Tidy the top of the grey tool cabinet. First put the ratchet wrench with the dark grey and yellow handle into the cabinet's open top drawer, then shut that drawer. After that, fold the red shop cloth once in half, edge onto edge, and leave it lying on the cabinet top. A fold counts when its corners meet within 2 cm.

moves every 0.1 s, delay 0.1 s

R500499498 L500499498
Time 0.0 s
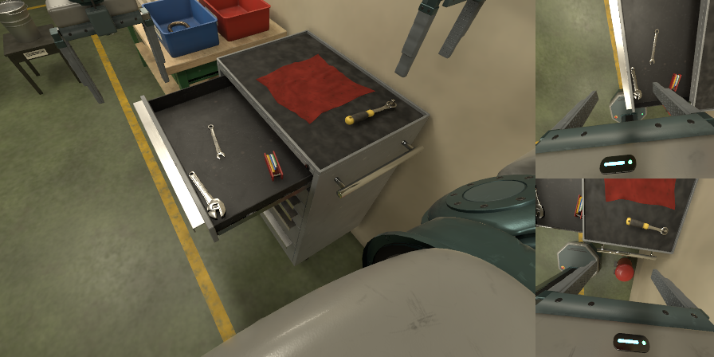C555 R583580379500600500585500552128e638542322 L427588370500600500586500552128e392533293 E469554

R500499499500502500500
R500499502500505500493
R500500505500508500500
R499501506500511500500
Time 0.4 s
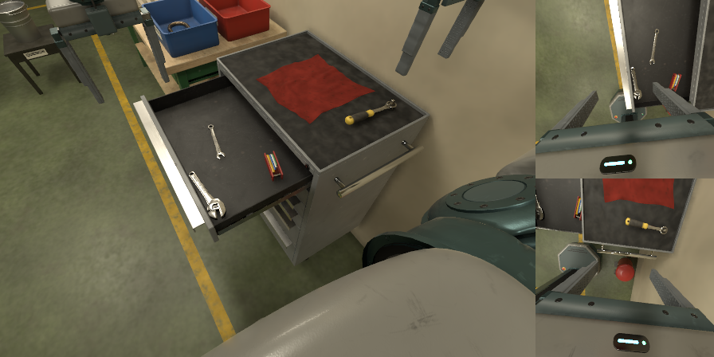C555 R583580380500600500587500550121e638542322 L428588370500600499586501552128e392533293 E469554

R500501507500512500500
R500502508501513500496e492516513
R499503510501516500500e492513512
R499505512501518499495e491510513
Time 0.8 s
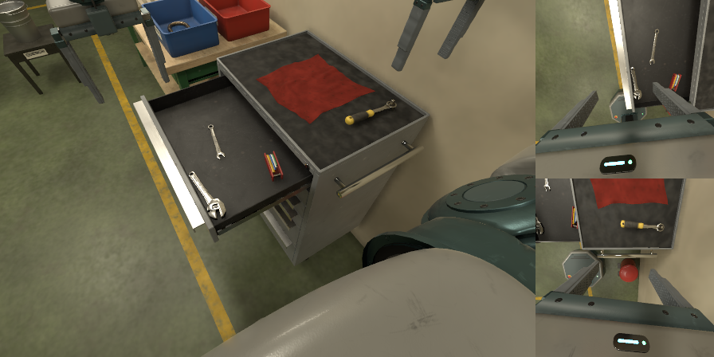C555 R583581383500600500593500537117e636548326 L428589370500600499586501552128e392533293 E469554

R499507513500520500500e490510513 Le503502502
R499510514500521500496
R499512515500522500500
R499513515500522500496e491510511
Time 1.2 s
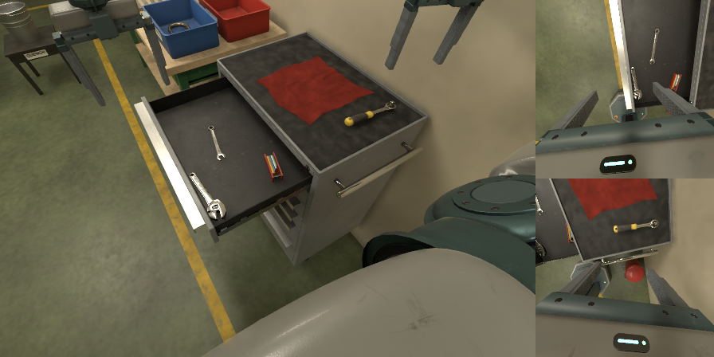C555 R582585388500600500599500515108e634551329 L427590370500600499586501552128e392534293 E469554

R498515514500521500500
R499517514501521499495
R499518513501522499500
R499519514501522500496e494508507
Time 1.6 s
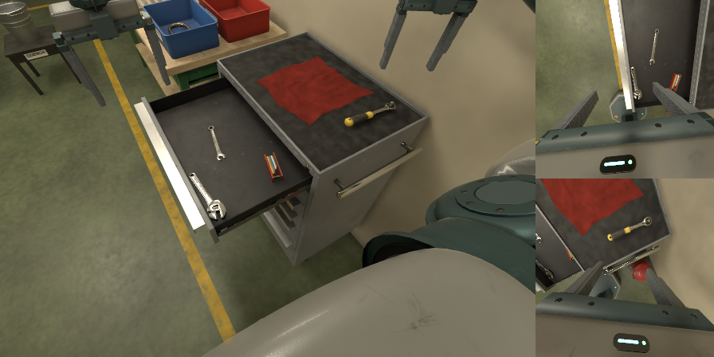C555 R582591394500600500600500490099e632555332 L428590370500600499586501552128e392534293 E469554

R499520514501521500500
R499521514501521500496
R499522513500521500500
R498523513500521500496e493510508
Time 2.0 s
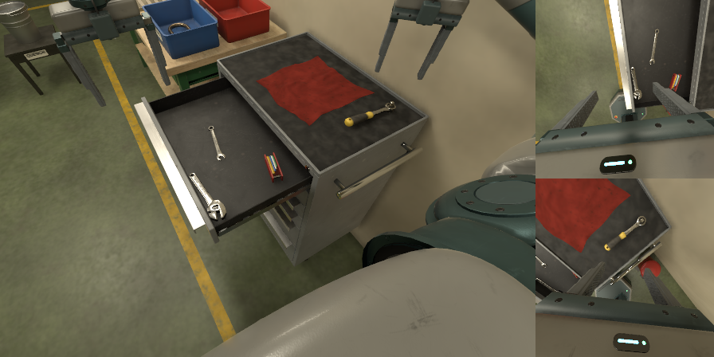C555 R582599400500600500593500463091e630558334 L428590370500600499586501552128e392534293 E469554

R499524514501521500500
R499524515501521500496
R499525514501521500500
R499526514500521500496
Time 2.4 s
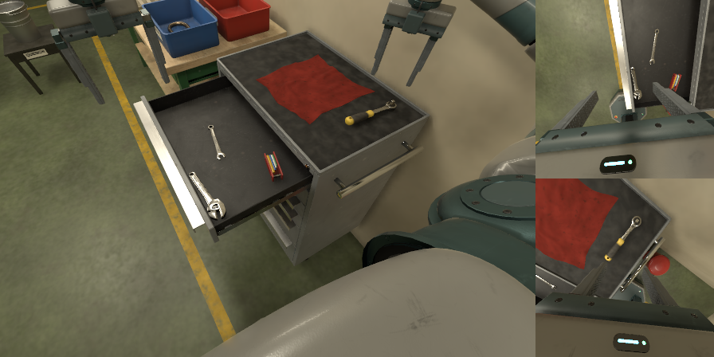C555 R581605404500600500583500444083e628559335 L428589370500600499586500552128e392534293 E469554

R499527513500521500500
R498529514501522500496
R498534514501522499500
R498539513501521500497
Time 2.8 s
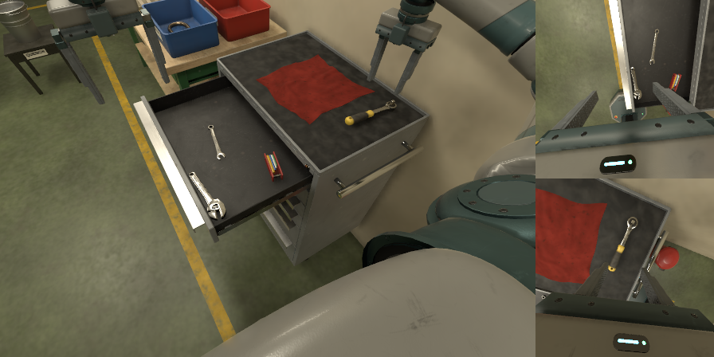C555 R581616410501600500564499423075e625564338 L428589370500600499586501552128e392534293 E469554

R499540511501519500500
R500538509501517500500
R499529506501513500500
R500520504501509500500
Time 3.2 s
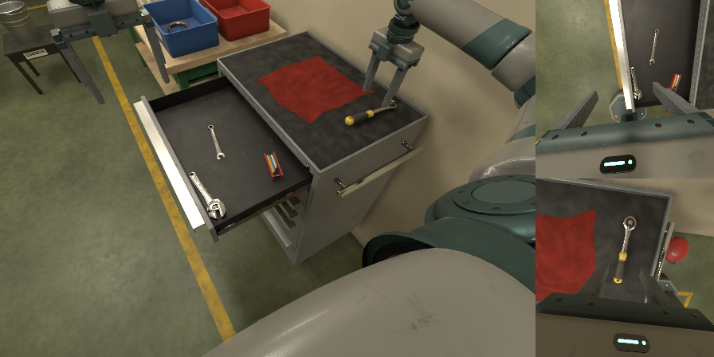C555 R581630414500600500547499411072e623569339 L428589370500600499586501552128e392534292 E469554

hold
R499503499500502500503
R499500498
R499499498500500500495
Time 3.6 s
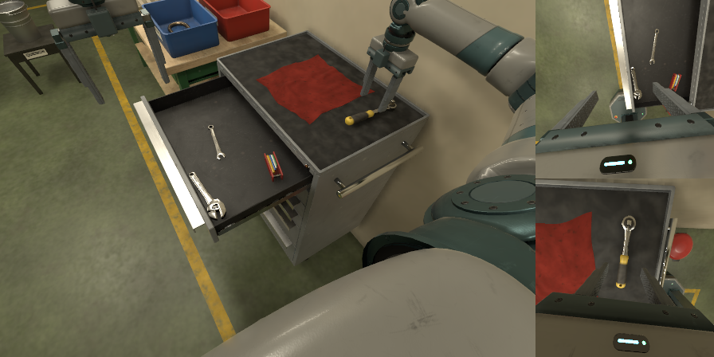C555 R581632415500600500543500410075e622570339 L428589369500600499586501552128e392534293 E469554

hold
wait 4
R500497498
R500497497
hold
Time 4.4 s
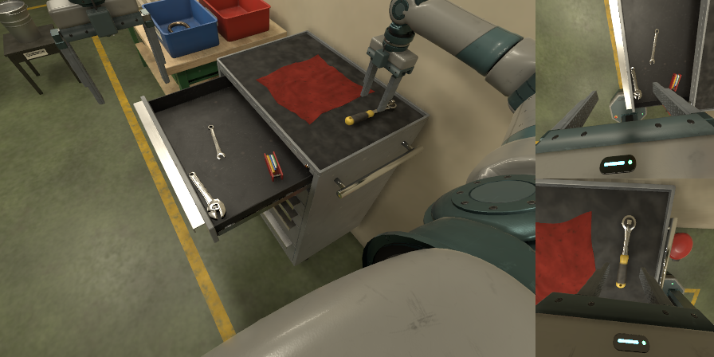C555 R581632415500600500543500410070e622570339 L428589370500600499586501552128e392534293 E469554

hold
R499498498
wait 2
R499504499500500500503
R499510499500500500497
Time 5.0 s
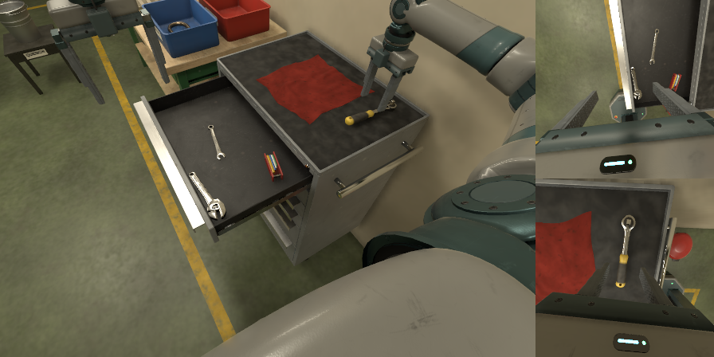C555 R581632415500600500543500410070e623570339 L428589370500600499586501552128e392534293 E469554

R500519499
R500525500
R500528500
R499528500500500499497
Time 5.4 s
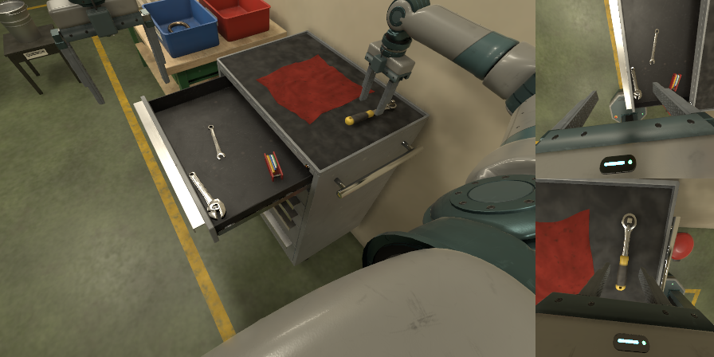C555 R581637415500600500543500410067e622571339 L428589370500600499586501552128e392534293 E469554

R499521499501500499507e495507503
R499515498
R500507498
hold
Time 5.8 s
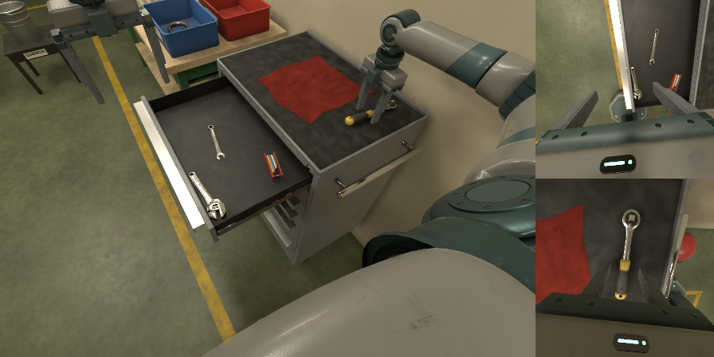C555 R581646415501600500543499410064e621574339 L428589369500600499586501552128e392534292 E469554

hold
hold
R499499499500500500460
R499498499500500500460
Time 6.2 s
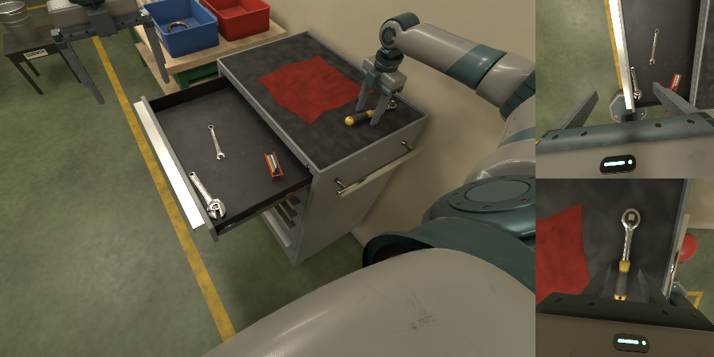C555 R581647415501600500543500410064e621574339 L428589370500600499586501552128e392534293 E469554

R499498499500500500460
R500498498500500500474
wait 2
R499487498 L497504496502503499493
R497475497 L495511494504506497480
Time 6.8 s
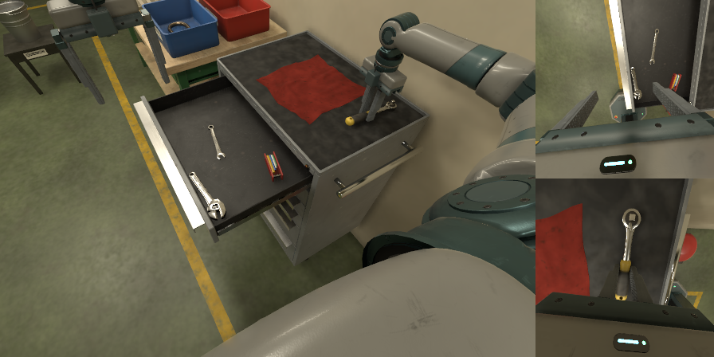C555 R581647415501600500543499410026e621574339 L428589369500600499586501552128e392534293 E469554

R492463495 L491520491507510495500
R485458491500498500500 L487526488509513494487
R472460484500493500500 L486532487510516493500
R459466478500486500500 L486535487511517493487
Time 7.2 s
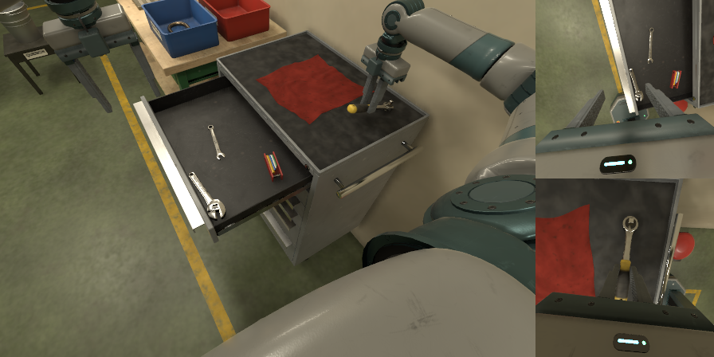C555 R577636414501600500544500410026e622571339 L424596367505600507591493541095e383539288 E469554

R448475472500481500500 L488536488512517493500e465533472
R442483470500478500500e483510514 L489535489512517494489
R440491469500478500500 L490534491512517495500
R440495471499478500500 L490533492512516495489
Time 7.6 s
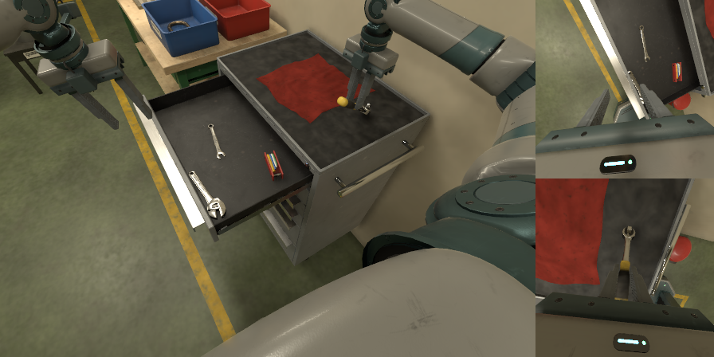C555 R558627404501600501564500423026e618572343 L420608364516597519597481518071e369551276 E469554

R441498471499478500500 L491533492513516496500
R441498472499478501500 L492533492513516496490
R440499472500478501500e466516519 L494533492513516497500
R439500472500478501500e465508520 L496533493513515497490
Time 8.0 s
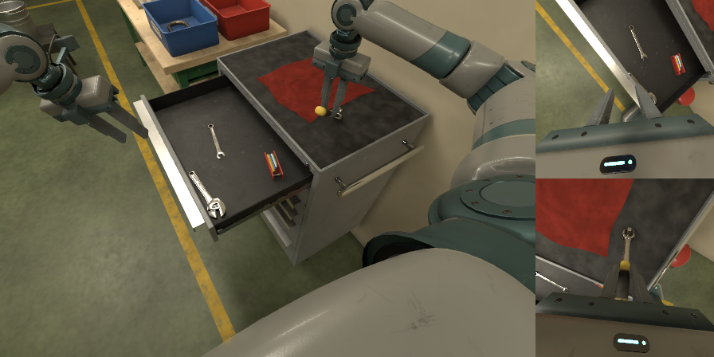C555 R539627395502600500581499442025e609577349 L418620362525592529597475496050e362562266 E469554

R438500471500478501500e464501522 L498534493514515498500
R439500471499478501500e462498523 L498535494514515499491
R441501471499478501500 L499535495515515499500
R443501473499479501500e459498521 L499533495515514499491
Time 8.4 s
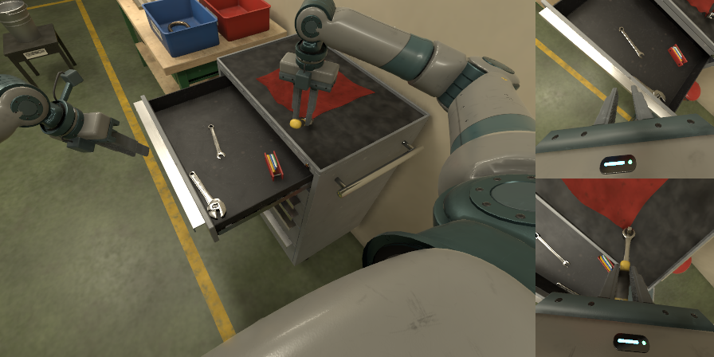C555 R521628387501600501592499461025e600578355 L417631361531587537594476478031e358571260 E469554

R445504473499480501500 L499532495516514499500
R447506473500481501500 L498531495516513500492
R446512472500480501500 L498531495517513500500
R444519472500480501500e449516511 L499531496517513500494
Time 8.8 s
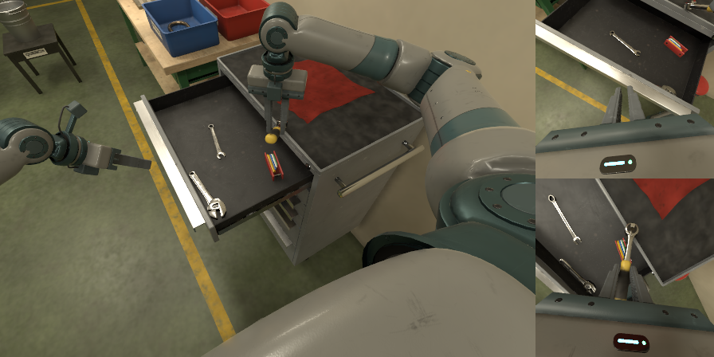C555 R503629379501600500599499483026e587578361 L417642360539580546589481459014e356581251 E469554

R444529473500480501500 L499532497518513500500
R448537476500483500500 L500532497518512500494
R459542480500487500500 L501530497517511501500
R472544485500491500500 L501527497516510501500
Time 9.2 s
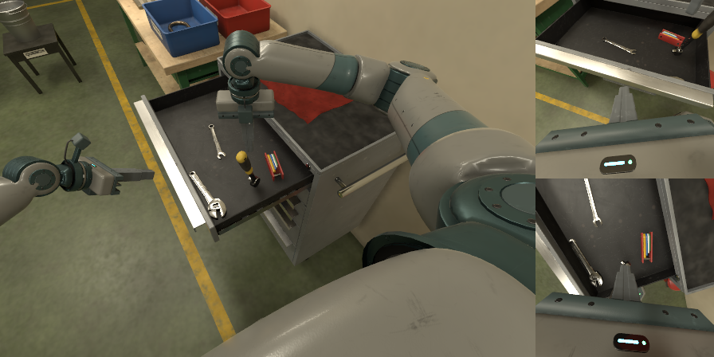C555 R484641370501600500600499507000e568587364 L417654359547568556581492442000e357595242 E469554

R484544490 L501521499513508501500
R492543494 L501515499509505501500
R497540495 L501508499
R500536497
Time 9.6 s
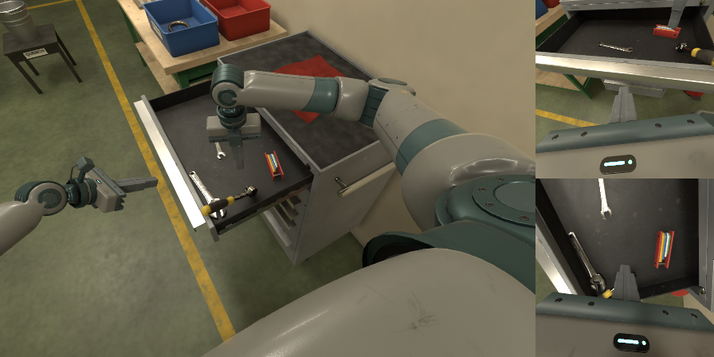C555 R479655367501600500599499511000e564593362 L417660359551562560576500435000e359601239 E469554

R500528498
R500521498
R500511499
hold
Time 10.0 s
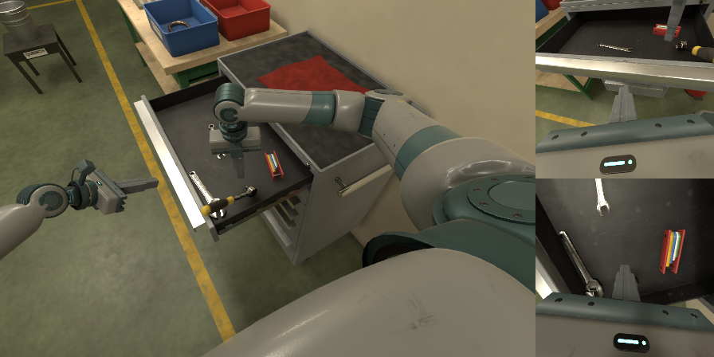C555 R479664367501600500599499511000e564598360 L417661359551562560576501435000e359602238 E469554

hold
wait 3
R501500500 L501498499
L502498498
L502498498501501500500e500498503
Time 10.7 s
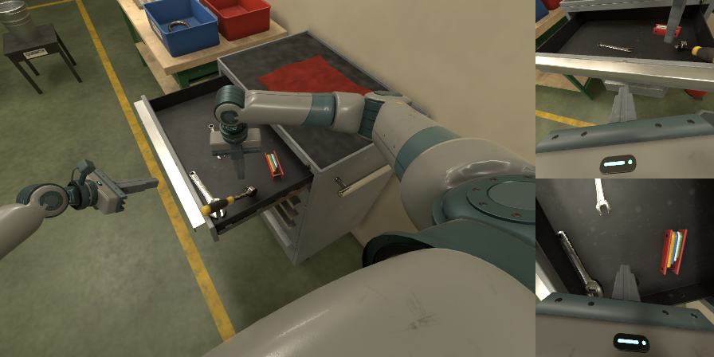C555 R479665367500600500599500511000e564599359 L417660359551562560576500435000e359602238 E469554

hold
hold
L501499499500500500500
hold
R501498499500500500514
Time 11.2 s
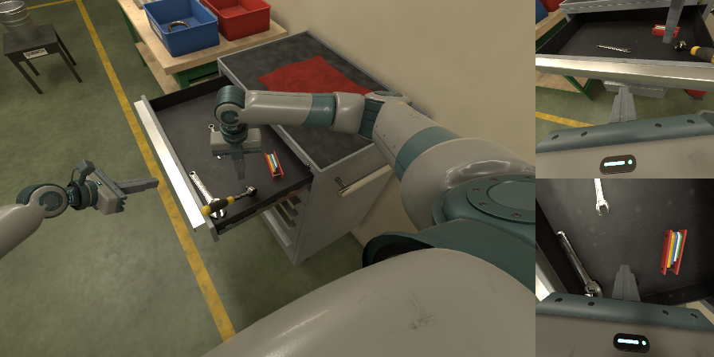C555 R479665367500600500599500511000e564599359 L418660359551561560576501435000e359601238 E469554

R501493498499503501507
R501487497498506502500
R500480496497510503510e506492502
R500476494495514505517
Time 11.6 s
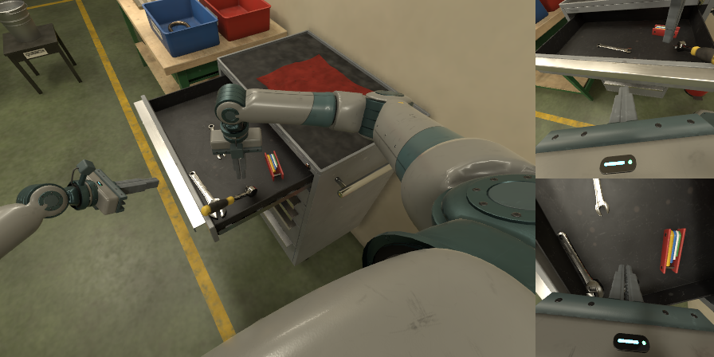C555 R479664367500600499600500508004e565598359 L418660359551561560576501435000e359601238 E469554

R501478493494517505500
R502485492493518505506
R502492490492518505500
R503496489492518505505
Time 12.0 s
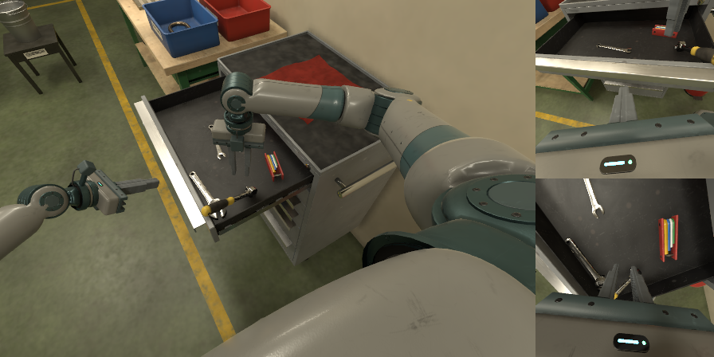C555 R479657365493599493599506488027e570597359 L418661359551561560576501435000e359601238 E469554

R503498487491518505500 L500499499
R502499486491518504504
R502499484491518504500
R502499483490518504503
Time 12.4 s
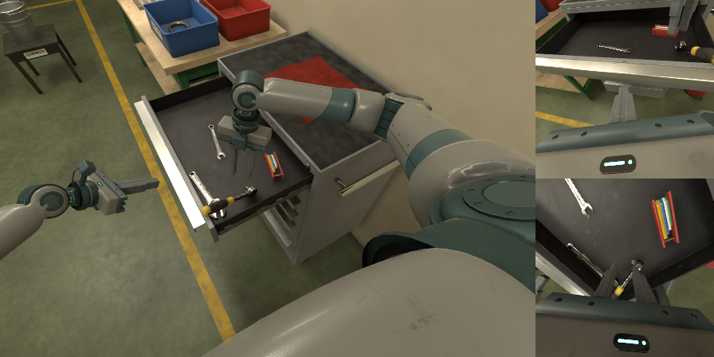C555 R480657361486598486595509469036e574599357 L418661359551561560576501435000e359601238 E469554

R501498482490518503500
R501497483490518503500
R500497483490518503500
R500499483489517503503
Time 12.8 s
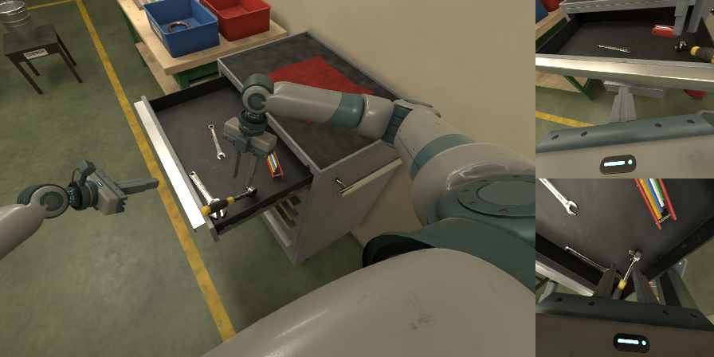C555 R480656356478595478584508447039e580602354 L418661359551561560576501435000e359601238 E469554

R498505483489516502500
R497512485490514501500
R497514488493511501500
R498512491495508501500
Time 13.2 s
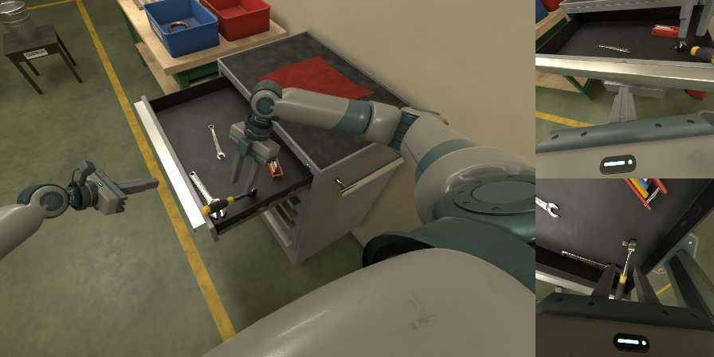C555 R480658351471592472573502432042e583605351 L417661359551561560576501435000e359601238 E469554

R499507494
hold
hold
hold
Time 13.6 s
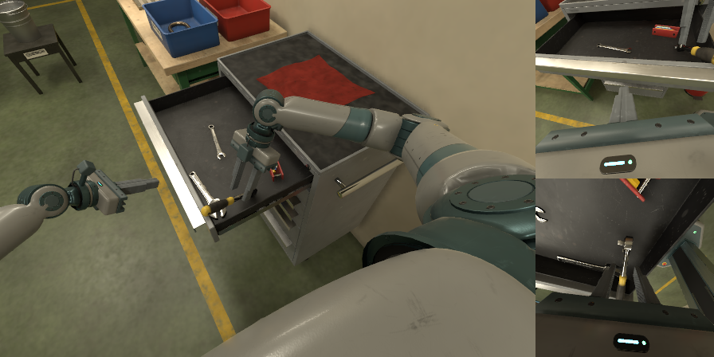C555 R479661349469590470570500428042e584606350 L417661359551561560576501435000e359601238 E469554

R499502498
R497506497
R495511496500501500500
R494514495
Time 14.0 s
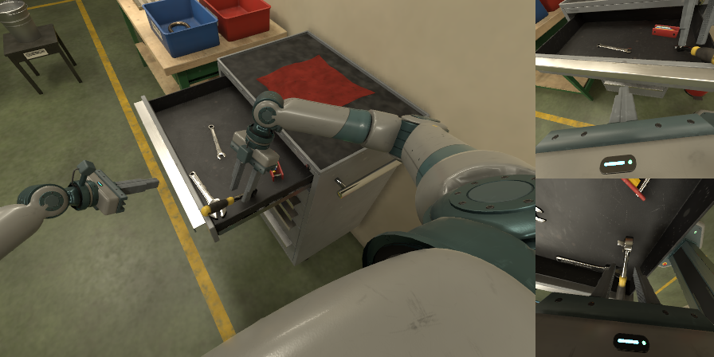C555 R479662349469590470570500428042e583607350 L417661359551561560576501435000e359601238 E469554

R495513495
R497510495500500500500
hold
hold
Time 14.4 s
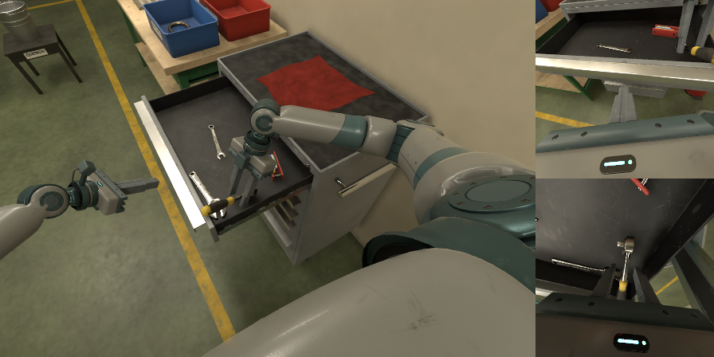C555 R477667347469590470569500428042e582610348 L418661359551561560576501435000e359601238 E469554

hold
R500499499500500500460
R500499499500500500460
R500499499500500500466
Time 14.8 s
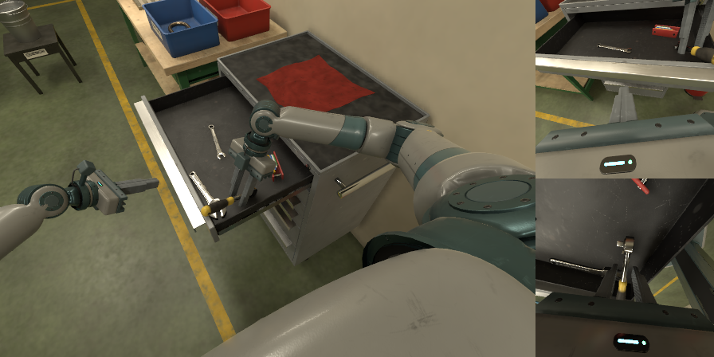C555 R477667347469590470569500428012e582610348 L417661359551561560576501435000e359601238 E469554

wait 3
R500496500
R501493502501499499500
R502490505502498498500
R503490508503496497500
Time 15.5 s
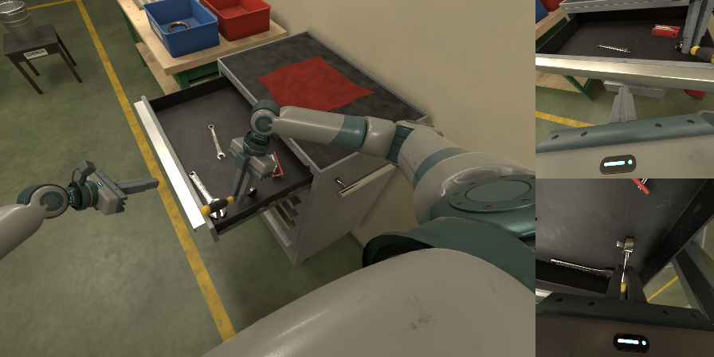C555 R477666348469590470569500428012e582609348 L417661359551561560576501435000e359601238 E469554

R503492511504494496500
R503494513505493495500
R503496514506491495500
R503497515506491495500
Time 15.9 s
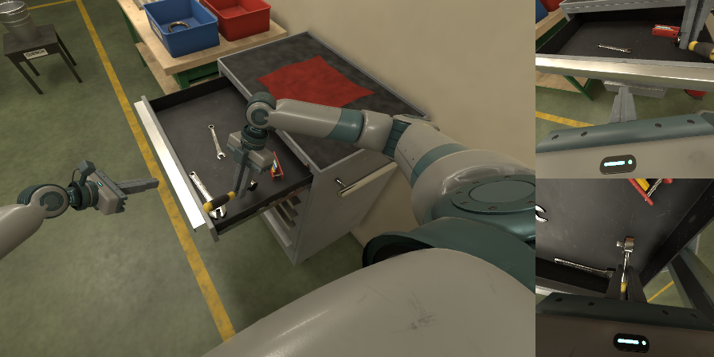C555 R478664352476593473574500433012e578606352 L418661359551561560576501435000e359601238 E469554

R503498513505492496500
R503498510504494497500
hold
R501499502
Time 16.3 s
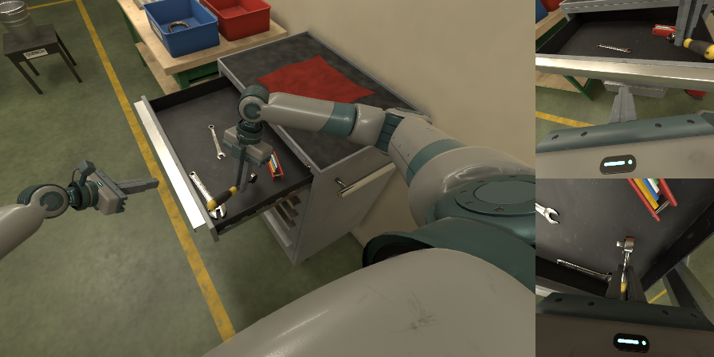C555 R479664356482595476579500439012e575605353 L418661359551561560576501435000e359601238 E469554

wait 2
R500498499
hold
R501498500501499499500
R501499503502497499500
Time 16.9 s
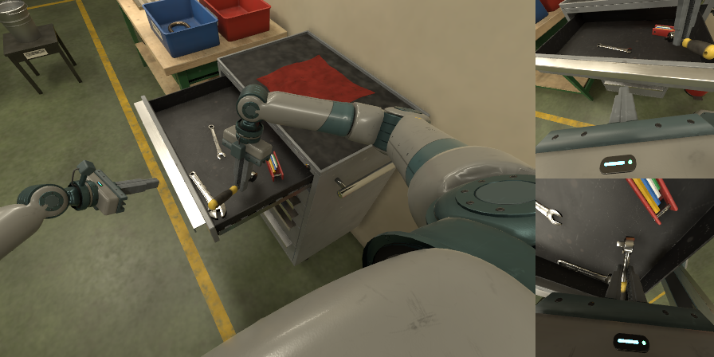C555 R479664356483596477580500440012e575605354 L418661359551561560576501435000e359601238 E469554

R501499508503493498500
R501500512505490497500
R501499516506488496500
R502500518507487496500
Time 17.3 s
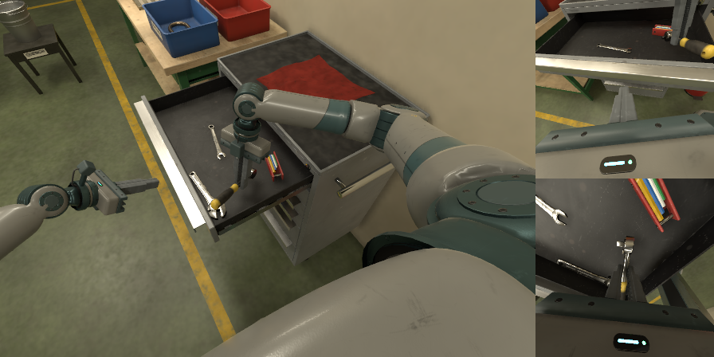C555 R479664359487597479585500447012e573604355 L418661359551561560576501435000e359601238 E469554

R502501518507486497500
R502501518507485497500
R501501517507485497500
R501501516506485497500e488492507
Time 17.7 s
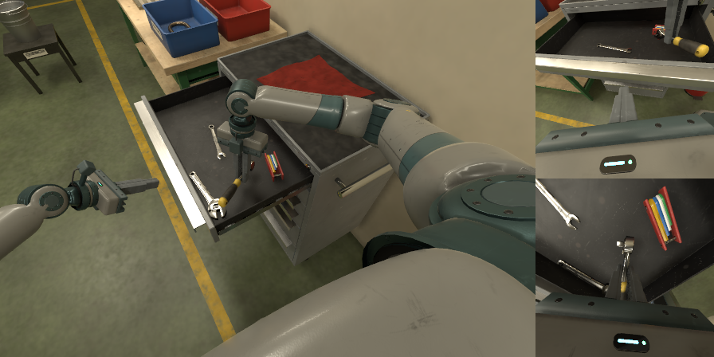C555 R480665365494599485592500462012e569602357 L418661359551561560576501435000e359601238 E469554

R501501516507485498500
R501503516507484498500
R500503516507483499500
R500504516507482499500
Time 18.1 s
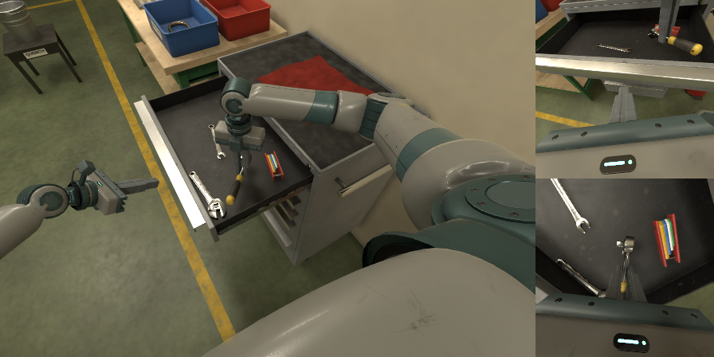C555 R480666371499600492598500479012e566599359 L418661359551561560576501435000e359601238 E469554

R500504515507483499500
R500505513506484500500
R499506509504488500500
R500508505503493500500
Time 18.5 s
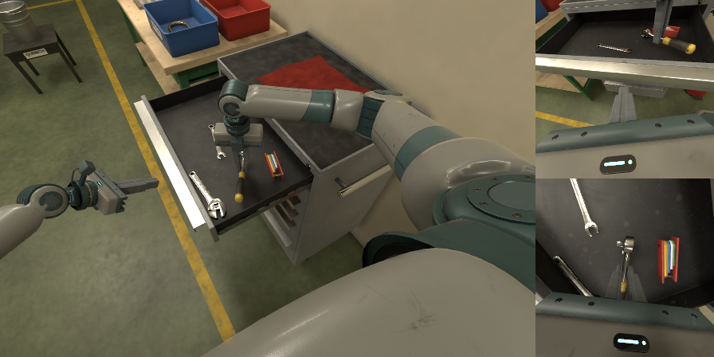C555 R480669377500600499600500500012e564598360 L418661359551561560576501435000e359601238 E469554

R500509501
R500509499
R500507499
R500505499
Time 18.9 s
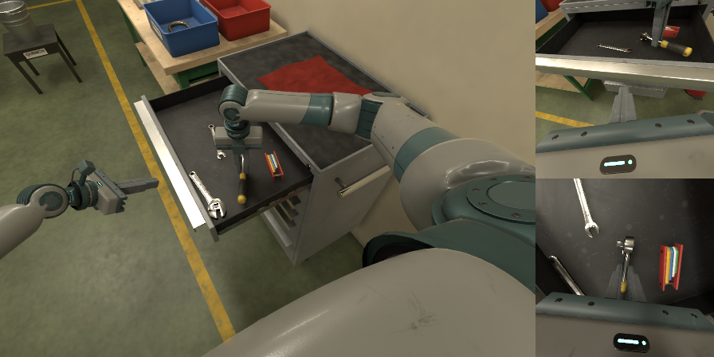C555 R480672377500600500600500502012e563599359 L418661359551561560576501435000e359601238 E469554

R501503499
hold
R501500499
hold
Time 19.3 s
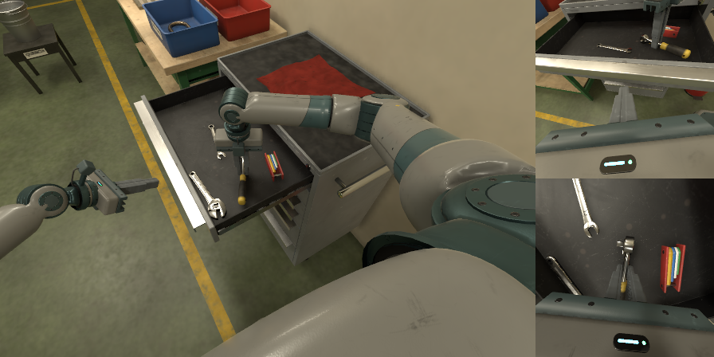C555 R480673377500600501600500502012e563600359 L418661359551561560576501435000e359601238 E469554

hold
R500500499499500500531
hold
hold
R501499499500500500500
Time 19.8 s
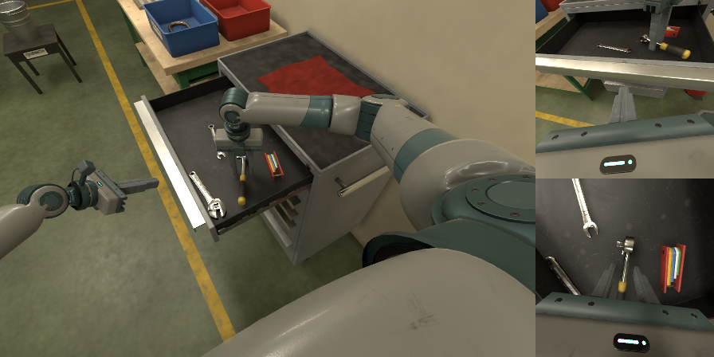C555 R480674377500600500600500502043e563600359 L418661359551561560576501435000e359601238 E469554

R501495499
R501490499
R500480499
R500469499
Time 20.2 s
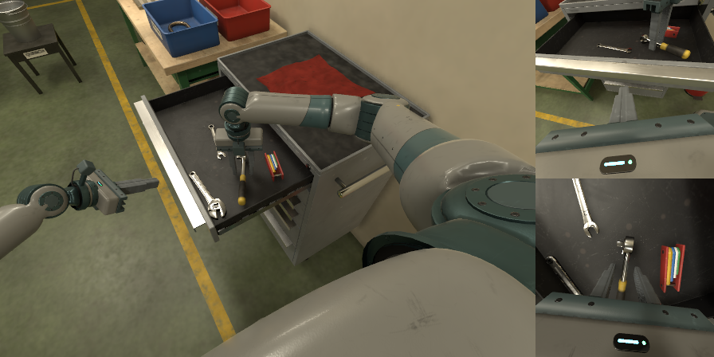C555 R480673377500600500600500502043e564600359 L418661359551561560576501435000e359601238 E469554

R500460499e499481509
R501454499
R505448501501502499500
R512441506501504498500
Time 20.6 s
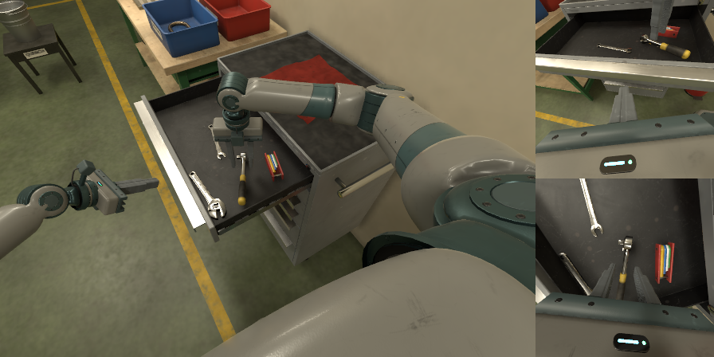C555 R480661377500600500600500503043e564595361 L418661359551561560576501435000e359601238 E469554

R519438512502507497500
R526440515502509496500e510467510
R531449517503510495500e515461510
R535461518504511495500
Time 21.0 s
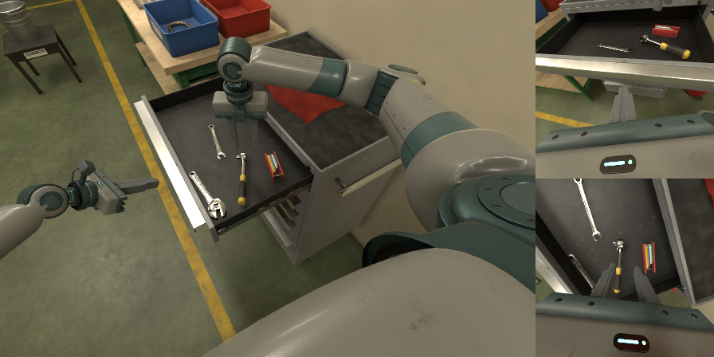C555 R486640381503600503600497494043e569582365 L418661359551561560576501435000e359601238 E469554

R539471521504512496500
R543478525504513496500e525480499
R548481529505514496500
R552482532505514496500
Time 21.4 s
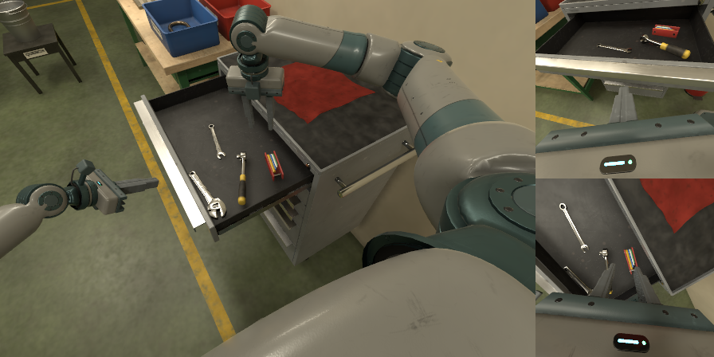C555 R497630388508599506598493482043e575575366 L418660359551561560576501435000e359601238 E469554

R555485533506515496500
R557486535506515496500
R558488536507515496500
R559490537507515495500
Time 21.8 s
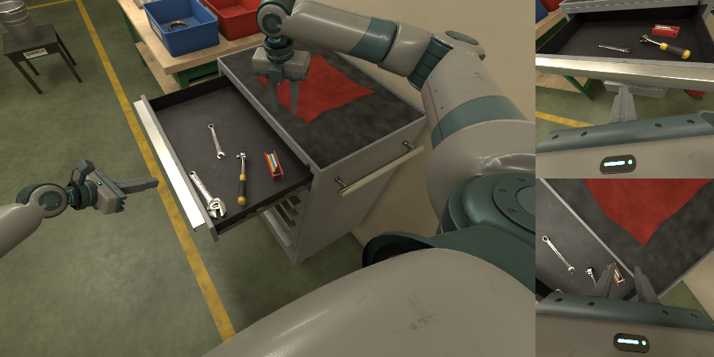C555 R515625399514599510593491466043e586570363 L418660359551561560576501435000e359601238 E469554

R558493537507514495500e524490491
R556496536507514496500
R554498535507513496500
R552499533508512496500
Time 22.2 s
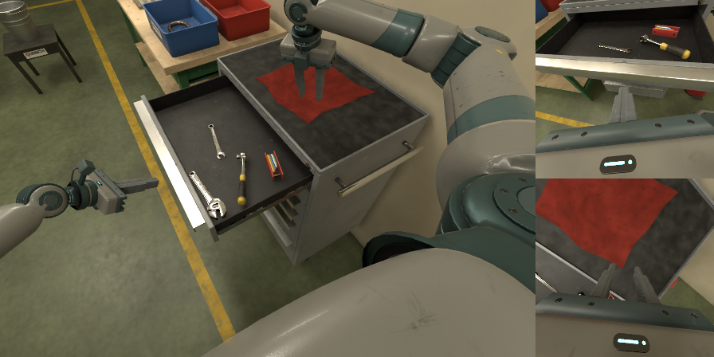C555 R534623412520597515586489450043e595567360 L417660359551561560576501435000e359601238 E469554

R552500532508512496500
R553499532508511497500
R553500533508511497500
R553501533508511497500e510496495
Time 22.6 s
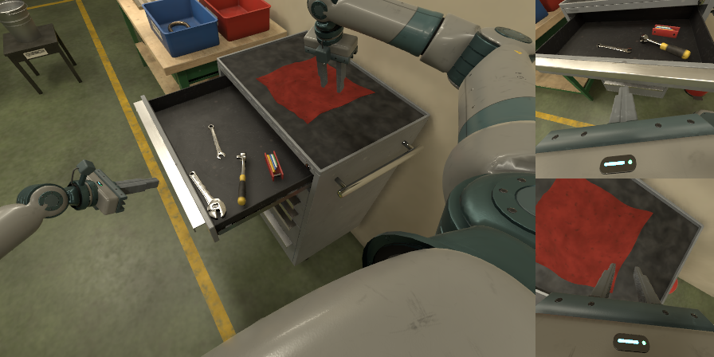C555 R551624424527595519577491437043e601566357 L417660359551561560576501435000e359601238 E469554

R553503533508510497500
R554503533508510497500
R552504532508509497500
R548506530508508497500
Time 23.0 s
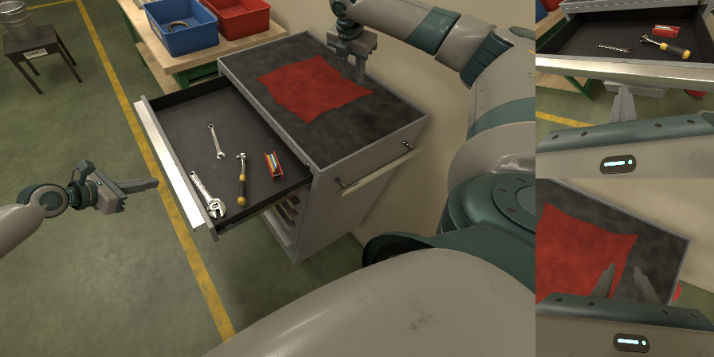C555 R569625435532592523569494428043e605565355 L417660359551562560576501435000e358601238 E469554

R539507526507507497500
R529506519506505498500
R517503512504503498500
hold
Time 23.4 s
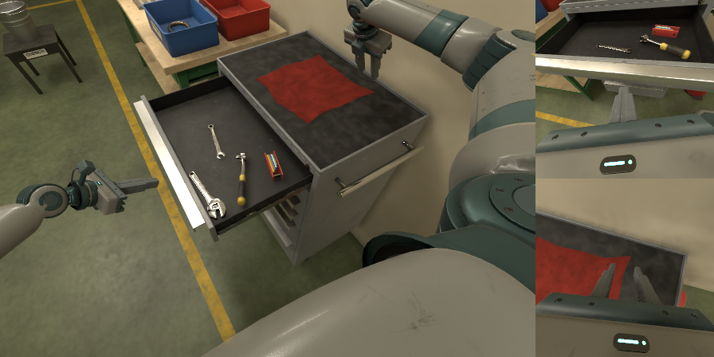C555 R584627445537589527562498421043e605566354 L417660359551562560576501435000e358601238 E469554

R502499501
hold
hold
hold
hold
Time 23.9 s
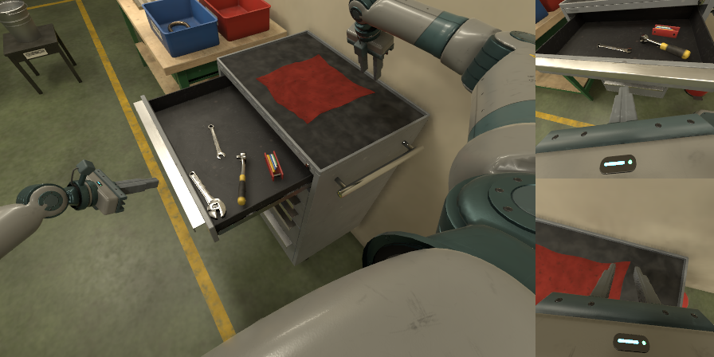C555 R586628446538588528561499421043e605566354 L417660359551562560576501435000e358601238 E469554

R499498498
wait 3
L504499501
L509499504
L514499507
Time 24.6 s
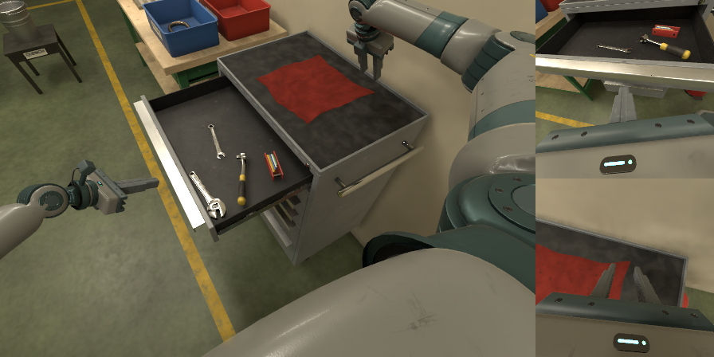C555 R586628446538588528561499421043e606566354 L418660359551561560576501435000e358601238 E469554

L516498508
L516498508
L516498508
L516498509
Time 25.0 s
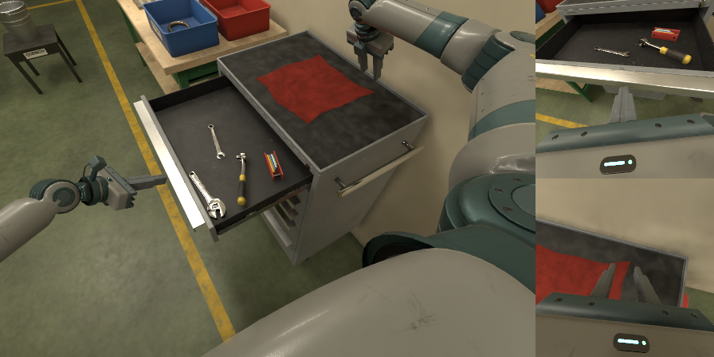C555 R586628446538588528561499421043e605566354 L423660362551562560576501435000e360601242 E469554

L520498511500500500500
L525498514
R500500499 L530498517
L534498520
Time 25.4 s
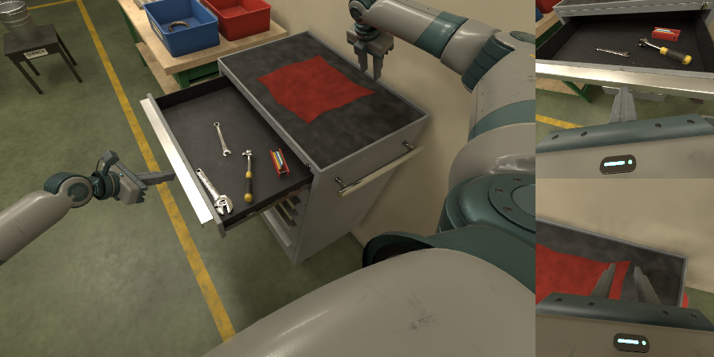C555 R586628447538588528561499421043e606566354 L429660366551562560576501435000e363602247 E469554

L538498522e522504531
L541498524
L543498525
R500498499 L543498525
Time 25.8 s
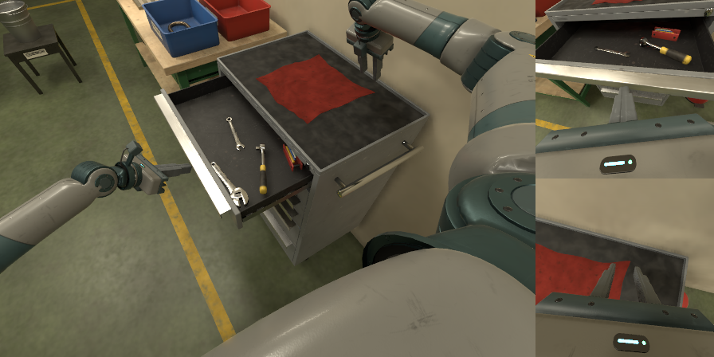C555 R586628446538588528561499421043e605566354 L441660373551562560576501435000e369603256 E469554

L543498525
L542497524
L542497524
L541497524e533501530
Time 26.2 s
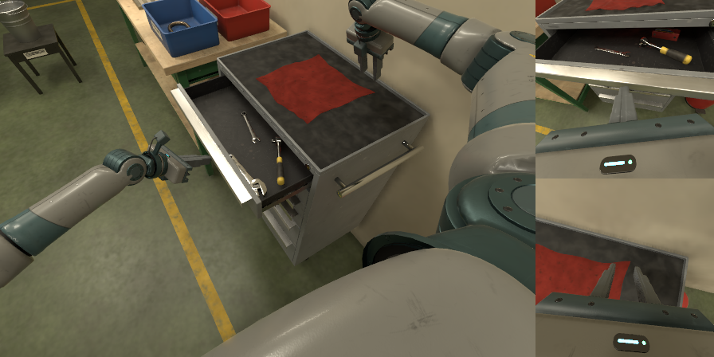C555 R586628446538588528561499421043e605566354 L455660381550562560576501435000e379605266 E469554

L541497524
L541498524
L541499523
L539500522
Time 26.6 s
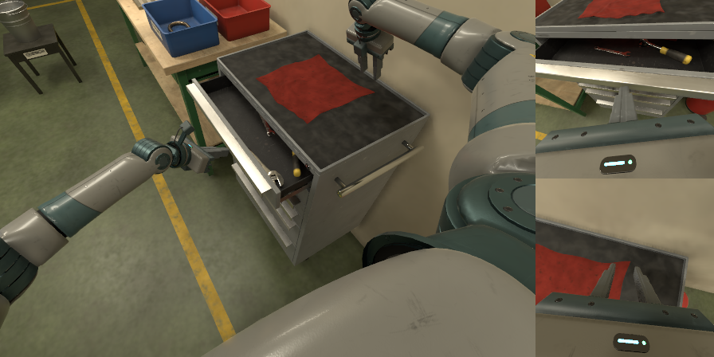C555 R586628446538588528561499421043e605566354 L468660390551562560576501435000e390606275 E469554

L536500521
L533499519
L529498517
L526498514
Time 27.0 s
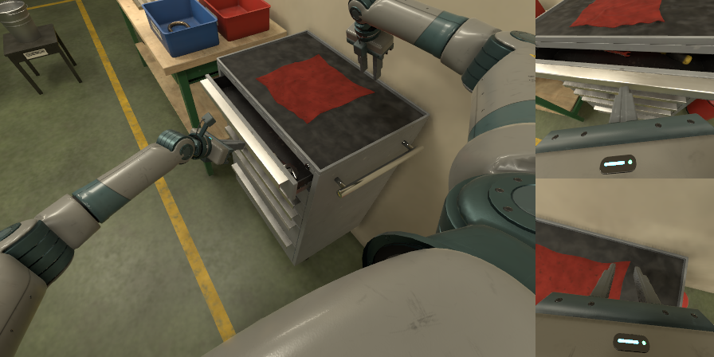C555 R585628446538588528561499421043e605566354 L480660397551562560576501435000e402606283 E469554

L522498512
L519498510e523495513
L517498509
L515498508
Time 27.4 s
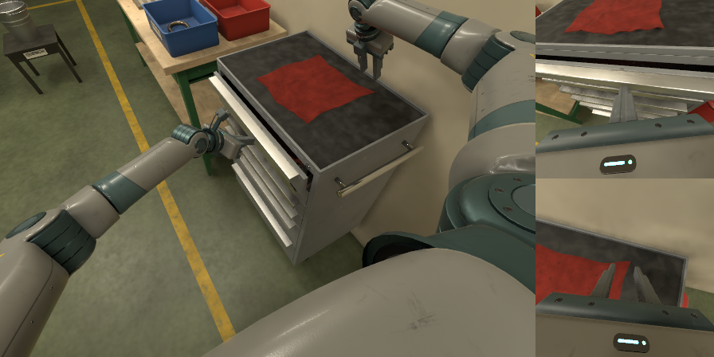C555 R585628446538588528561499421043e605566354 L487661401551562560576501435000e410605287 E469554

L514498507
L512498506
L510497504
L507497502
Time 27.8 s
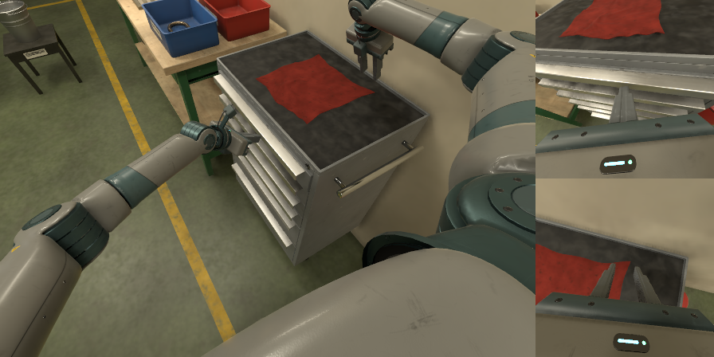C555 R585628446538588528561499421043e605566354 L492660404551562560576501435000e415604290 E469554

L505498501
R499498498
L503499500
hold
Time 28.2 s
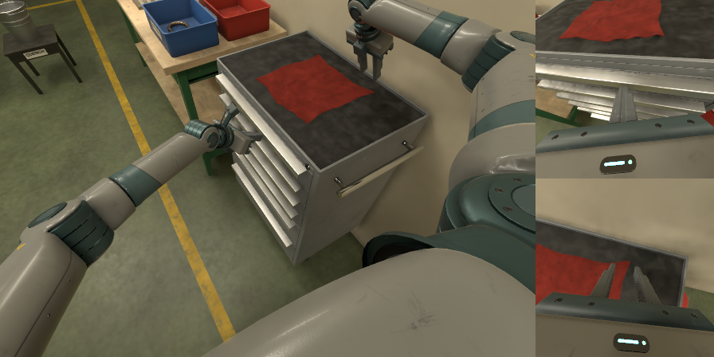C555 R585628446538588528561499421043e605566354 L493660405551562560576501435000e418604291 E469554

hold
R500499499
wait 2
L498498497
L494496494
L489491490
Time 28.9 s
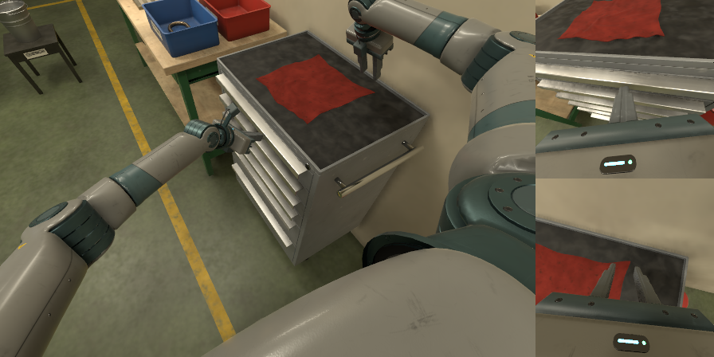C555 R585628446538588528561499421043e605566354 L493660405551562560576501435000e417604290 E469554

L486485487500500499514
R499497497 L491470487502501498512
L500458489504502497517e480489498
L510450491506503495500
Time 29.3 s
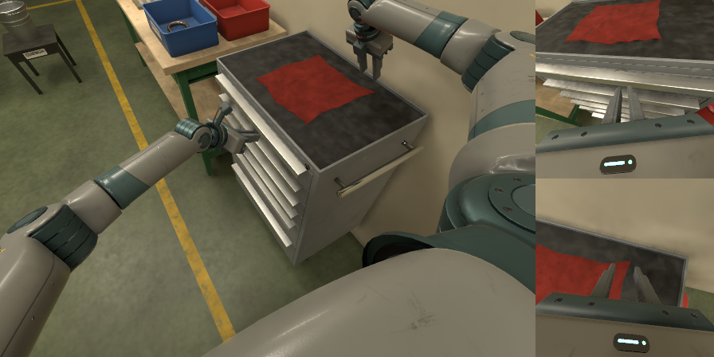C555 R585628446538588528561499421043e605566354 L490654402552561560576501435012e411603289 E469554

L518449493507504494512
L528456498507504493500
R500499499 L538463503506505493506
L547472509506505494500
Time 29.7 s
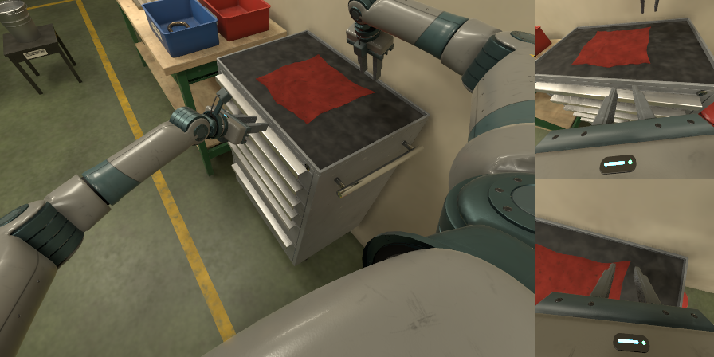C555 R586628446538588528561499421043e605566354 L498638401559552562572500431042e408600289 E469554

L548480512506505495500
L543488511505503496500
L532493508503502497500
L519495504502501498500
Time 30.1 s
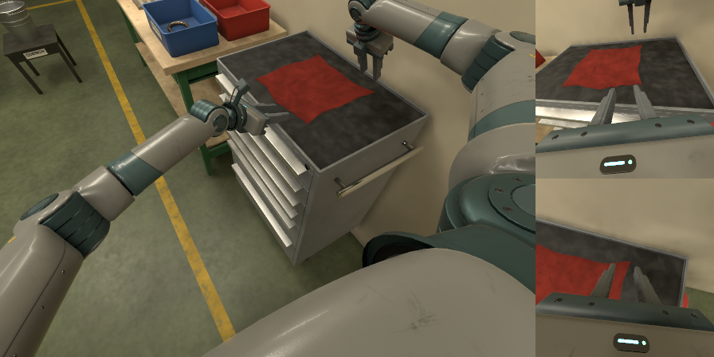C555 R585628446538588528561499421043e605566353 L512633405564545562569501428042e419600293 E469554

L508497501501501499505
L502498498
R499498498 L500499498500500500497
hold
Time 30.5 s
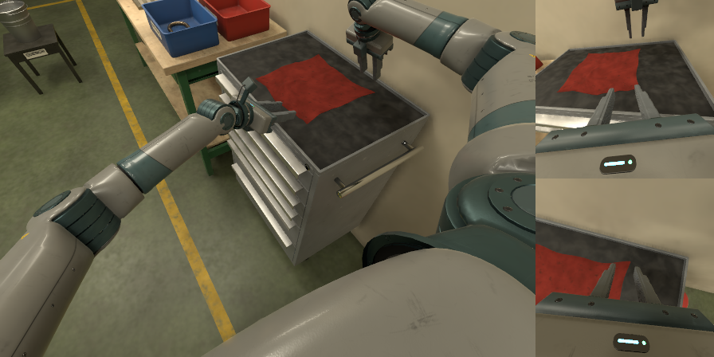C555 R585628446538588528561499421043e605566354 L514632406565544562569500427044e421600294 E469554

hold
hold
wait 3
L499498496
L498498496
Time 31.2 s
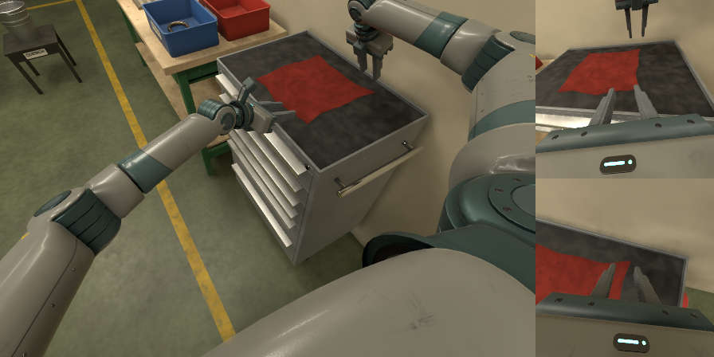C555 R585628446538588528561499421043e605566354 L514633406565544562569500427044e421600294 E469554

hold
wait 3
L500498498
hold
Re497505502 Le500499503
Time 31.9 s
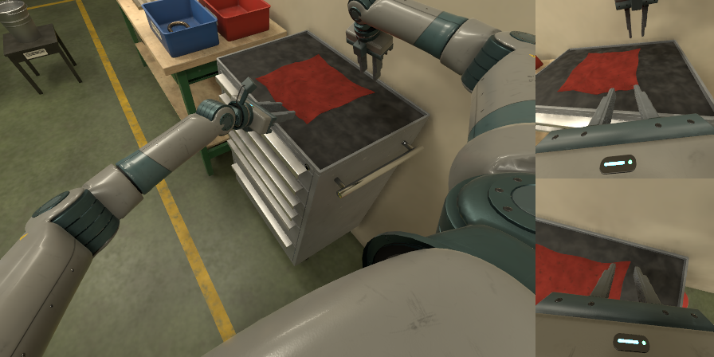C555 R585628446538588528561499421043e605566354 L514632405565544562569500427044e421600294 E469554

R500497498
Re497509502 L500498498e499503504
Re497510502 L500497498e499506503
Re497513503 Le499508504
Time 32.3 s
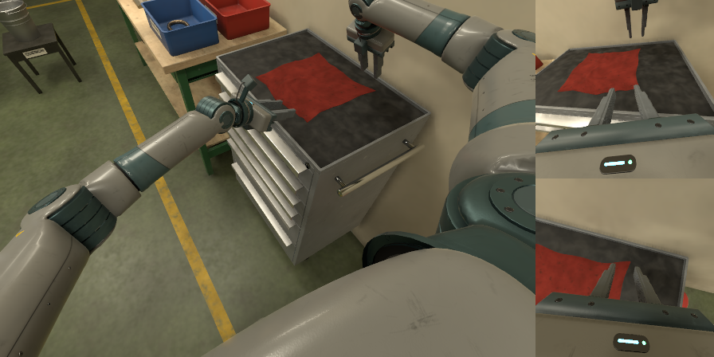C555 R585626446538588528561499421043e605565354 L514630405565544562569500427044e420598294 E469554

Re497514503 Le498509504
Re496515503 Le498509504
Re496516503 Le498511504
Re496517503 Le498511505
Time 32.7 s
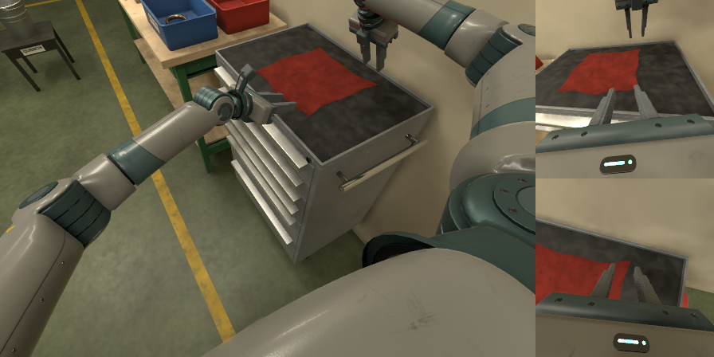C555 R585619446538588528561499421043e605563354 L514624405565544562569500427044e418594295 E469554

Re496518504 Le498512505
Re495519504 Le498513505
Re495520504 Le499513505
Re494520504 Le499513505
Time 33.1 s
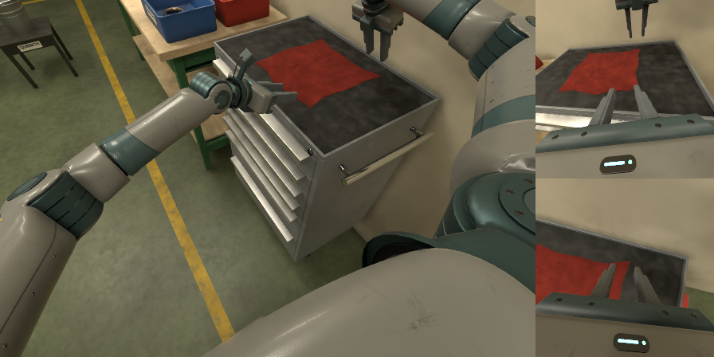C555 R585611446538588528561499421043e605560354 L514615406565544562569501428044e417590297 E469554

Re494519504 Le499512505
Re494519505 Le499512505
Re493519505 Le499512505
Re493520505 Le500512505
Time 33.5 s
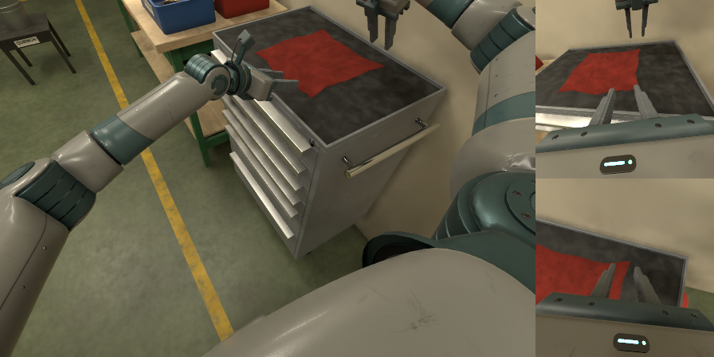C555 R585600446538588528561499421043e604557355 L514605406565544562569500428044e415585299 E469554

Re493519505 Le500512505
Re492519505 Le500512505
Re492519505 Le501512505
Re492518505 Le501512505
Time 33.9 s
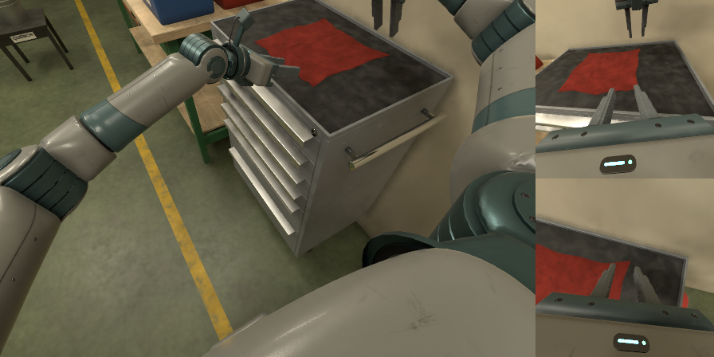C555 R585592446538588528561499421043e603553356 L514596405565544562569500428044e415579300 E469554

Re492516505 Le501511504
Re492514504 Le501509503
Re493513504 L500499498e502508503
R499499498e493511504 Le502507503
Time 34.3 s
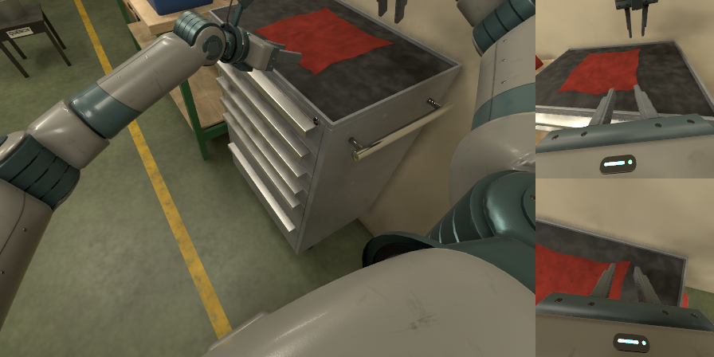C555 R585583446538588528561499421043e602550357 L514588405565544562569500427044e414574301 E469554

hold
Re494508503 Le502506501
hold
R500500498e495506503 Le502504501
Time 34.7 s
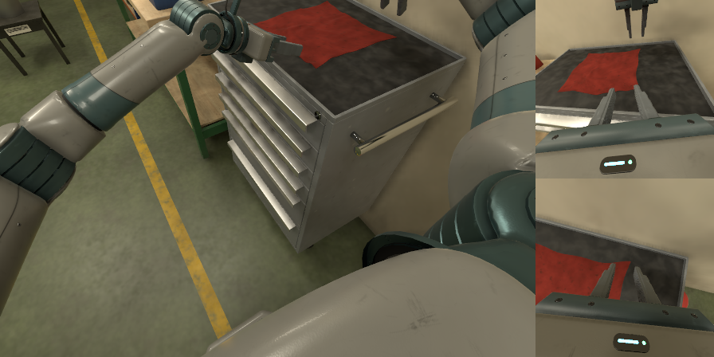C555 R585579446538588528561499421043e600549358 L514583405565544562569500427044e414572302 E469554

hold
R500499499
hold
hold
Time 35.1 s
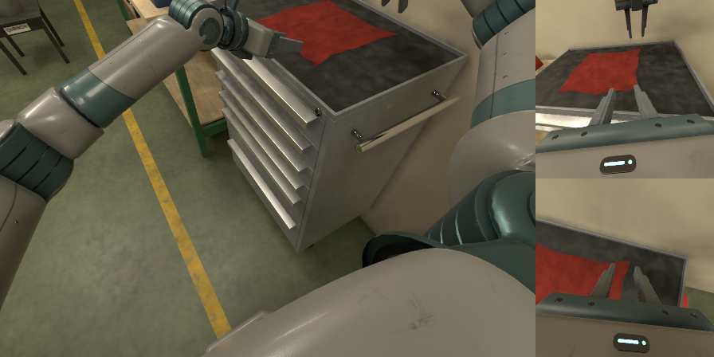C555 R585578446538588528561499421043e600548358 L514582406565544562569500427044e414571302 E469554

hold
E496493
E482470
E465440
E451417
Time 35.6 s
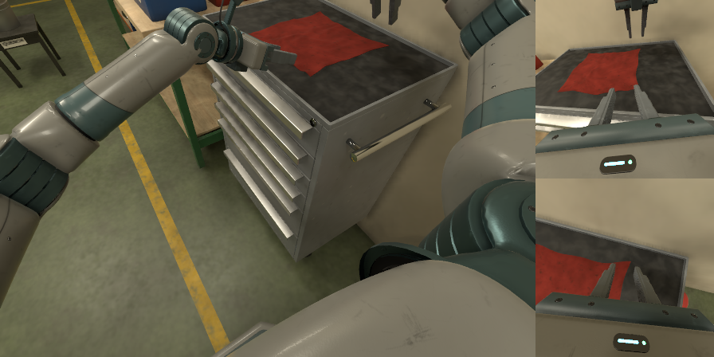C549 R572580450536588530566499425043e592550362 L504584405561544566573500432044e410573296 E465548

E449414
E460434
hold
hold
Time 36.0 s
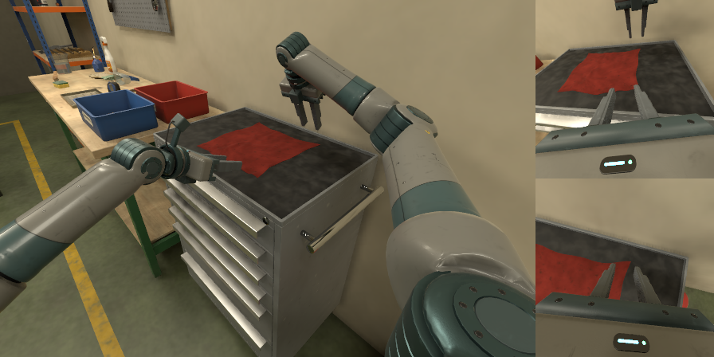C532 R533586457531588536578499437043e568557374 L473590400549544575584500445044e400579277 E455532

L500499498
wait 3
R500499498 L501499499
R500502501502499499500 L503500503
R500506504505497498503 L507502507501501499503
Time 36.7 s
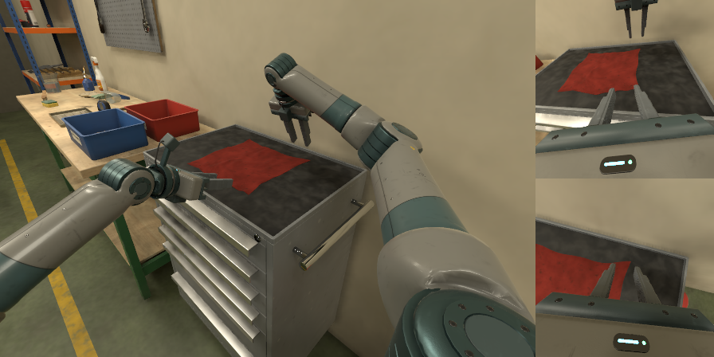C530 R528587457530588537579499439043e564558375 L469591400547544576585500447044e399580274 E454530

R500511507508495496500 L514505514
R499515509510493494494 L518508518501502499494
R498517510510493493500 L521509521
R498517510509494494500 L519509520501502500500
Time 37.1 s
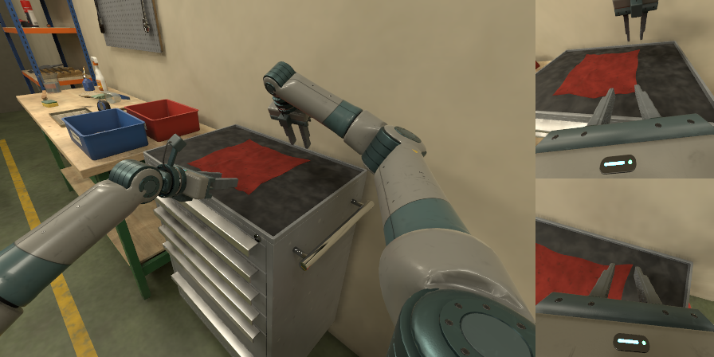C530 R528591460532583546583500444041e568561374 L474593405549543576584500446041e407581279 E454530

R499516508507495495500 L517510518
R499516506506496497500 L515510515501501500500
R500515504 L513511513
R501514502 L512511511
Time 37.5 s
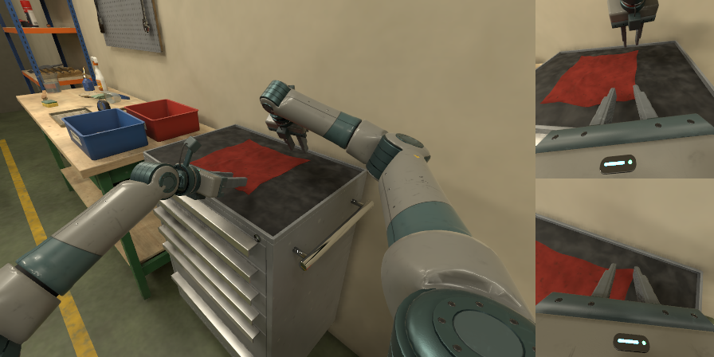C530 R527596463534577554585499448041e570564374 L479597411550543575583500444041e414582282 E454530

R501512501 L509511508
R501510500 L507510506
R501508499 L504507503
L503505501
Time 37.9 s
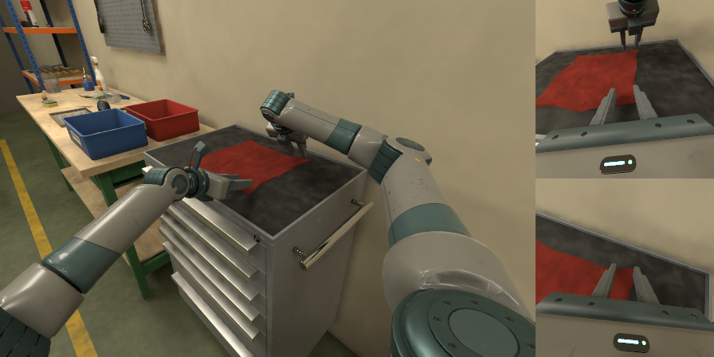C530 R527601464533576555586500449041e571565373 L482601415551543575583500444041e420583284 E454530

hold
R500500498
hold
hold
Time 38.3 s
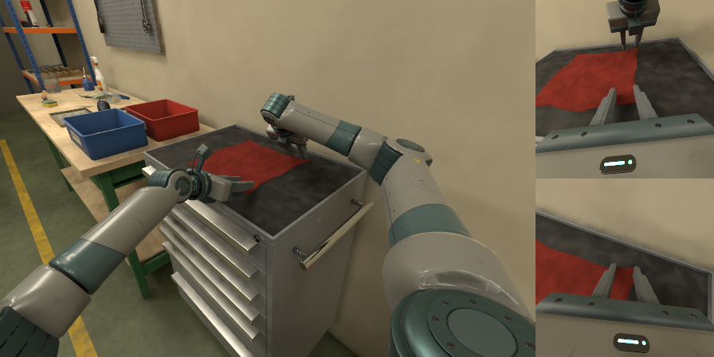C530 R528603464533576555586500449041e571566373 L483603416550543575583500444041e421584284 E454530

R500498499 L501498498
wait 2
R500501498 L499501498
R500503498 L498504497
R500505498 L498505497
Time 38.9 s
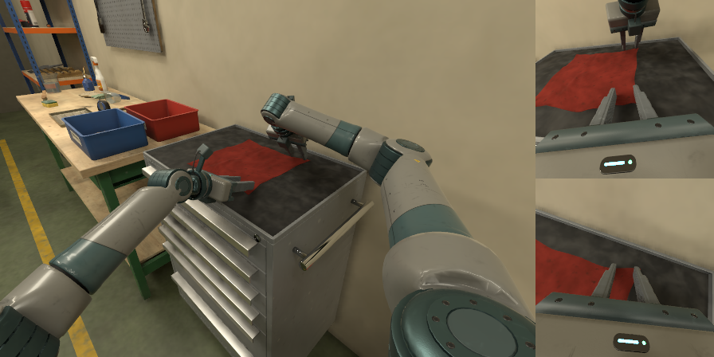C530 R527603464533576555586500449041e571566373 L483603416550543575583500444041e422584284 E454530

R500504498 L499504497
R500503498 L499504498
R501503499 L499505498500500500500
R501504499
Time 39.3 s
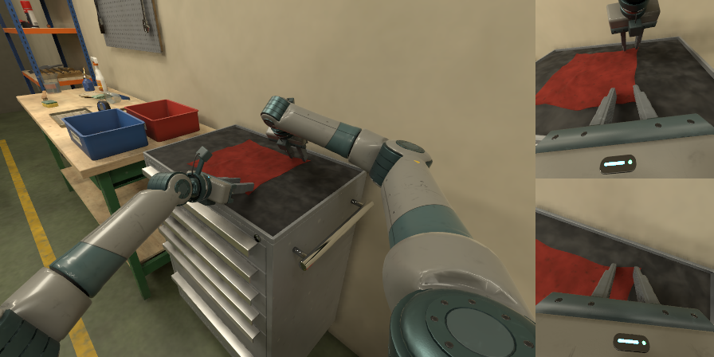C530 R527604464533576556586500449041e571567374 L483604416551542576583500444041e421586284 E454530

hold
hold
R501503499499500500494 L499505498499500501494
L499504498
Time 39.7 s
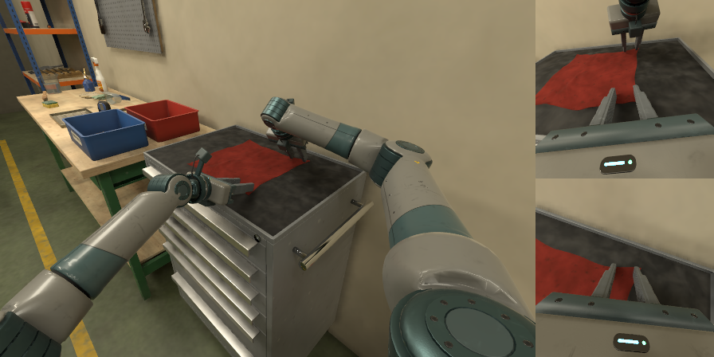C530 R528605465533576556586500449040e571567374 L483604416551541576583500444041e422586285 E454530

R500502499
hold
R500502499500500500496 L499504498498500501496
hold
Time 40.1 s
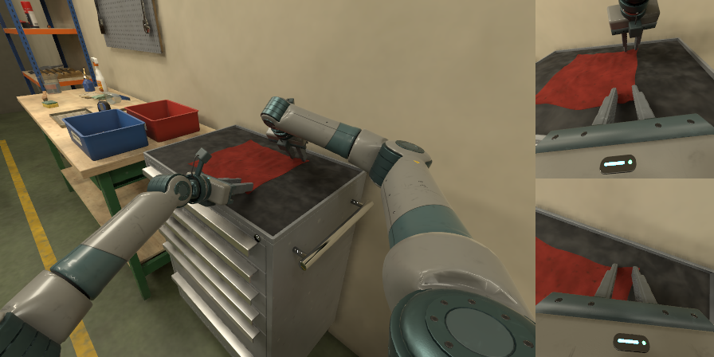C530 R528604464533576556586500449035e571567374 L483604416551540576583500444035e421586284 E454530

R500502499500500500495 L499504499499500501495
hold
R500502499500500501496 L499504499499500501495
hold
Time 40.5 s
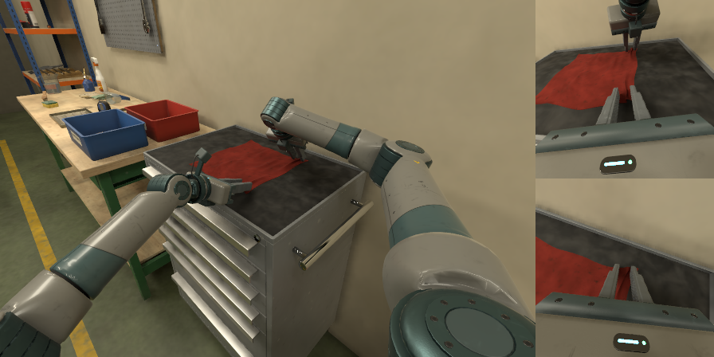C530 R528604464534576556586500449022e571567374 L483604416551541576583500444021e421586285 E454530

hold
R500502500499500500500
R500502500499500500495 L499504498499500501495
hold
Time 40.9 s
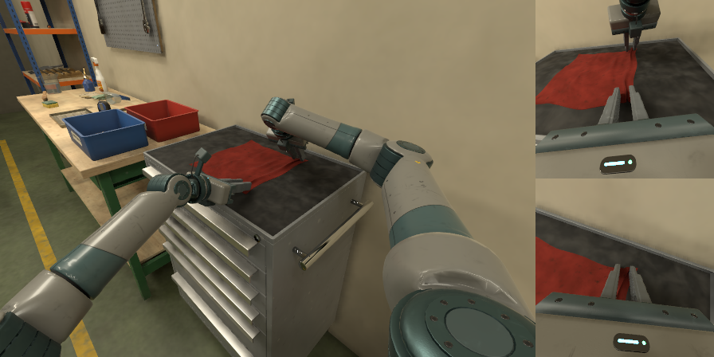C530 R528604464533576556586500449017e571567374 L483604416551541576583500444017e421586285 E454530

hold
R500502499500500500495 L499504499499500501496
hold
R500502499500500500497 L499504499499500501496
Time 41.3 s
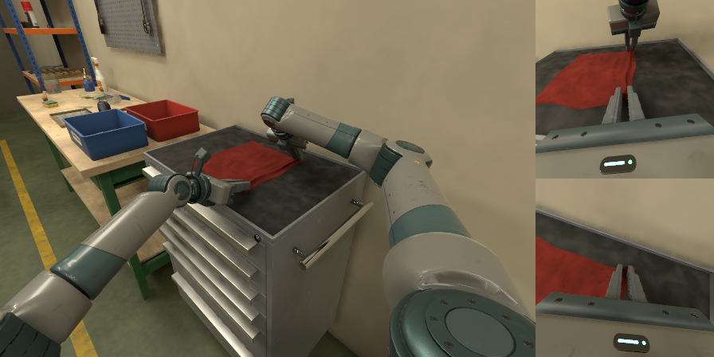C530 R528604464533576556586500449012e571567374 L483604416551541576583500444014e421586284 E454530

hold
R500502500499500500497 L499504498499499501497
hold
L499504498499500501495
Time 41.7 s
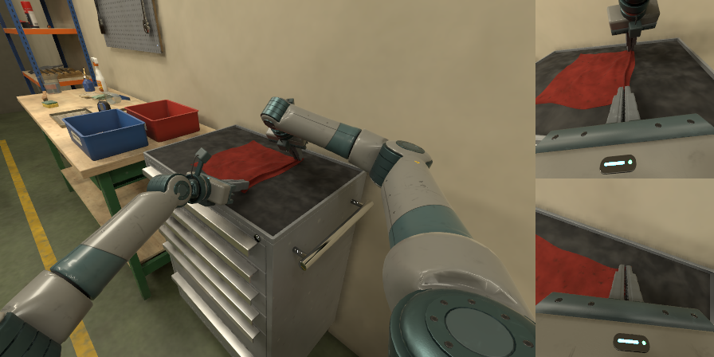C530 R528604464533576556586500449004e571567374 L483604416551540576583500444003e421586285 E454530

R501502499
L499504499498500501500
hold
hold
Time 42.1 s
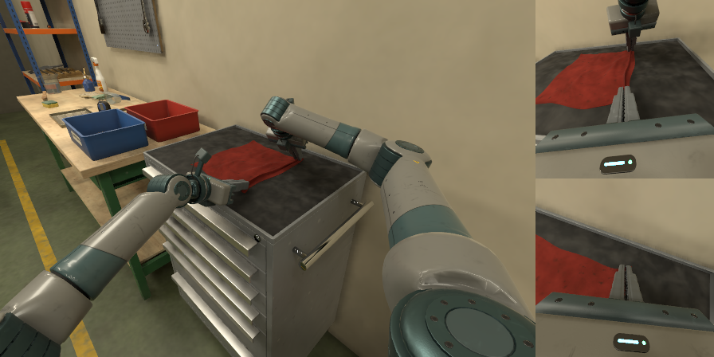C530 R527604464533576556586500449004e571567374 L483604416551540576583500444002e421586284 E454530

hold
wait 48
R500500499 L499502498
R500498498 L499499498
R500494497 L500495497e499492501
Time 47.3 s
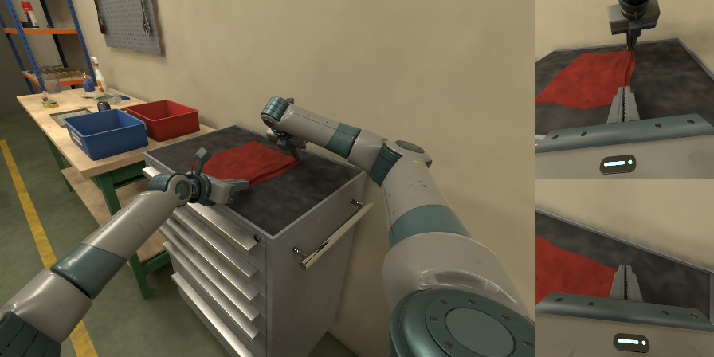C530 R527604464533576556586500449004e571567374 L483604416551541576583500444002e421586284 E454530

R500490495 L501491496
R501486494501500500495 L502486493
R503484492 L504484491
R505484489 L506484488
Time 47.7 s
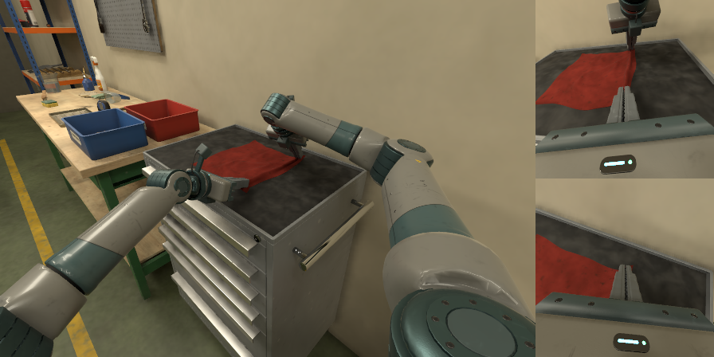C530 R528601462533576556586500449002e572566373 L483601414550542575583500444002e419583284 E454530

R508484487 L508484486
R511485484 L511485483
R513486482 L513485481
R514488481 L515488480
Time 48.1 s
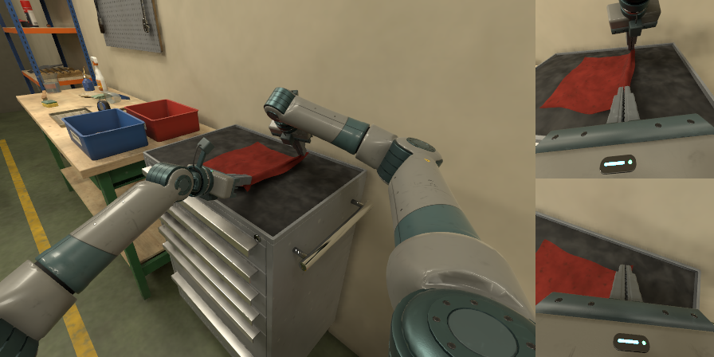C530 R531597458533576556586500449002e577564371 L486596410550542575583500445002e416582283 E454530

R515491480 L516490479
R516493479499501500500 L516493479
R516494478 L517494478
R517494478 L517495477
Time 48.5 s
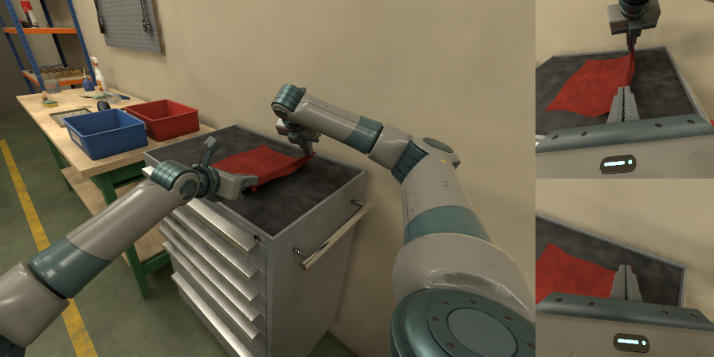C530 R536594452533576556586500449002e583564369 L492593403550542575583500444002e413582282 E454530

R518494477 L518496477e496502498
R518495476e523494488 L518496476
R519496476 L519497476
R518497477 L518497477
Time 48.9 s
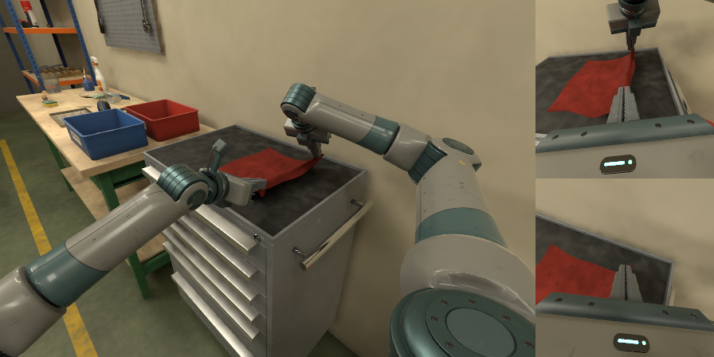C530 R541593445534576556586500449002e589563366 L497593397550542575583500444002e412583281 E454530

R517498478 L518498478
R517498479 L517498479
R517498479 L517498479
R518498479 L517498479
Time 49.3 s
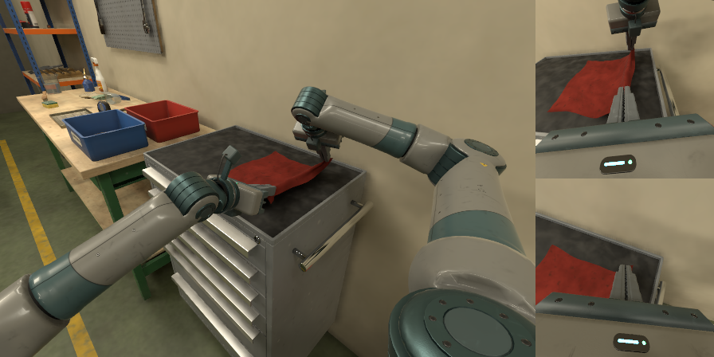C530 R547594439534576556586500448002e596561361 L503593390550542575583500444002e411586280 E454530

R518498479 L517498479
R517498481 L516498481
R514499483 L515498483
R511499487 L512499486
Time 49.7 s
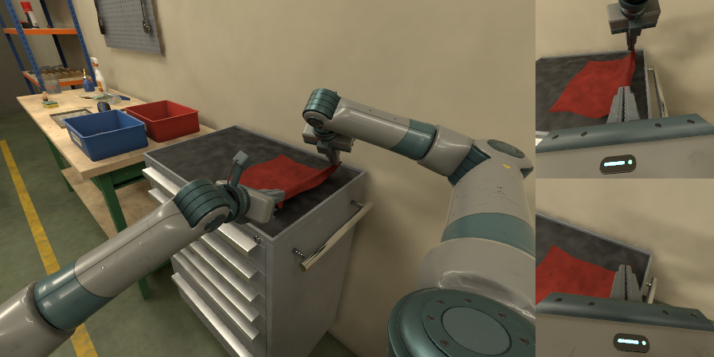C530 R553593433534576555586500448002e603560357 L508593384551542575583500444002e412588280 E454530

R508498491 L508499490
R505498494
hold
hold
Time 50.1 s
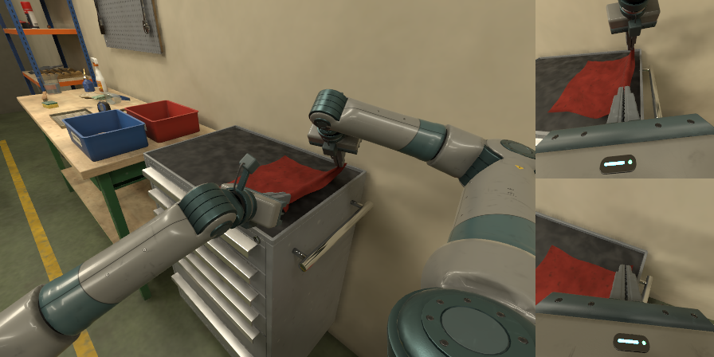C530 R555593430534576555586500448002e607559354 L511593382551542575583500444002e413589280 E454530

L500499498
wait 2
R498495500 L498496500
R496492502 L496492502
R492487505 L492487505
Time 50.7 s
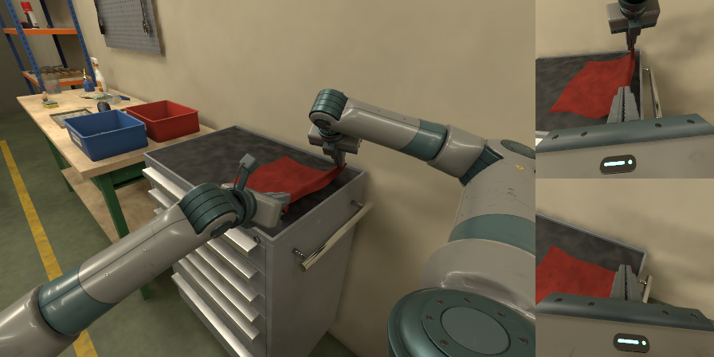C530 R555593430534576555586499448002e606559354 L510592382551542575583500444002e413589280 E454530

R489484507 L489484508
R487483509 L487483509
R486484510 L486484510
R486486511501500500500 L485487511
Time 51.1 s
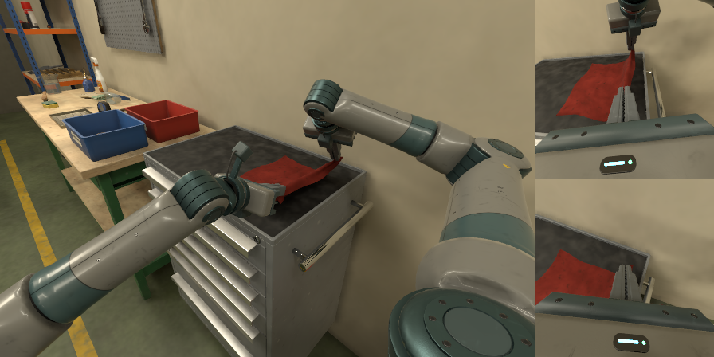C530 R551588433533577555586500448002e603559357 L507588385551542575583500444002e412585281 E454530

R485488512 L485488512
R484490513 L484490514
R482492514 L483492515
R482494514 L482494515
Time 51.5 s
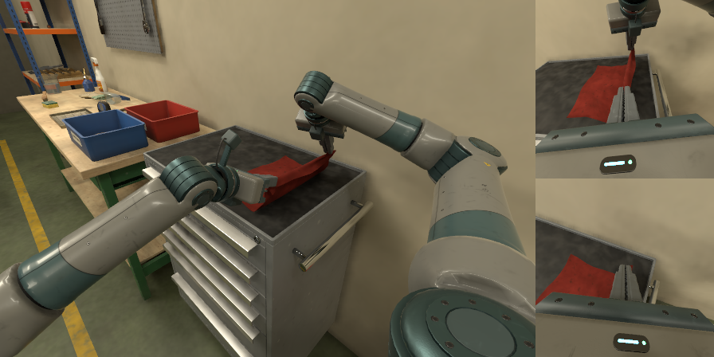C530 R546585438533576555586500448002e594561363 L501584390551542575583500444002e410581281 E454530

R481495514 L481495515
R481496514e478500512 L482497514
R481497514 L482499514
R482500514 L482502513
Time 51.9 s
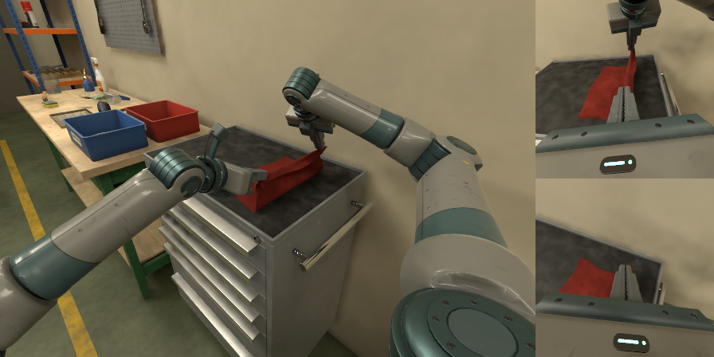C530 R540584442534576555586500448002e589562366 L496584395551542575583500444002e410580281 E454530

R482504514 L482505512
R483507514 L483507512
R483509514 L484509512
R484510513 L484511511
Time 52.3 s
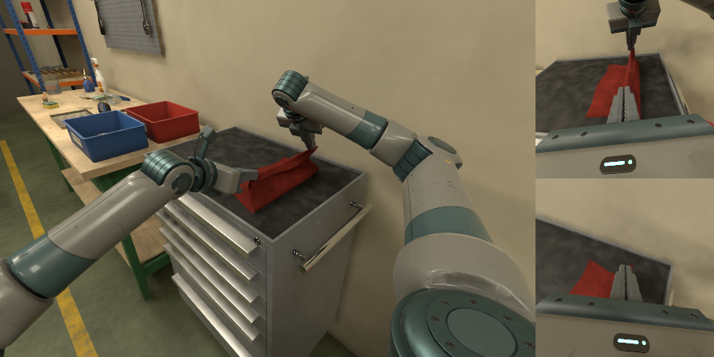C530 R534587448534576555586500448002e582563369 L490586400551542575583500444002e410580281 E454530

R485511511 L484511510
R485512510e485503506 L485512510
R485513510 L486513510
R486514511 L487515510
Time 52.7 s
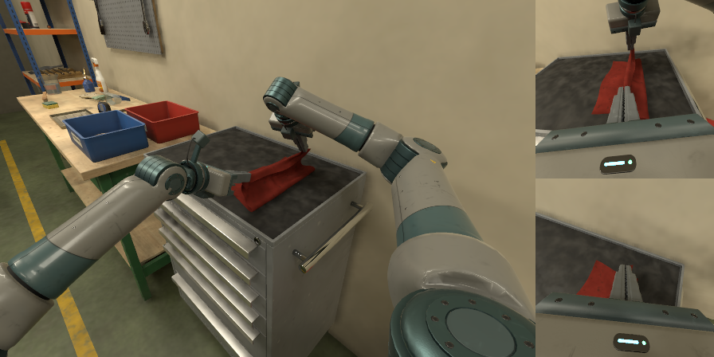C530 R529591452534576555586500448002e577564371 L485591404551542575583500444002e410581280 E454530

R486515510 L487515510
R487516509 L487516509
R488515508 L488516508
R489515507 L489516507
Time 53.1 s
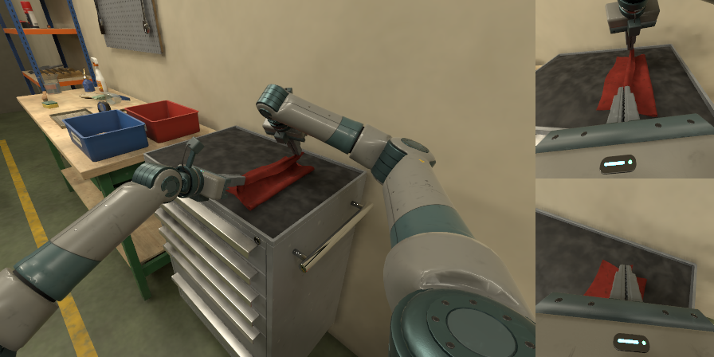C530 R525596456534576555586500448002e572565373 L481596408551542575583500444002e411583281 E454530

R490515506 L490514506
R493512504 L493511504
R495508502 L496508502
R497504500
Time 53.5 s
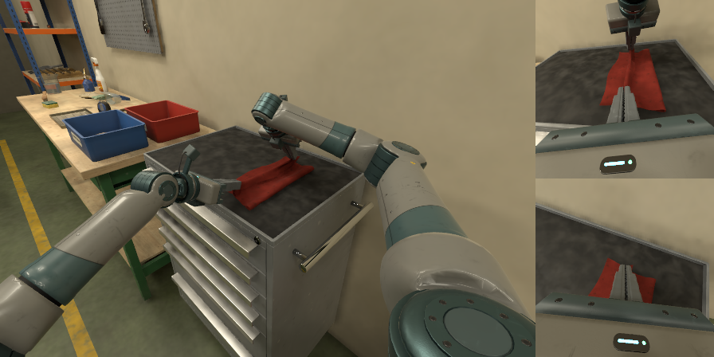C530 R521602458534576555586500448002e569568374 L478601410551542575583500444002e413586280 E454530

hold
L500499498
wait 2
R500500499 L499500499
R500501500 L497502500
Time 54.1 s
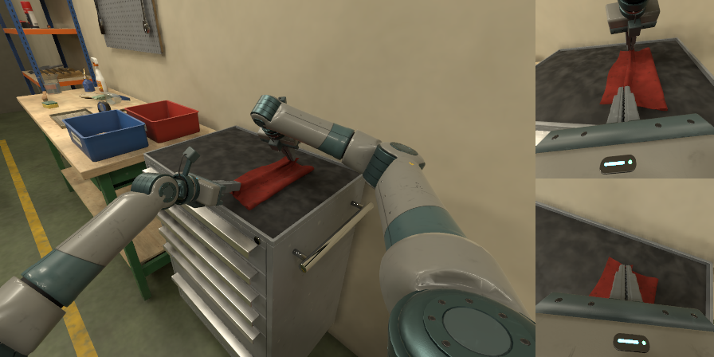C530 R521602459533576555586500448002e568568374 L477602410551542575583500444002e413587281 E454530

R500502501 L496503500
R500502501500500500514 L496504500501500500514
R499501501500500500508 L496502501501500500508
R497499502500500500506 L495501501500500500517
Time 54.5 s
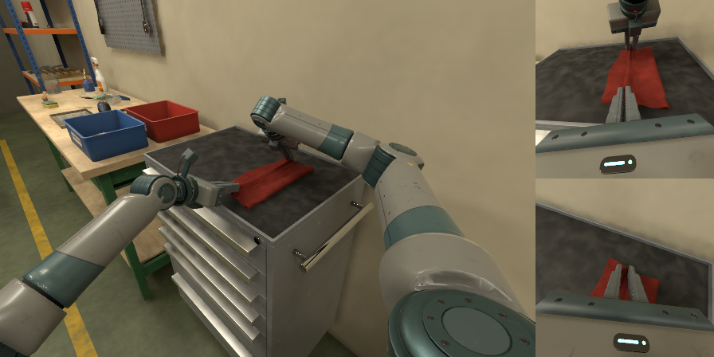C530 R521604459534576555586500448016e568569374 L476603411551542575583500444012e414587280 E454530

R495498503 L494499502
R493498503500500500522 L494499502500500500519
R493499503 L493498503
R493499503 L493499503
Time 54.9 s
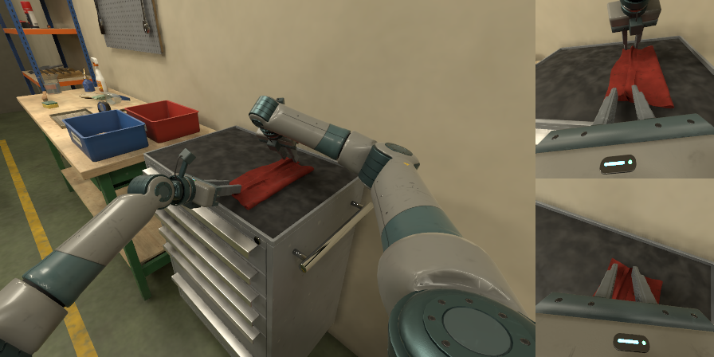C530 R520604461534576555586500448034e566569375 L474604412551542575583500444034e414587281 E454530

hold
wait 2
R500498499 L499498498
hold
hold
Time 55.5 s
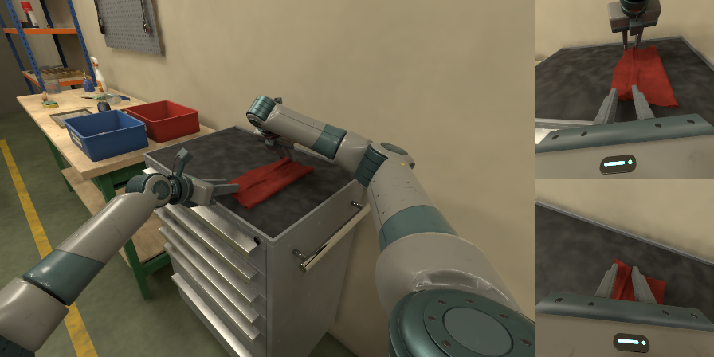C530 R518604462534576555586500448034e564569375 L473604413551542575583500444034e415587281 E454530

R500493498 L499494497
R500487498 L499488496
R500479498 L498479495
R499473497 L497473494
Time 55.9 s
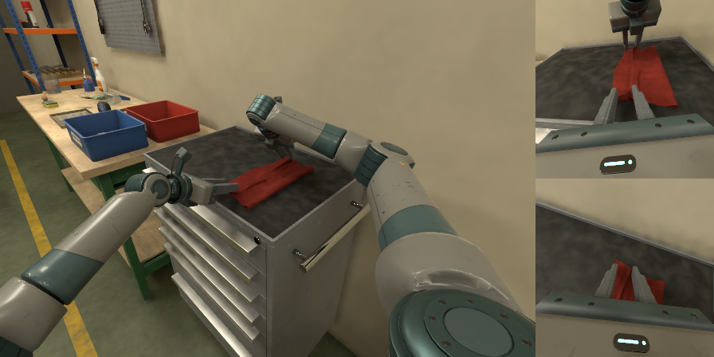C531 R518603462534576555586500448034e564568375 L472603413551542575583500444034e414587281 E454530

R500470497 L496471494
R500471498 L497473494
R500477499 L497477495
R500483499 L499483496
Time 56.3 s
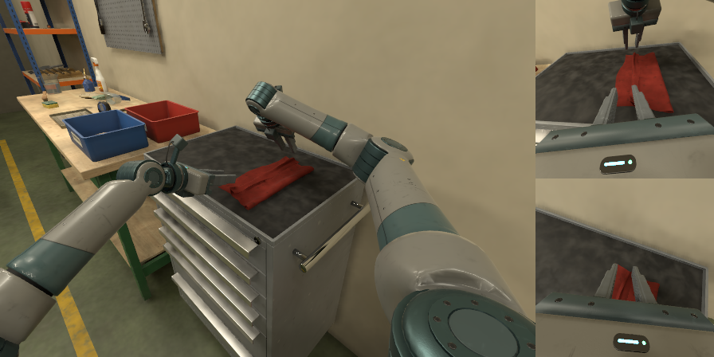C530 R518593462533576555586500448034e562565376 L471593412551542575583500444034e411581281 E454530

R500490498 L499490497
hold
hold
hold
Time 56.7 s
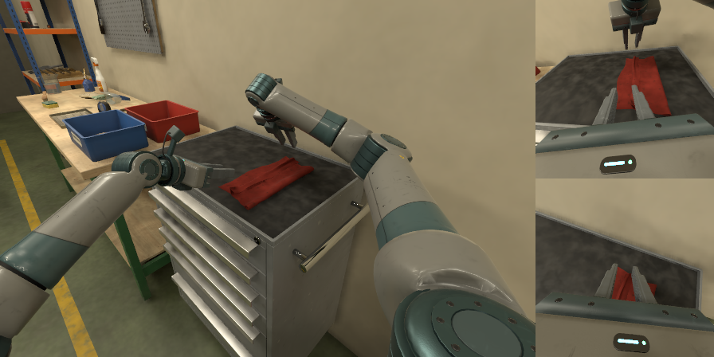C530 R518590461534576555586500448034e561564376 L471590412551542575583500444034e411580281 E454530

L506499493500500501489
L514501489500500501473e498500499
L522504484
L527507482500500500495
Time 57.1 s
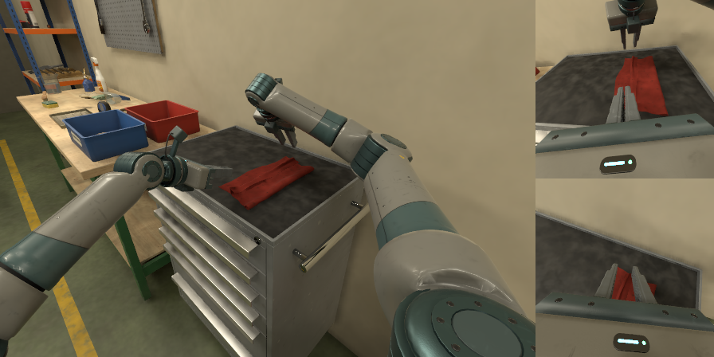C530 R518590461534576555586500448034e562564376 L473590410550542575583501444004e410580281 E454530

R500498499 L526510483500500500500
L521513487
L515515491
L510517494
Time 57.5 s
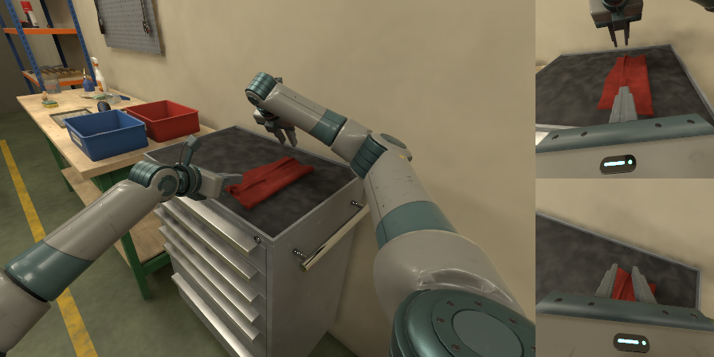C530 R518590462534576555586500448034e561564376 L481594405550542576583501444000e409582280 E454530

L507519496
L505518497
L503515497
L501510497
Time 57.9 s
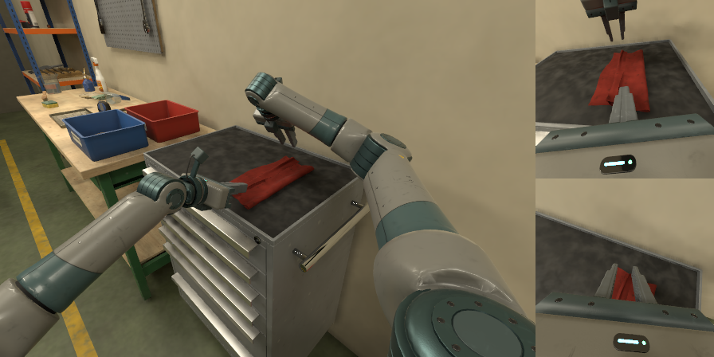C530 R518590462534576555586500448034e561564376 L483600405550542575583501444000e410587279 E454530

L500505497
hold
L501500498
hold
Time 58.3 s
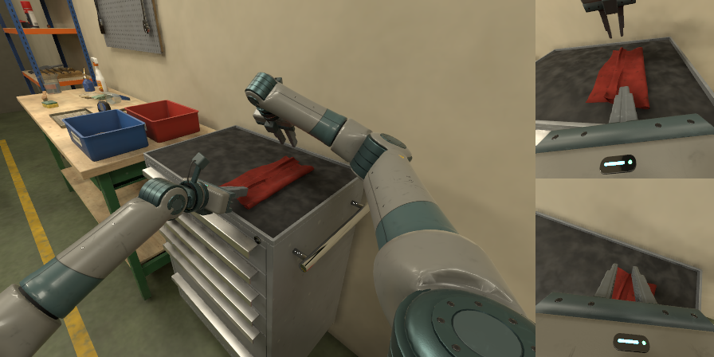C530 R518590462534576555586500448034e561564376 L483603404550542575583501444000e411589279 E454530

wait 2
L500500499
L500501500
L499502501
L498501502
L495501504
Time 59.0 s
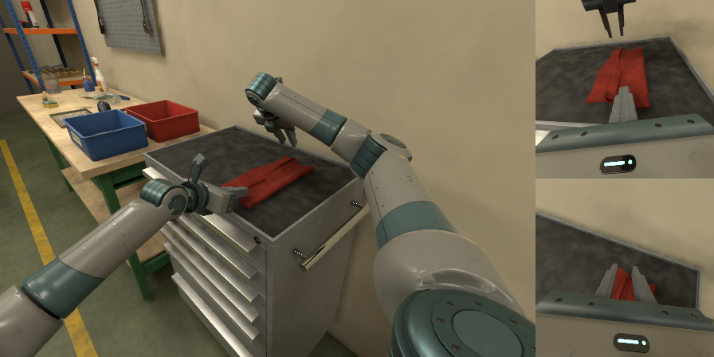C530 R518590462534576555586500448034e561564376 L483603405550542575583501444000e411589279 E454530

R500498498 L494500505
L492498506
L491497507
L490496507
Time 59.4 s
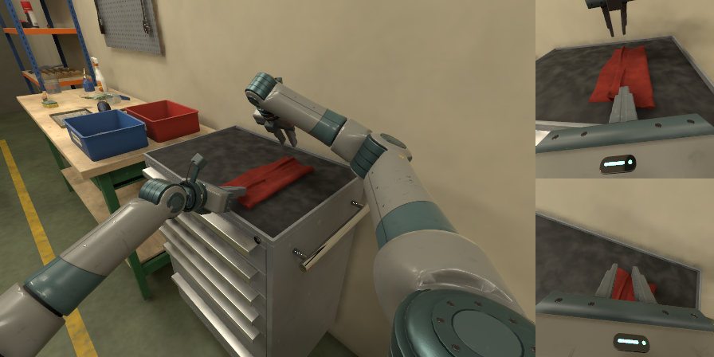C530 R518590462534576555586500448034e561564376 L482604407550542575583501444000e412589279 E454530

L490497508
L490496507
L491496507
L491495507
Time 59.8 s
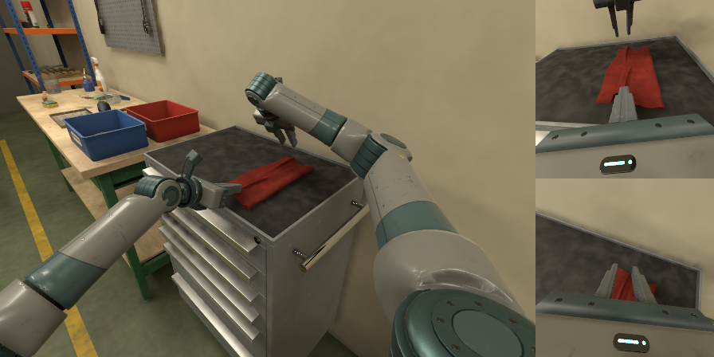C530 R518590462534576555586500448034e561564376 L478603410550542575583500444000e414587280 E454530

L492496506
L494497504
hold
hold
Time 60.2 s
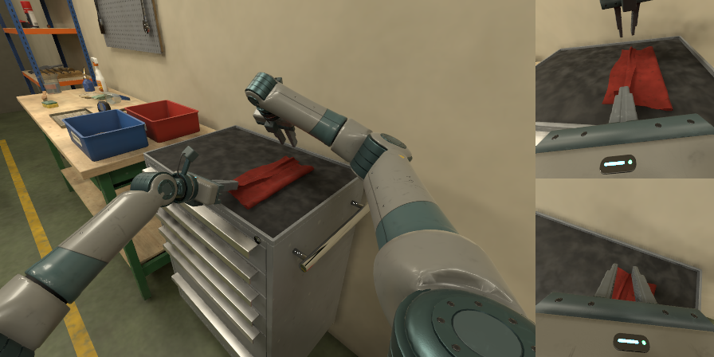C530 R518590462534576555586500448034e561564376 L475603413550543575583501444000e415586281 E454530

hold
L496497500e503495502
L493497502
L490497505
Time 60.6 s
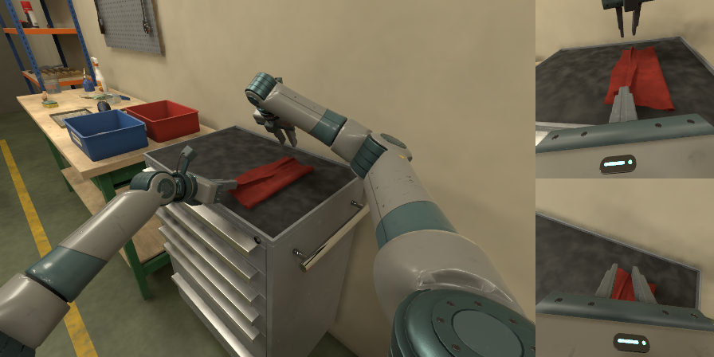C530 R518590462534576555586500448034e561564376 L475602413550542575583501444000e415586282 E454530

L490498507
L491499507
L491500507
L493502505
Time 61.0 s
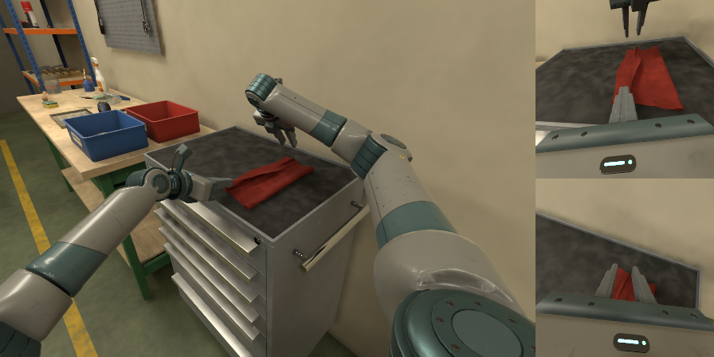C530 R518590461534576555586500448034e561564376 L471603416550542575583501444000e417584283 E454530

L493503504
L496503501
L498503499
L499502498
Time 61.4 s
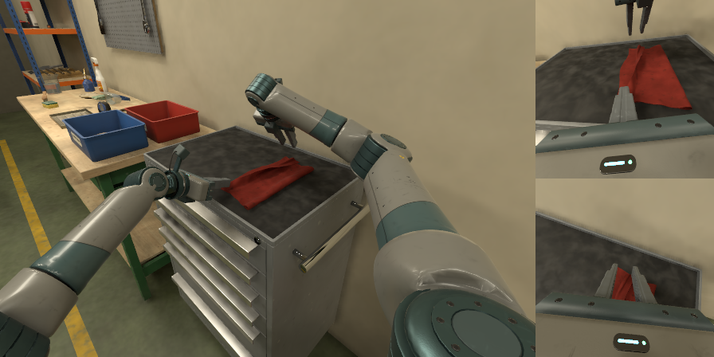C530 R518590461534576555586500448034e561564376 L469604418550542575583500444000e419584283 E454530

hold
hold
hold
R504501493501499500489
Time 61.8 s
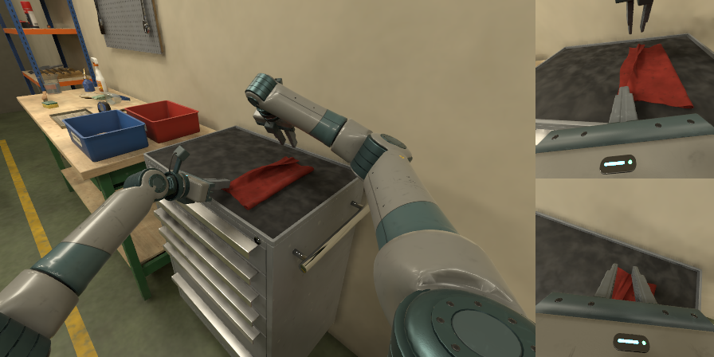C530 R518590461534576555586500448034e561564376 L469605418550542575583501444000e419585283 E454530

R508503488501499500474
R513507482
R516509478500500500495
R515512479
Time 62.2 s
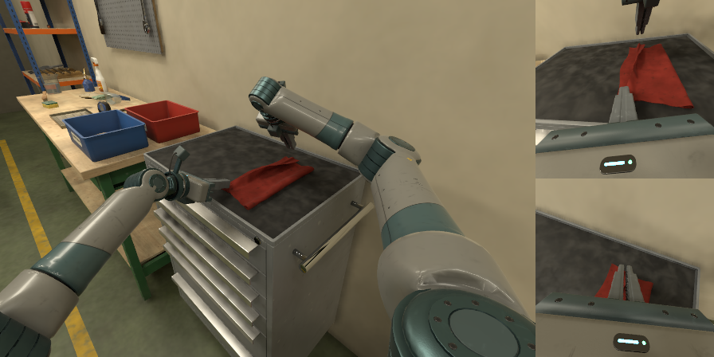C530 R521592458533576556586500449000e566565375 L469605418550542575583501444000e419585283 E454530

R512514482
R509515487
R507515490e512502496
R504516492
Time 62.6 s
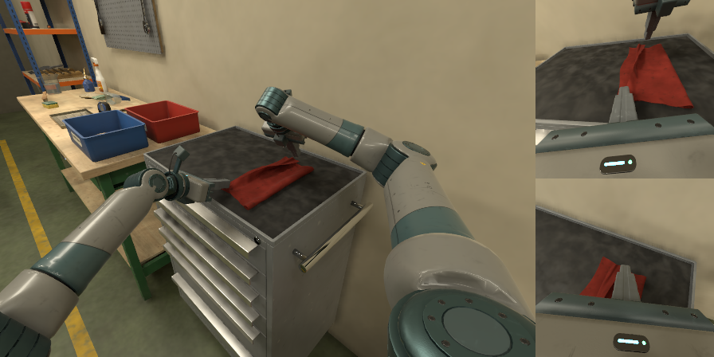C530 R525597453533576556586500449000e573567373 L469605418550542575583501444000e419585284 E454530

R503515494
R502512496
R501509497
R499507499
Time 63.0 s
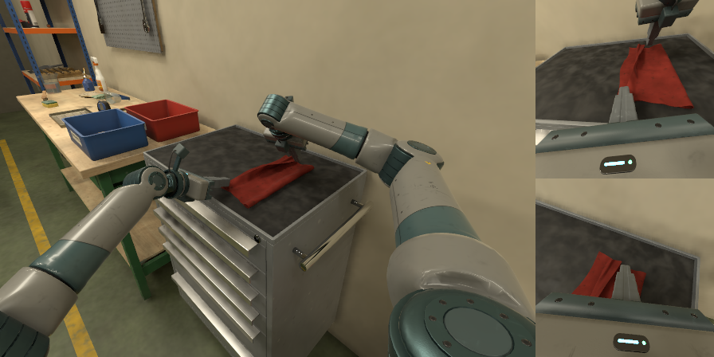C530 R526601451533576556586500449000e576566372 L469603418550542575583501444000e419584284 E454530

R497507500
R495505503
R493503504
R492500506
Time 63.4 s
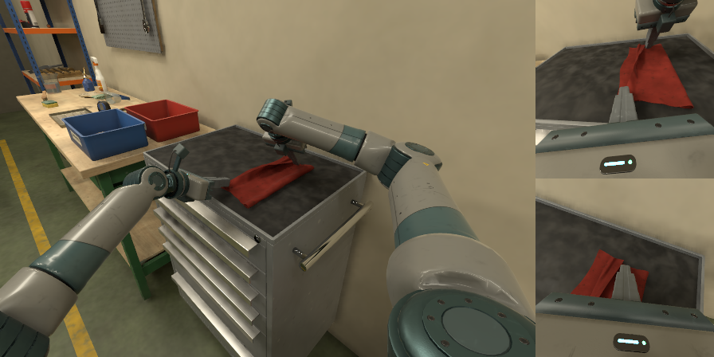C530 R524603452533576556586500449000e575567372 L469603418550542575583501444000e419584284 E454530

R491498507
R491497508
R491496508
R491496508
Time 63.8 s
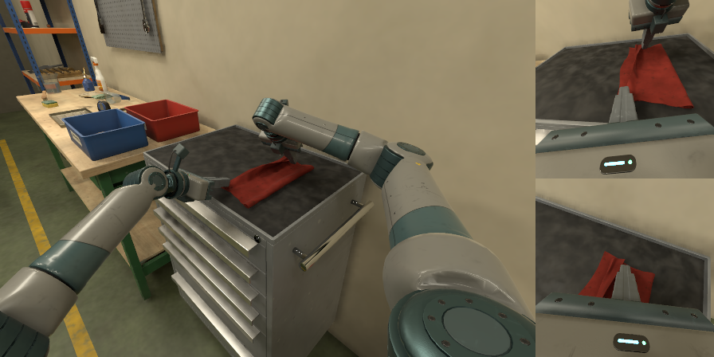C530 R522603455533576556586500449000e572568373 L469603418550542575583501444000e419584284 E454530

R491495508
R490496507
R491496507
R494497504
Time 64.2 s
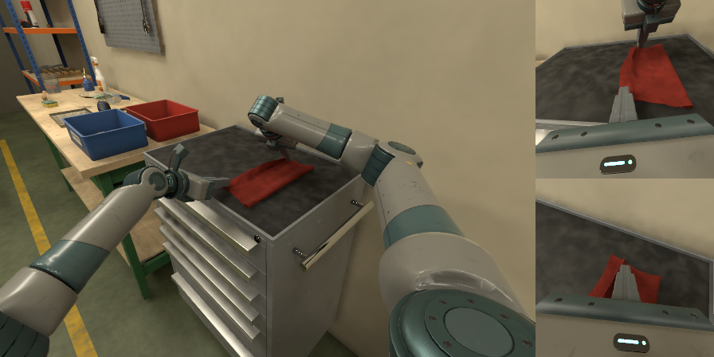C530 R518603458533576555586500449000e566568375 L469603418550542575583501444000e419584284 E454530

R497497502
hold
hold
hold
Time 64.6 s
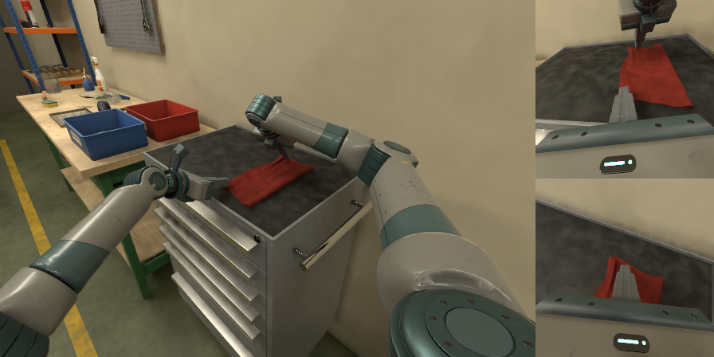C530 R518602459533576556586500449000e565568375 L469603418550542575583501444000e419584284 E454530

R498497503
R496495507
R495495511
R496496513
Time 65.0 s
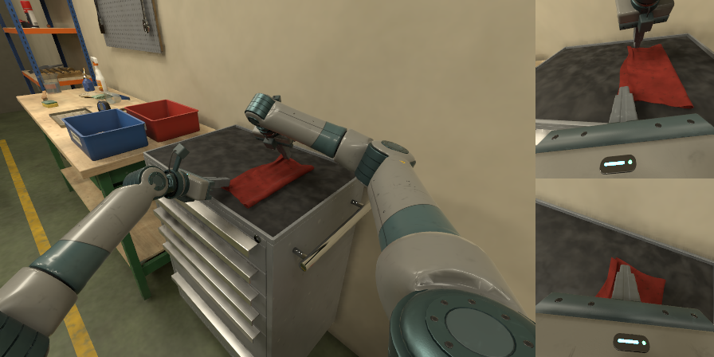C530 R517601461533576556586500449000e563568375 L469603418550542575583501444000e419584284 E454530

R497499513
R498501512
R499504508
R499505505
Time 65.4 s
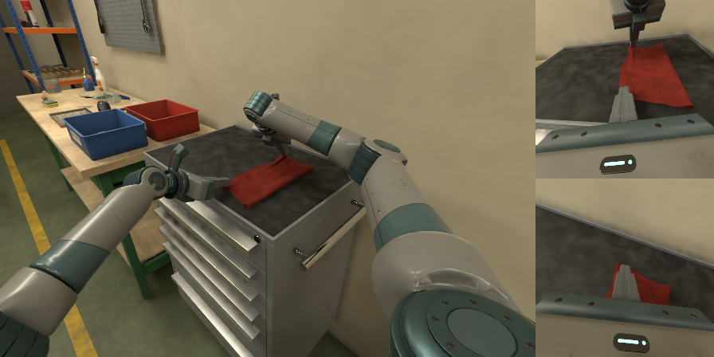C530 R516602466533576555586500449000e559568376 L469603418550542575583501444000e419584283 E454530

R499506502
R500505500
hold
hold
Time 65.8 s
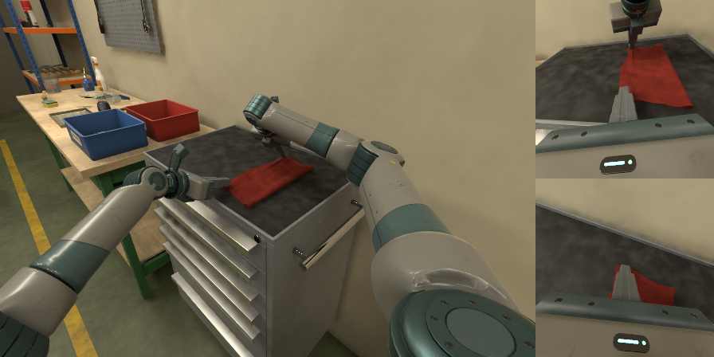C530 R516604467533576556586500449000e559568376 L469603418550542575583501444000e419584284 E454530

hold
hold
R499496498 L500496498
R499493498 L500493498
R499487498 L500486497
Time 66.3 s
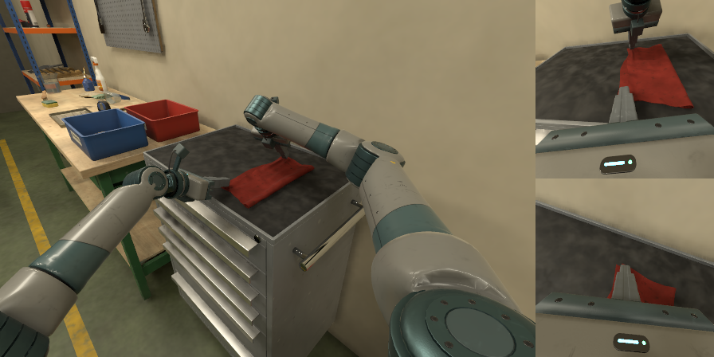C530 R516604467533576556586500449000e559569376 L469603418550542575583501444000e419584283 E454530

R500481498500500500514 L499480496500500500514
R500474496500500500510 L497474493500500500510
R499469495500500500524 L495470490500500500530
R498465493 L492468486
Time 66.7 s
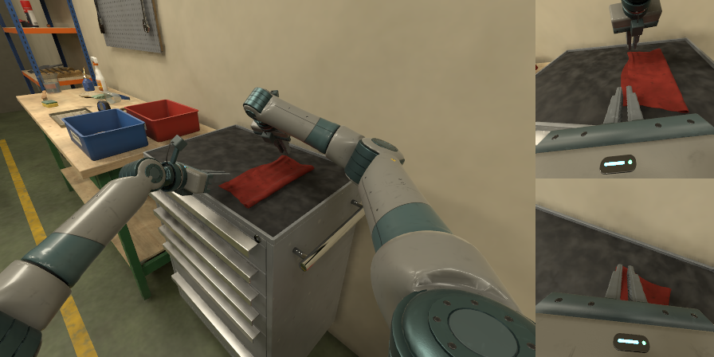C531 R516598466533576556586500449013e558567376 L469597417550543575583501444010e418581284 E454530

R497465492500500500511 L490469484500500500527
R498469493 L491473484
R499477494 L493480487
R500486496 L497487491
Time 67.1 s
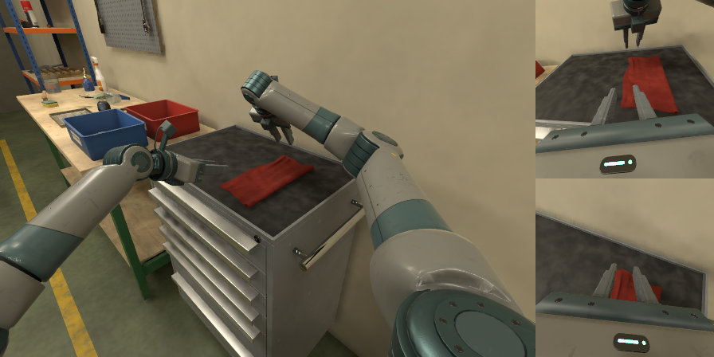C530 R515587465533576556586500449039e557562377 L465587413550543575583500444039e410577281 E454530

hold
hold
hold
R500495497501500500506e500496500 L497496494500500500506
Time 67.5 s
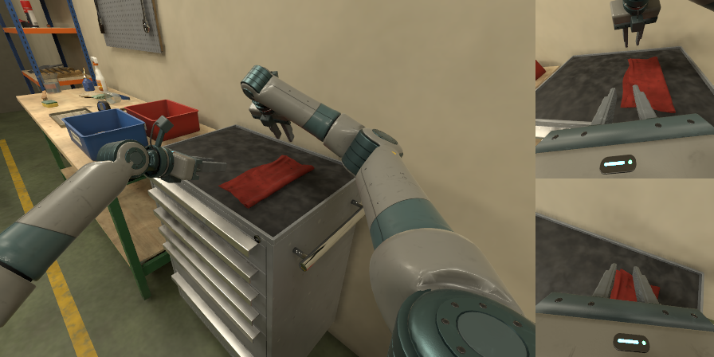C530 R515586464533576555586500449039e557562377 L465586412550543575583500444039e409576281 E454530

R501491496502500499520 L493493489500500500519
R501485493503500499500 L487489483
R501481491503500498513 L482486477500500500514
R501477490504500498500 L479483474e471496485
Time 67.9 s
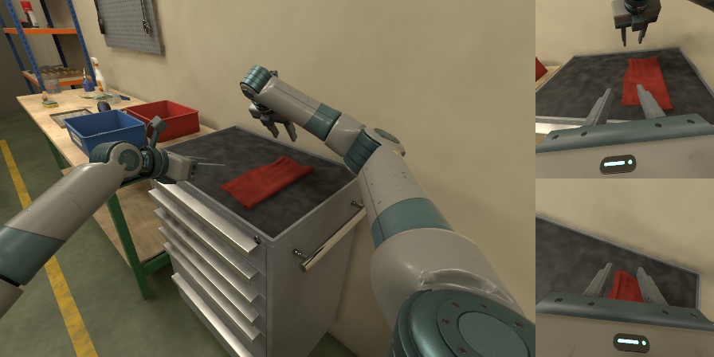C530 R515584463534575557586500449071e557561377 L462585409550543575583500445071e406577279 E454530

R501476490504500498514e500495500 L479481472500500500514
R502476490504500498500 L479482471
R503475490504500497514 L479481472500500500514
R503476489504500497500 L478483471
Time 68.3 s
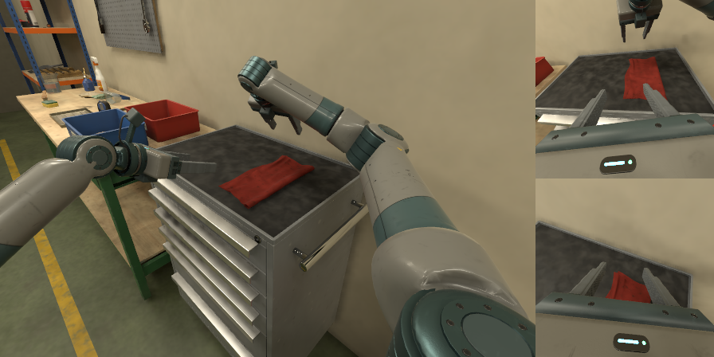C530 R515576461535571560586500449098e559559377 L455578400550543576583500445099e395574273 E454530

R503476489504500497513 L478483472500501500513
R502476489504500498500 L478483472
R502475489504500498512 L479483473500501500511
R501476490504500498500 L480484474
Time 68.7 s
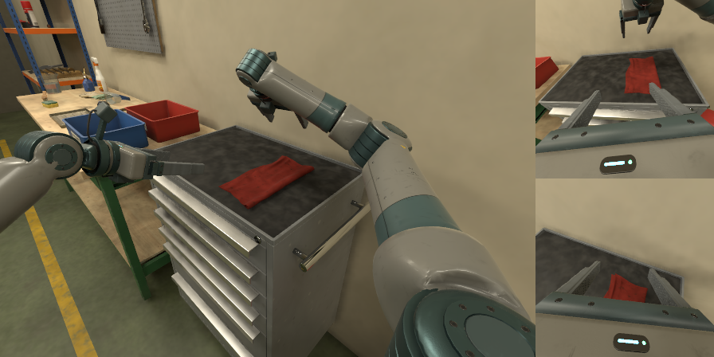C530 R516569457537567564586500449124e560557376 L448573392550543575583501445124e386574266 E454530

R501478491503501498504 L482486476500500500504
R500483493502501498500 L486488481
R500488495502500499500 L490492487
R501493497 L495495492
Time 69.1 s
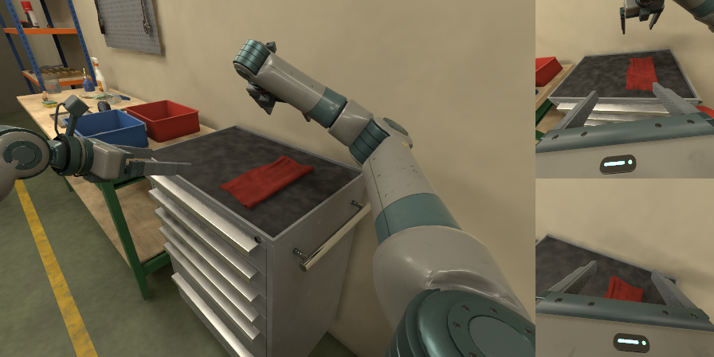C530 R517562455539565566586500449128e560555377 L442569385550543576583501445128e380573261 E454530

hold
hold
R500498498
hold
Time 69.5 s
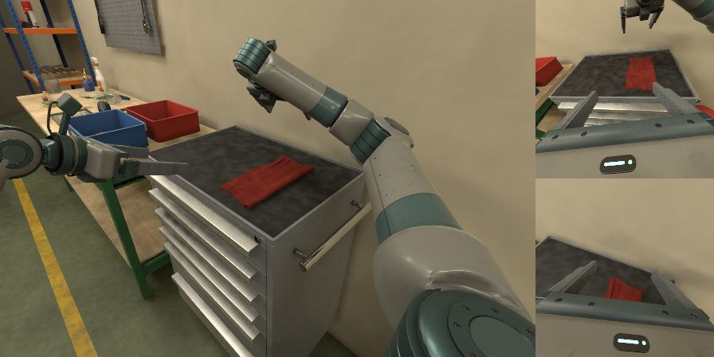C530 R517561455539564566586500449128e560555376 L441568384550543575583501445128e379572259 E454530

L500499498
hold
hold
hold
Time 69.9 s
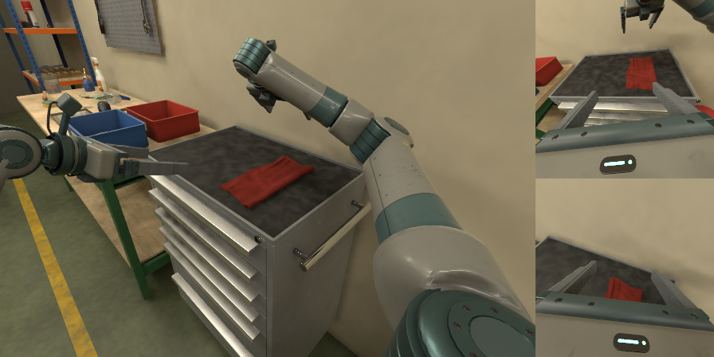C530 R517561455539564566586500449128e560555376 L441568384550543575583501445128e379572259 E454530

hold
L500499499
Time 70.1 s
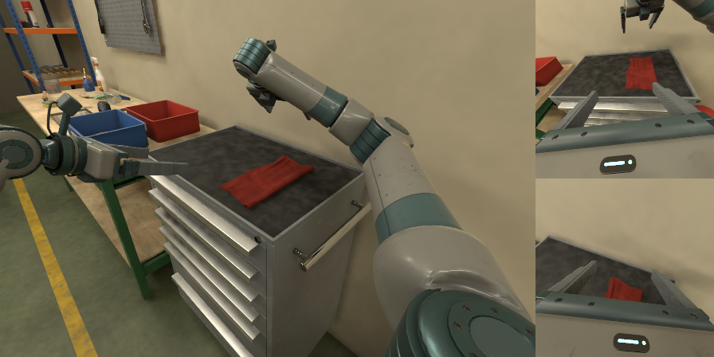C530 R517561455539564566586500449128e560555376 L441568384550543575583501445128e379572259 E454530

hold
hold
hold
L501499498
done
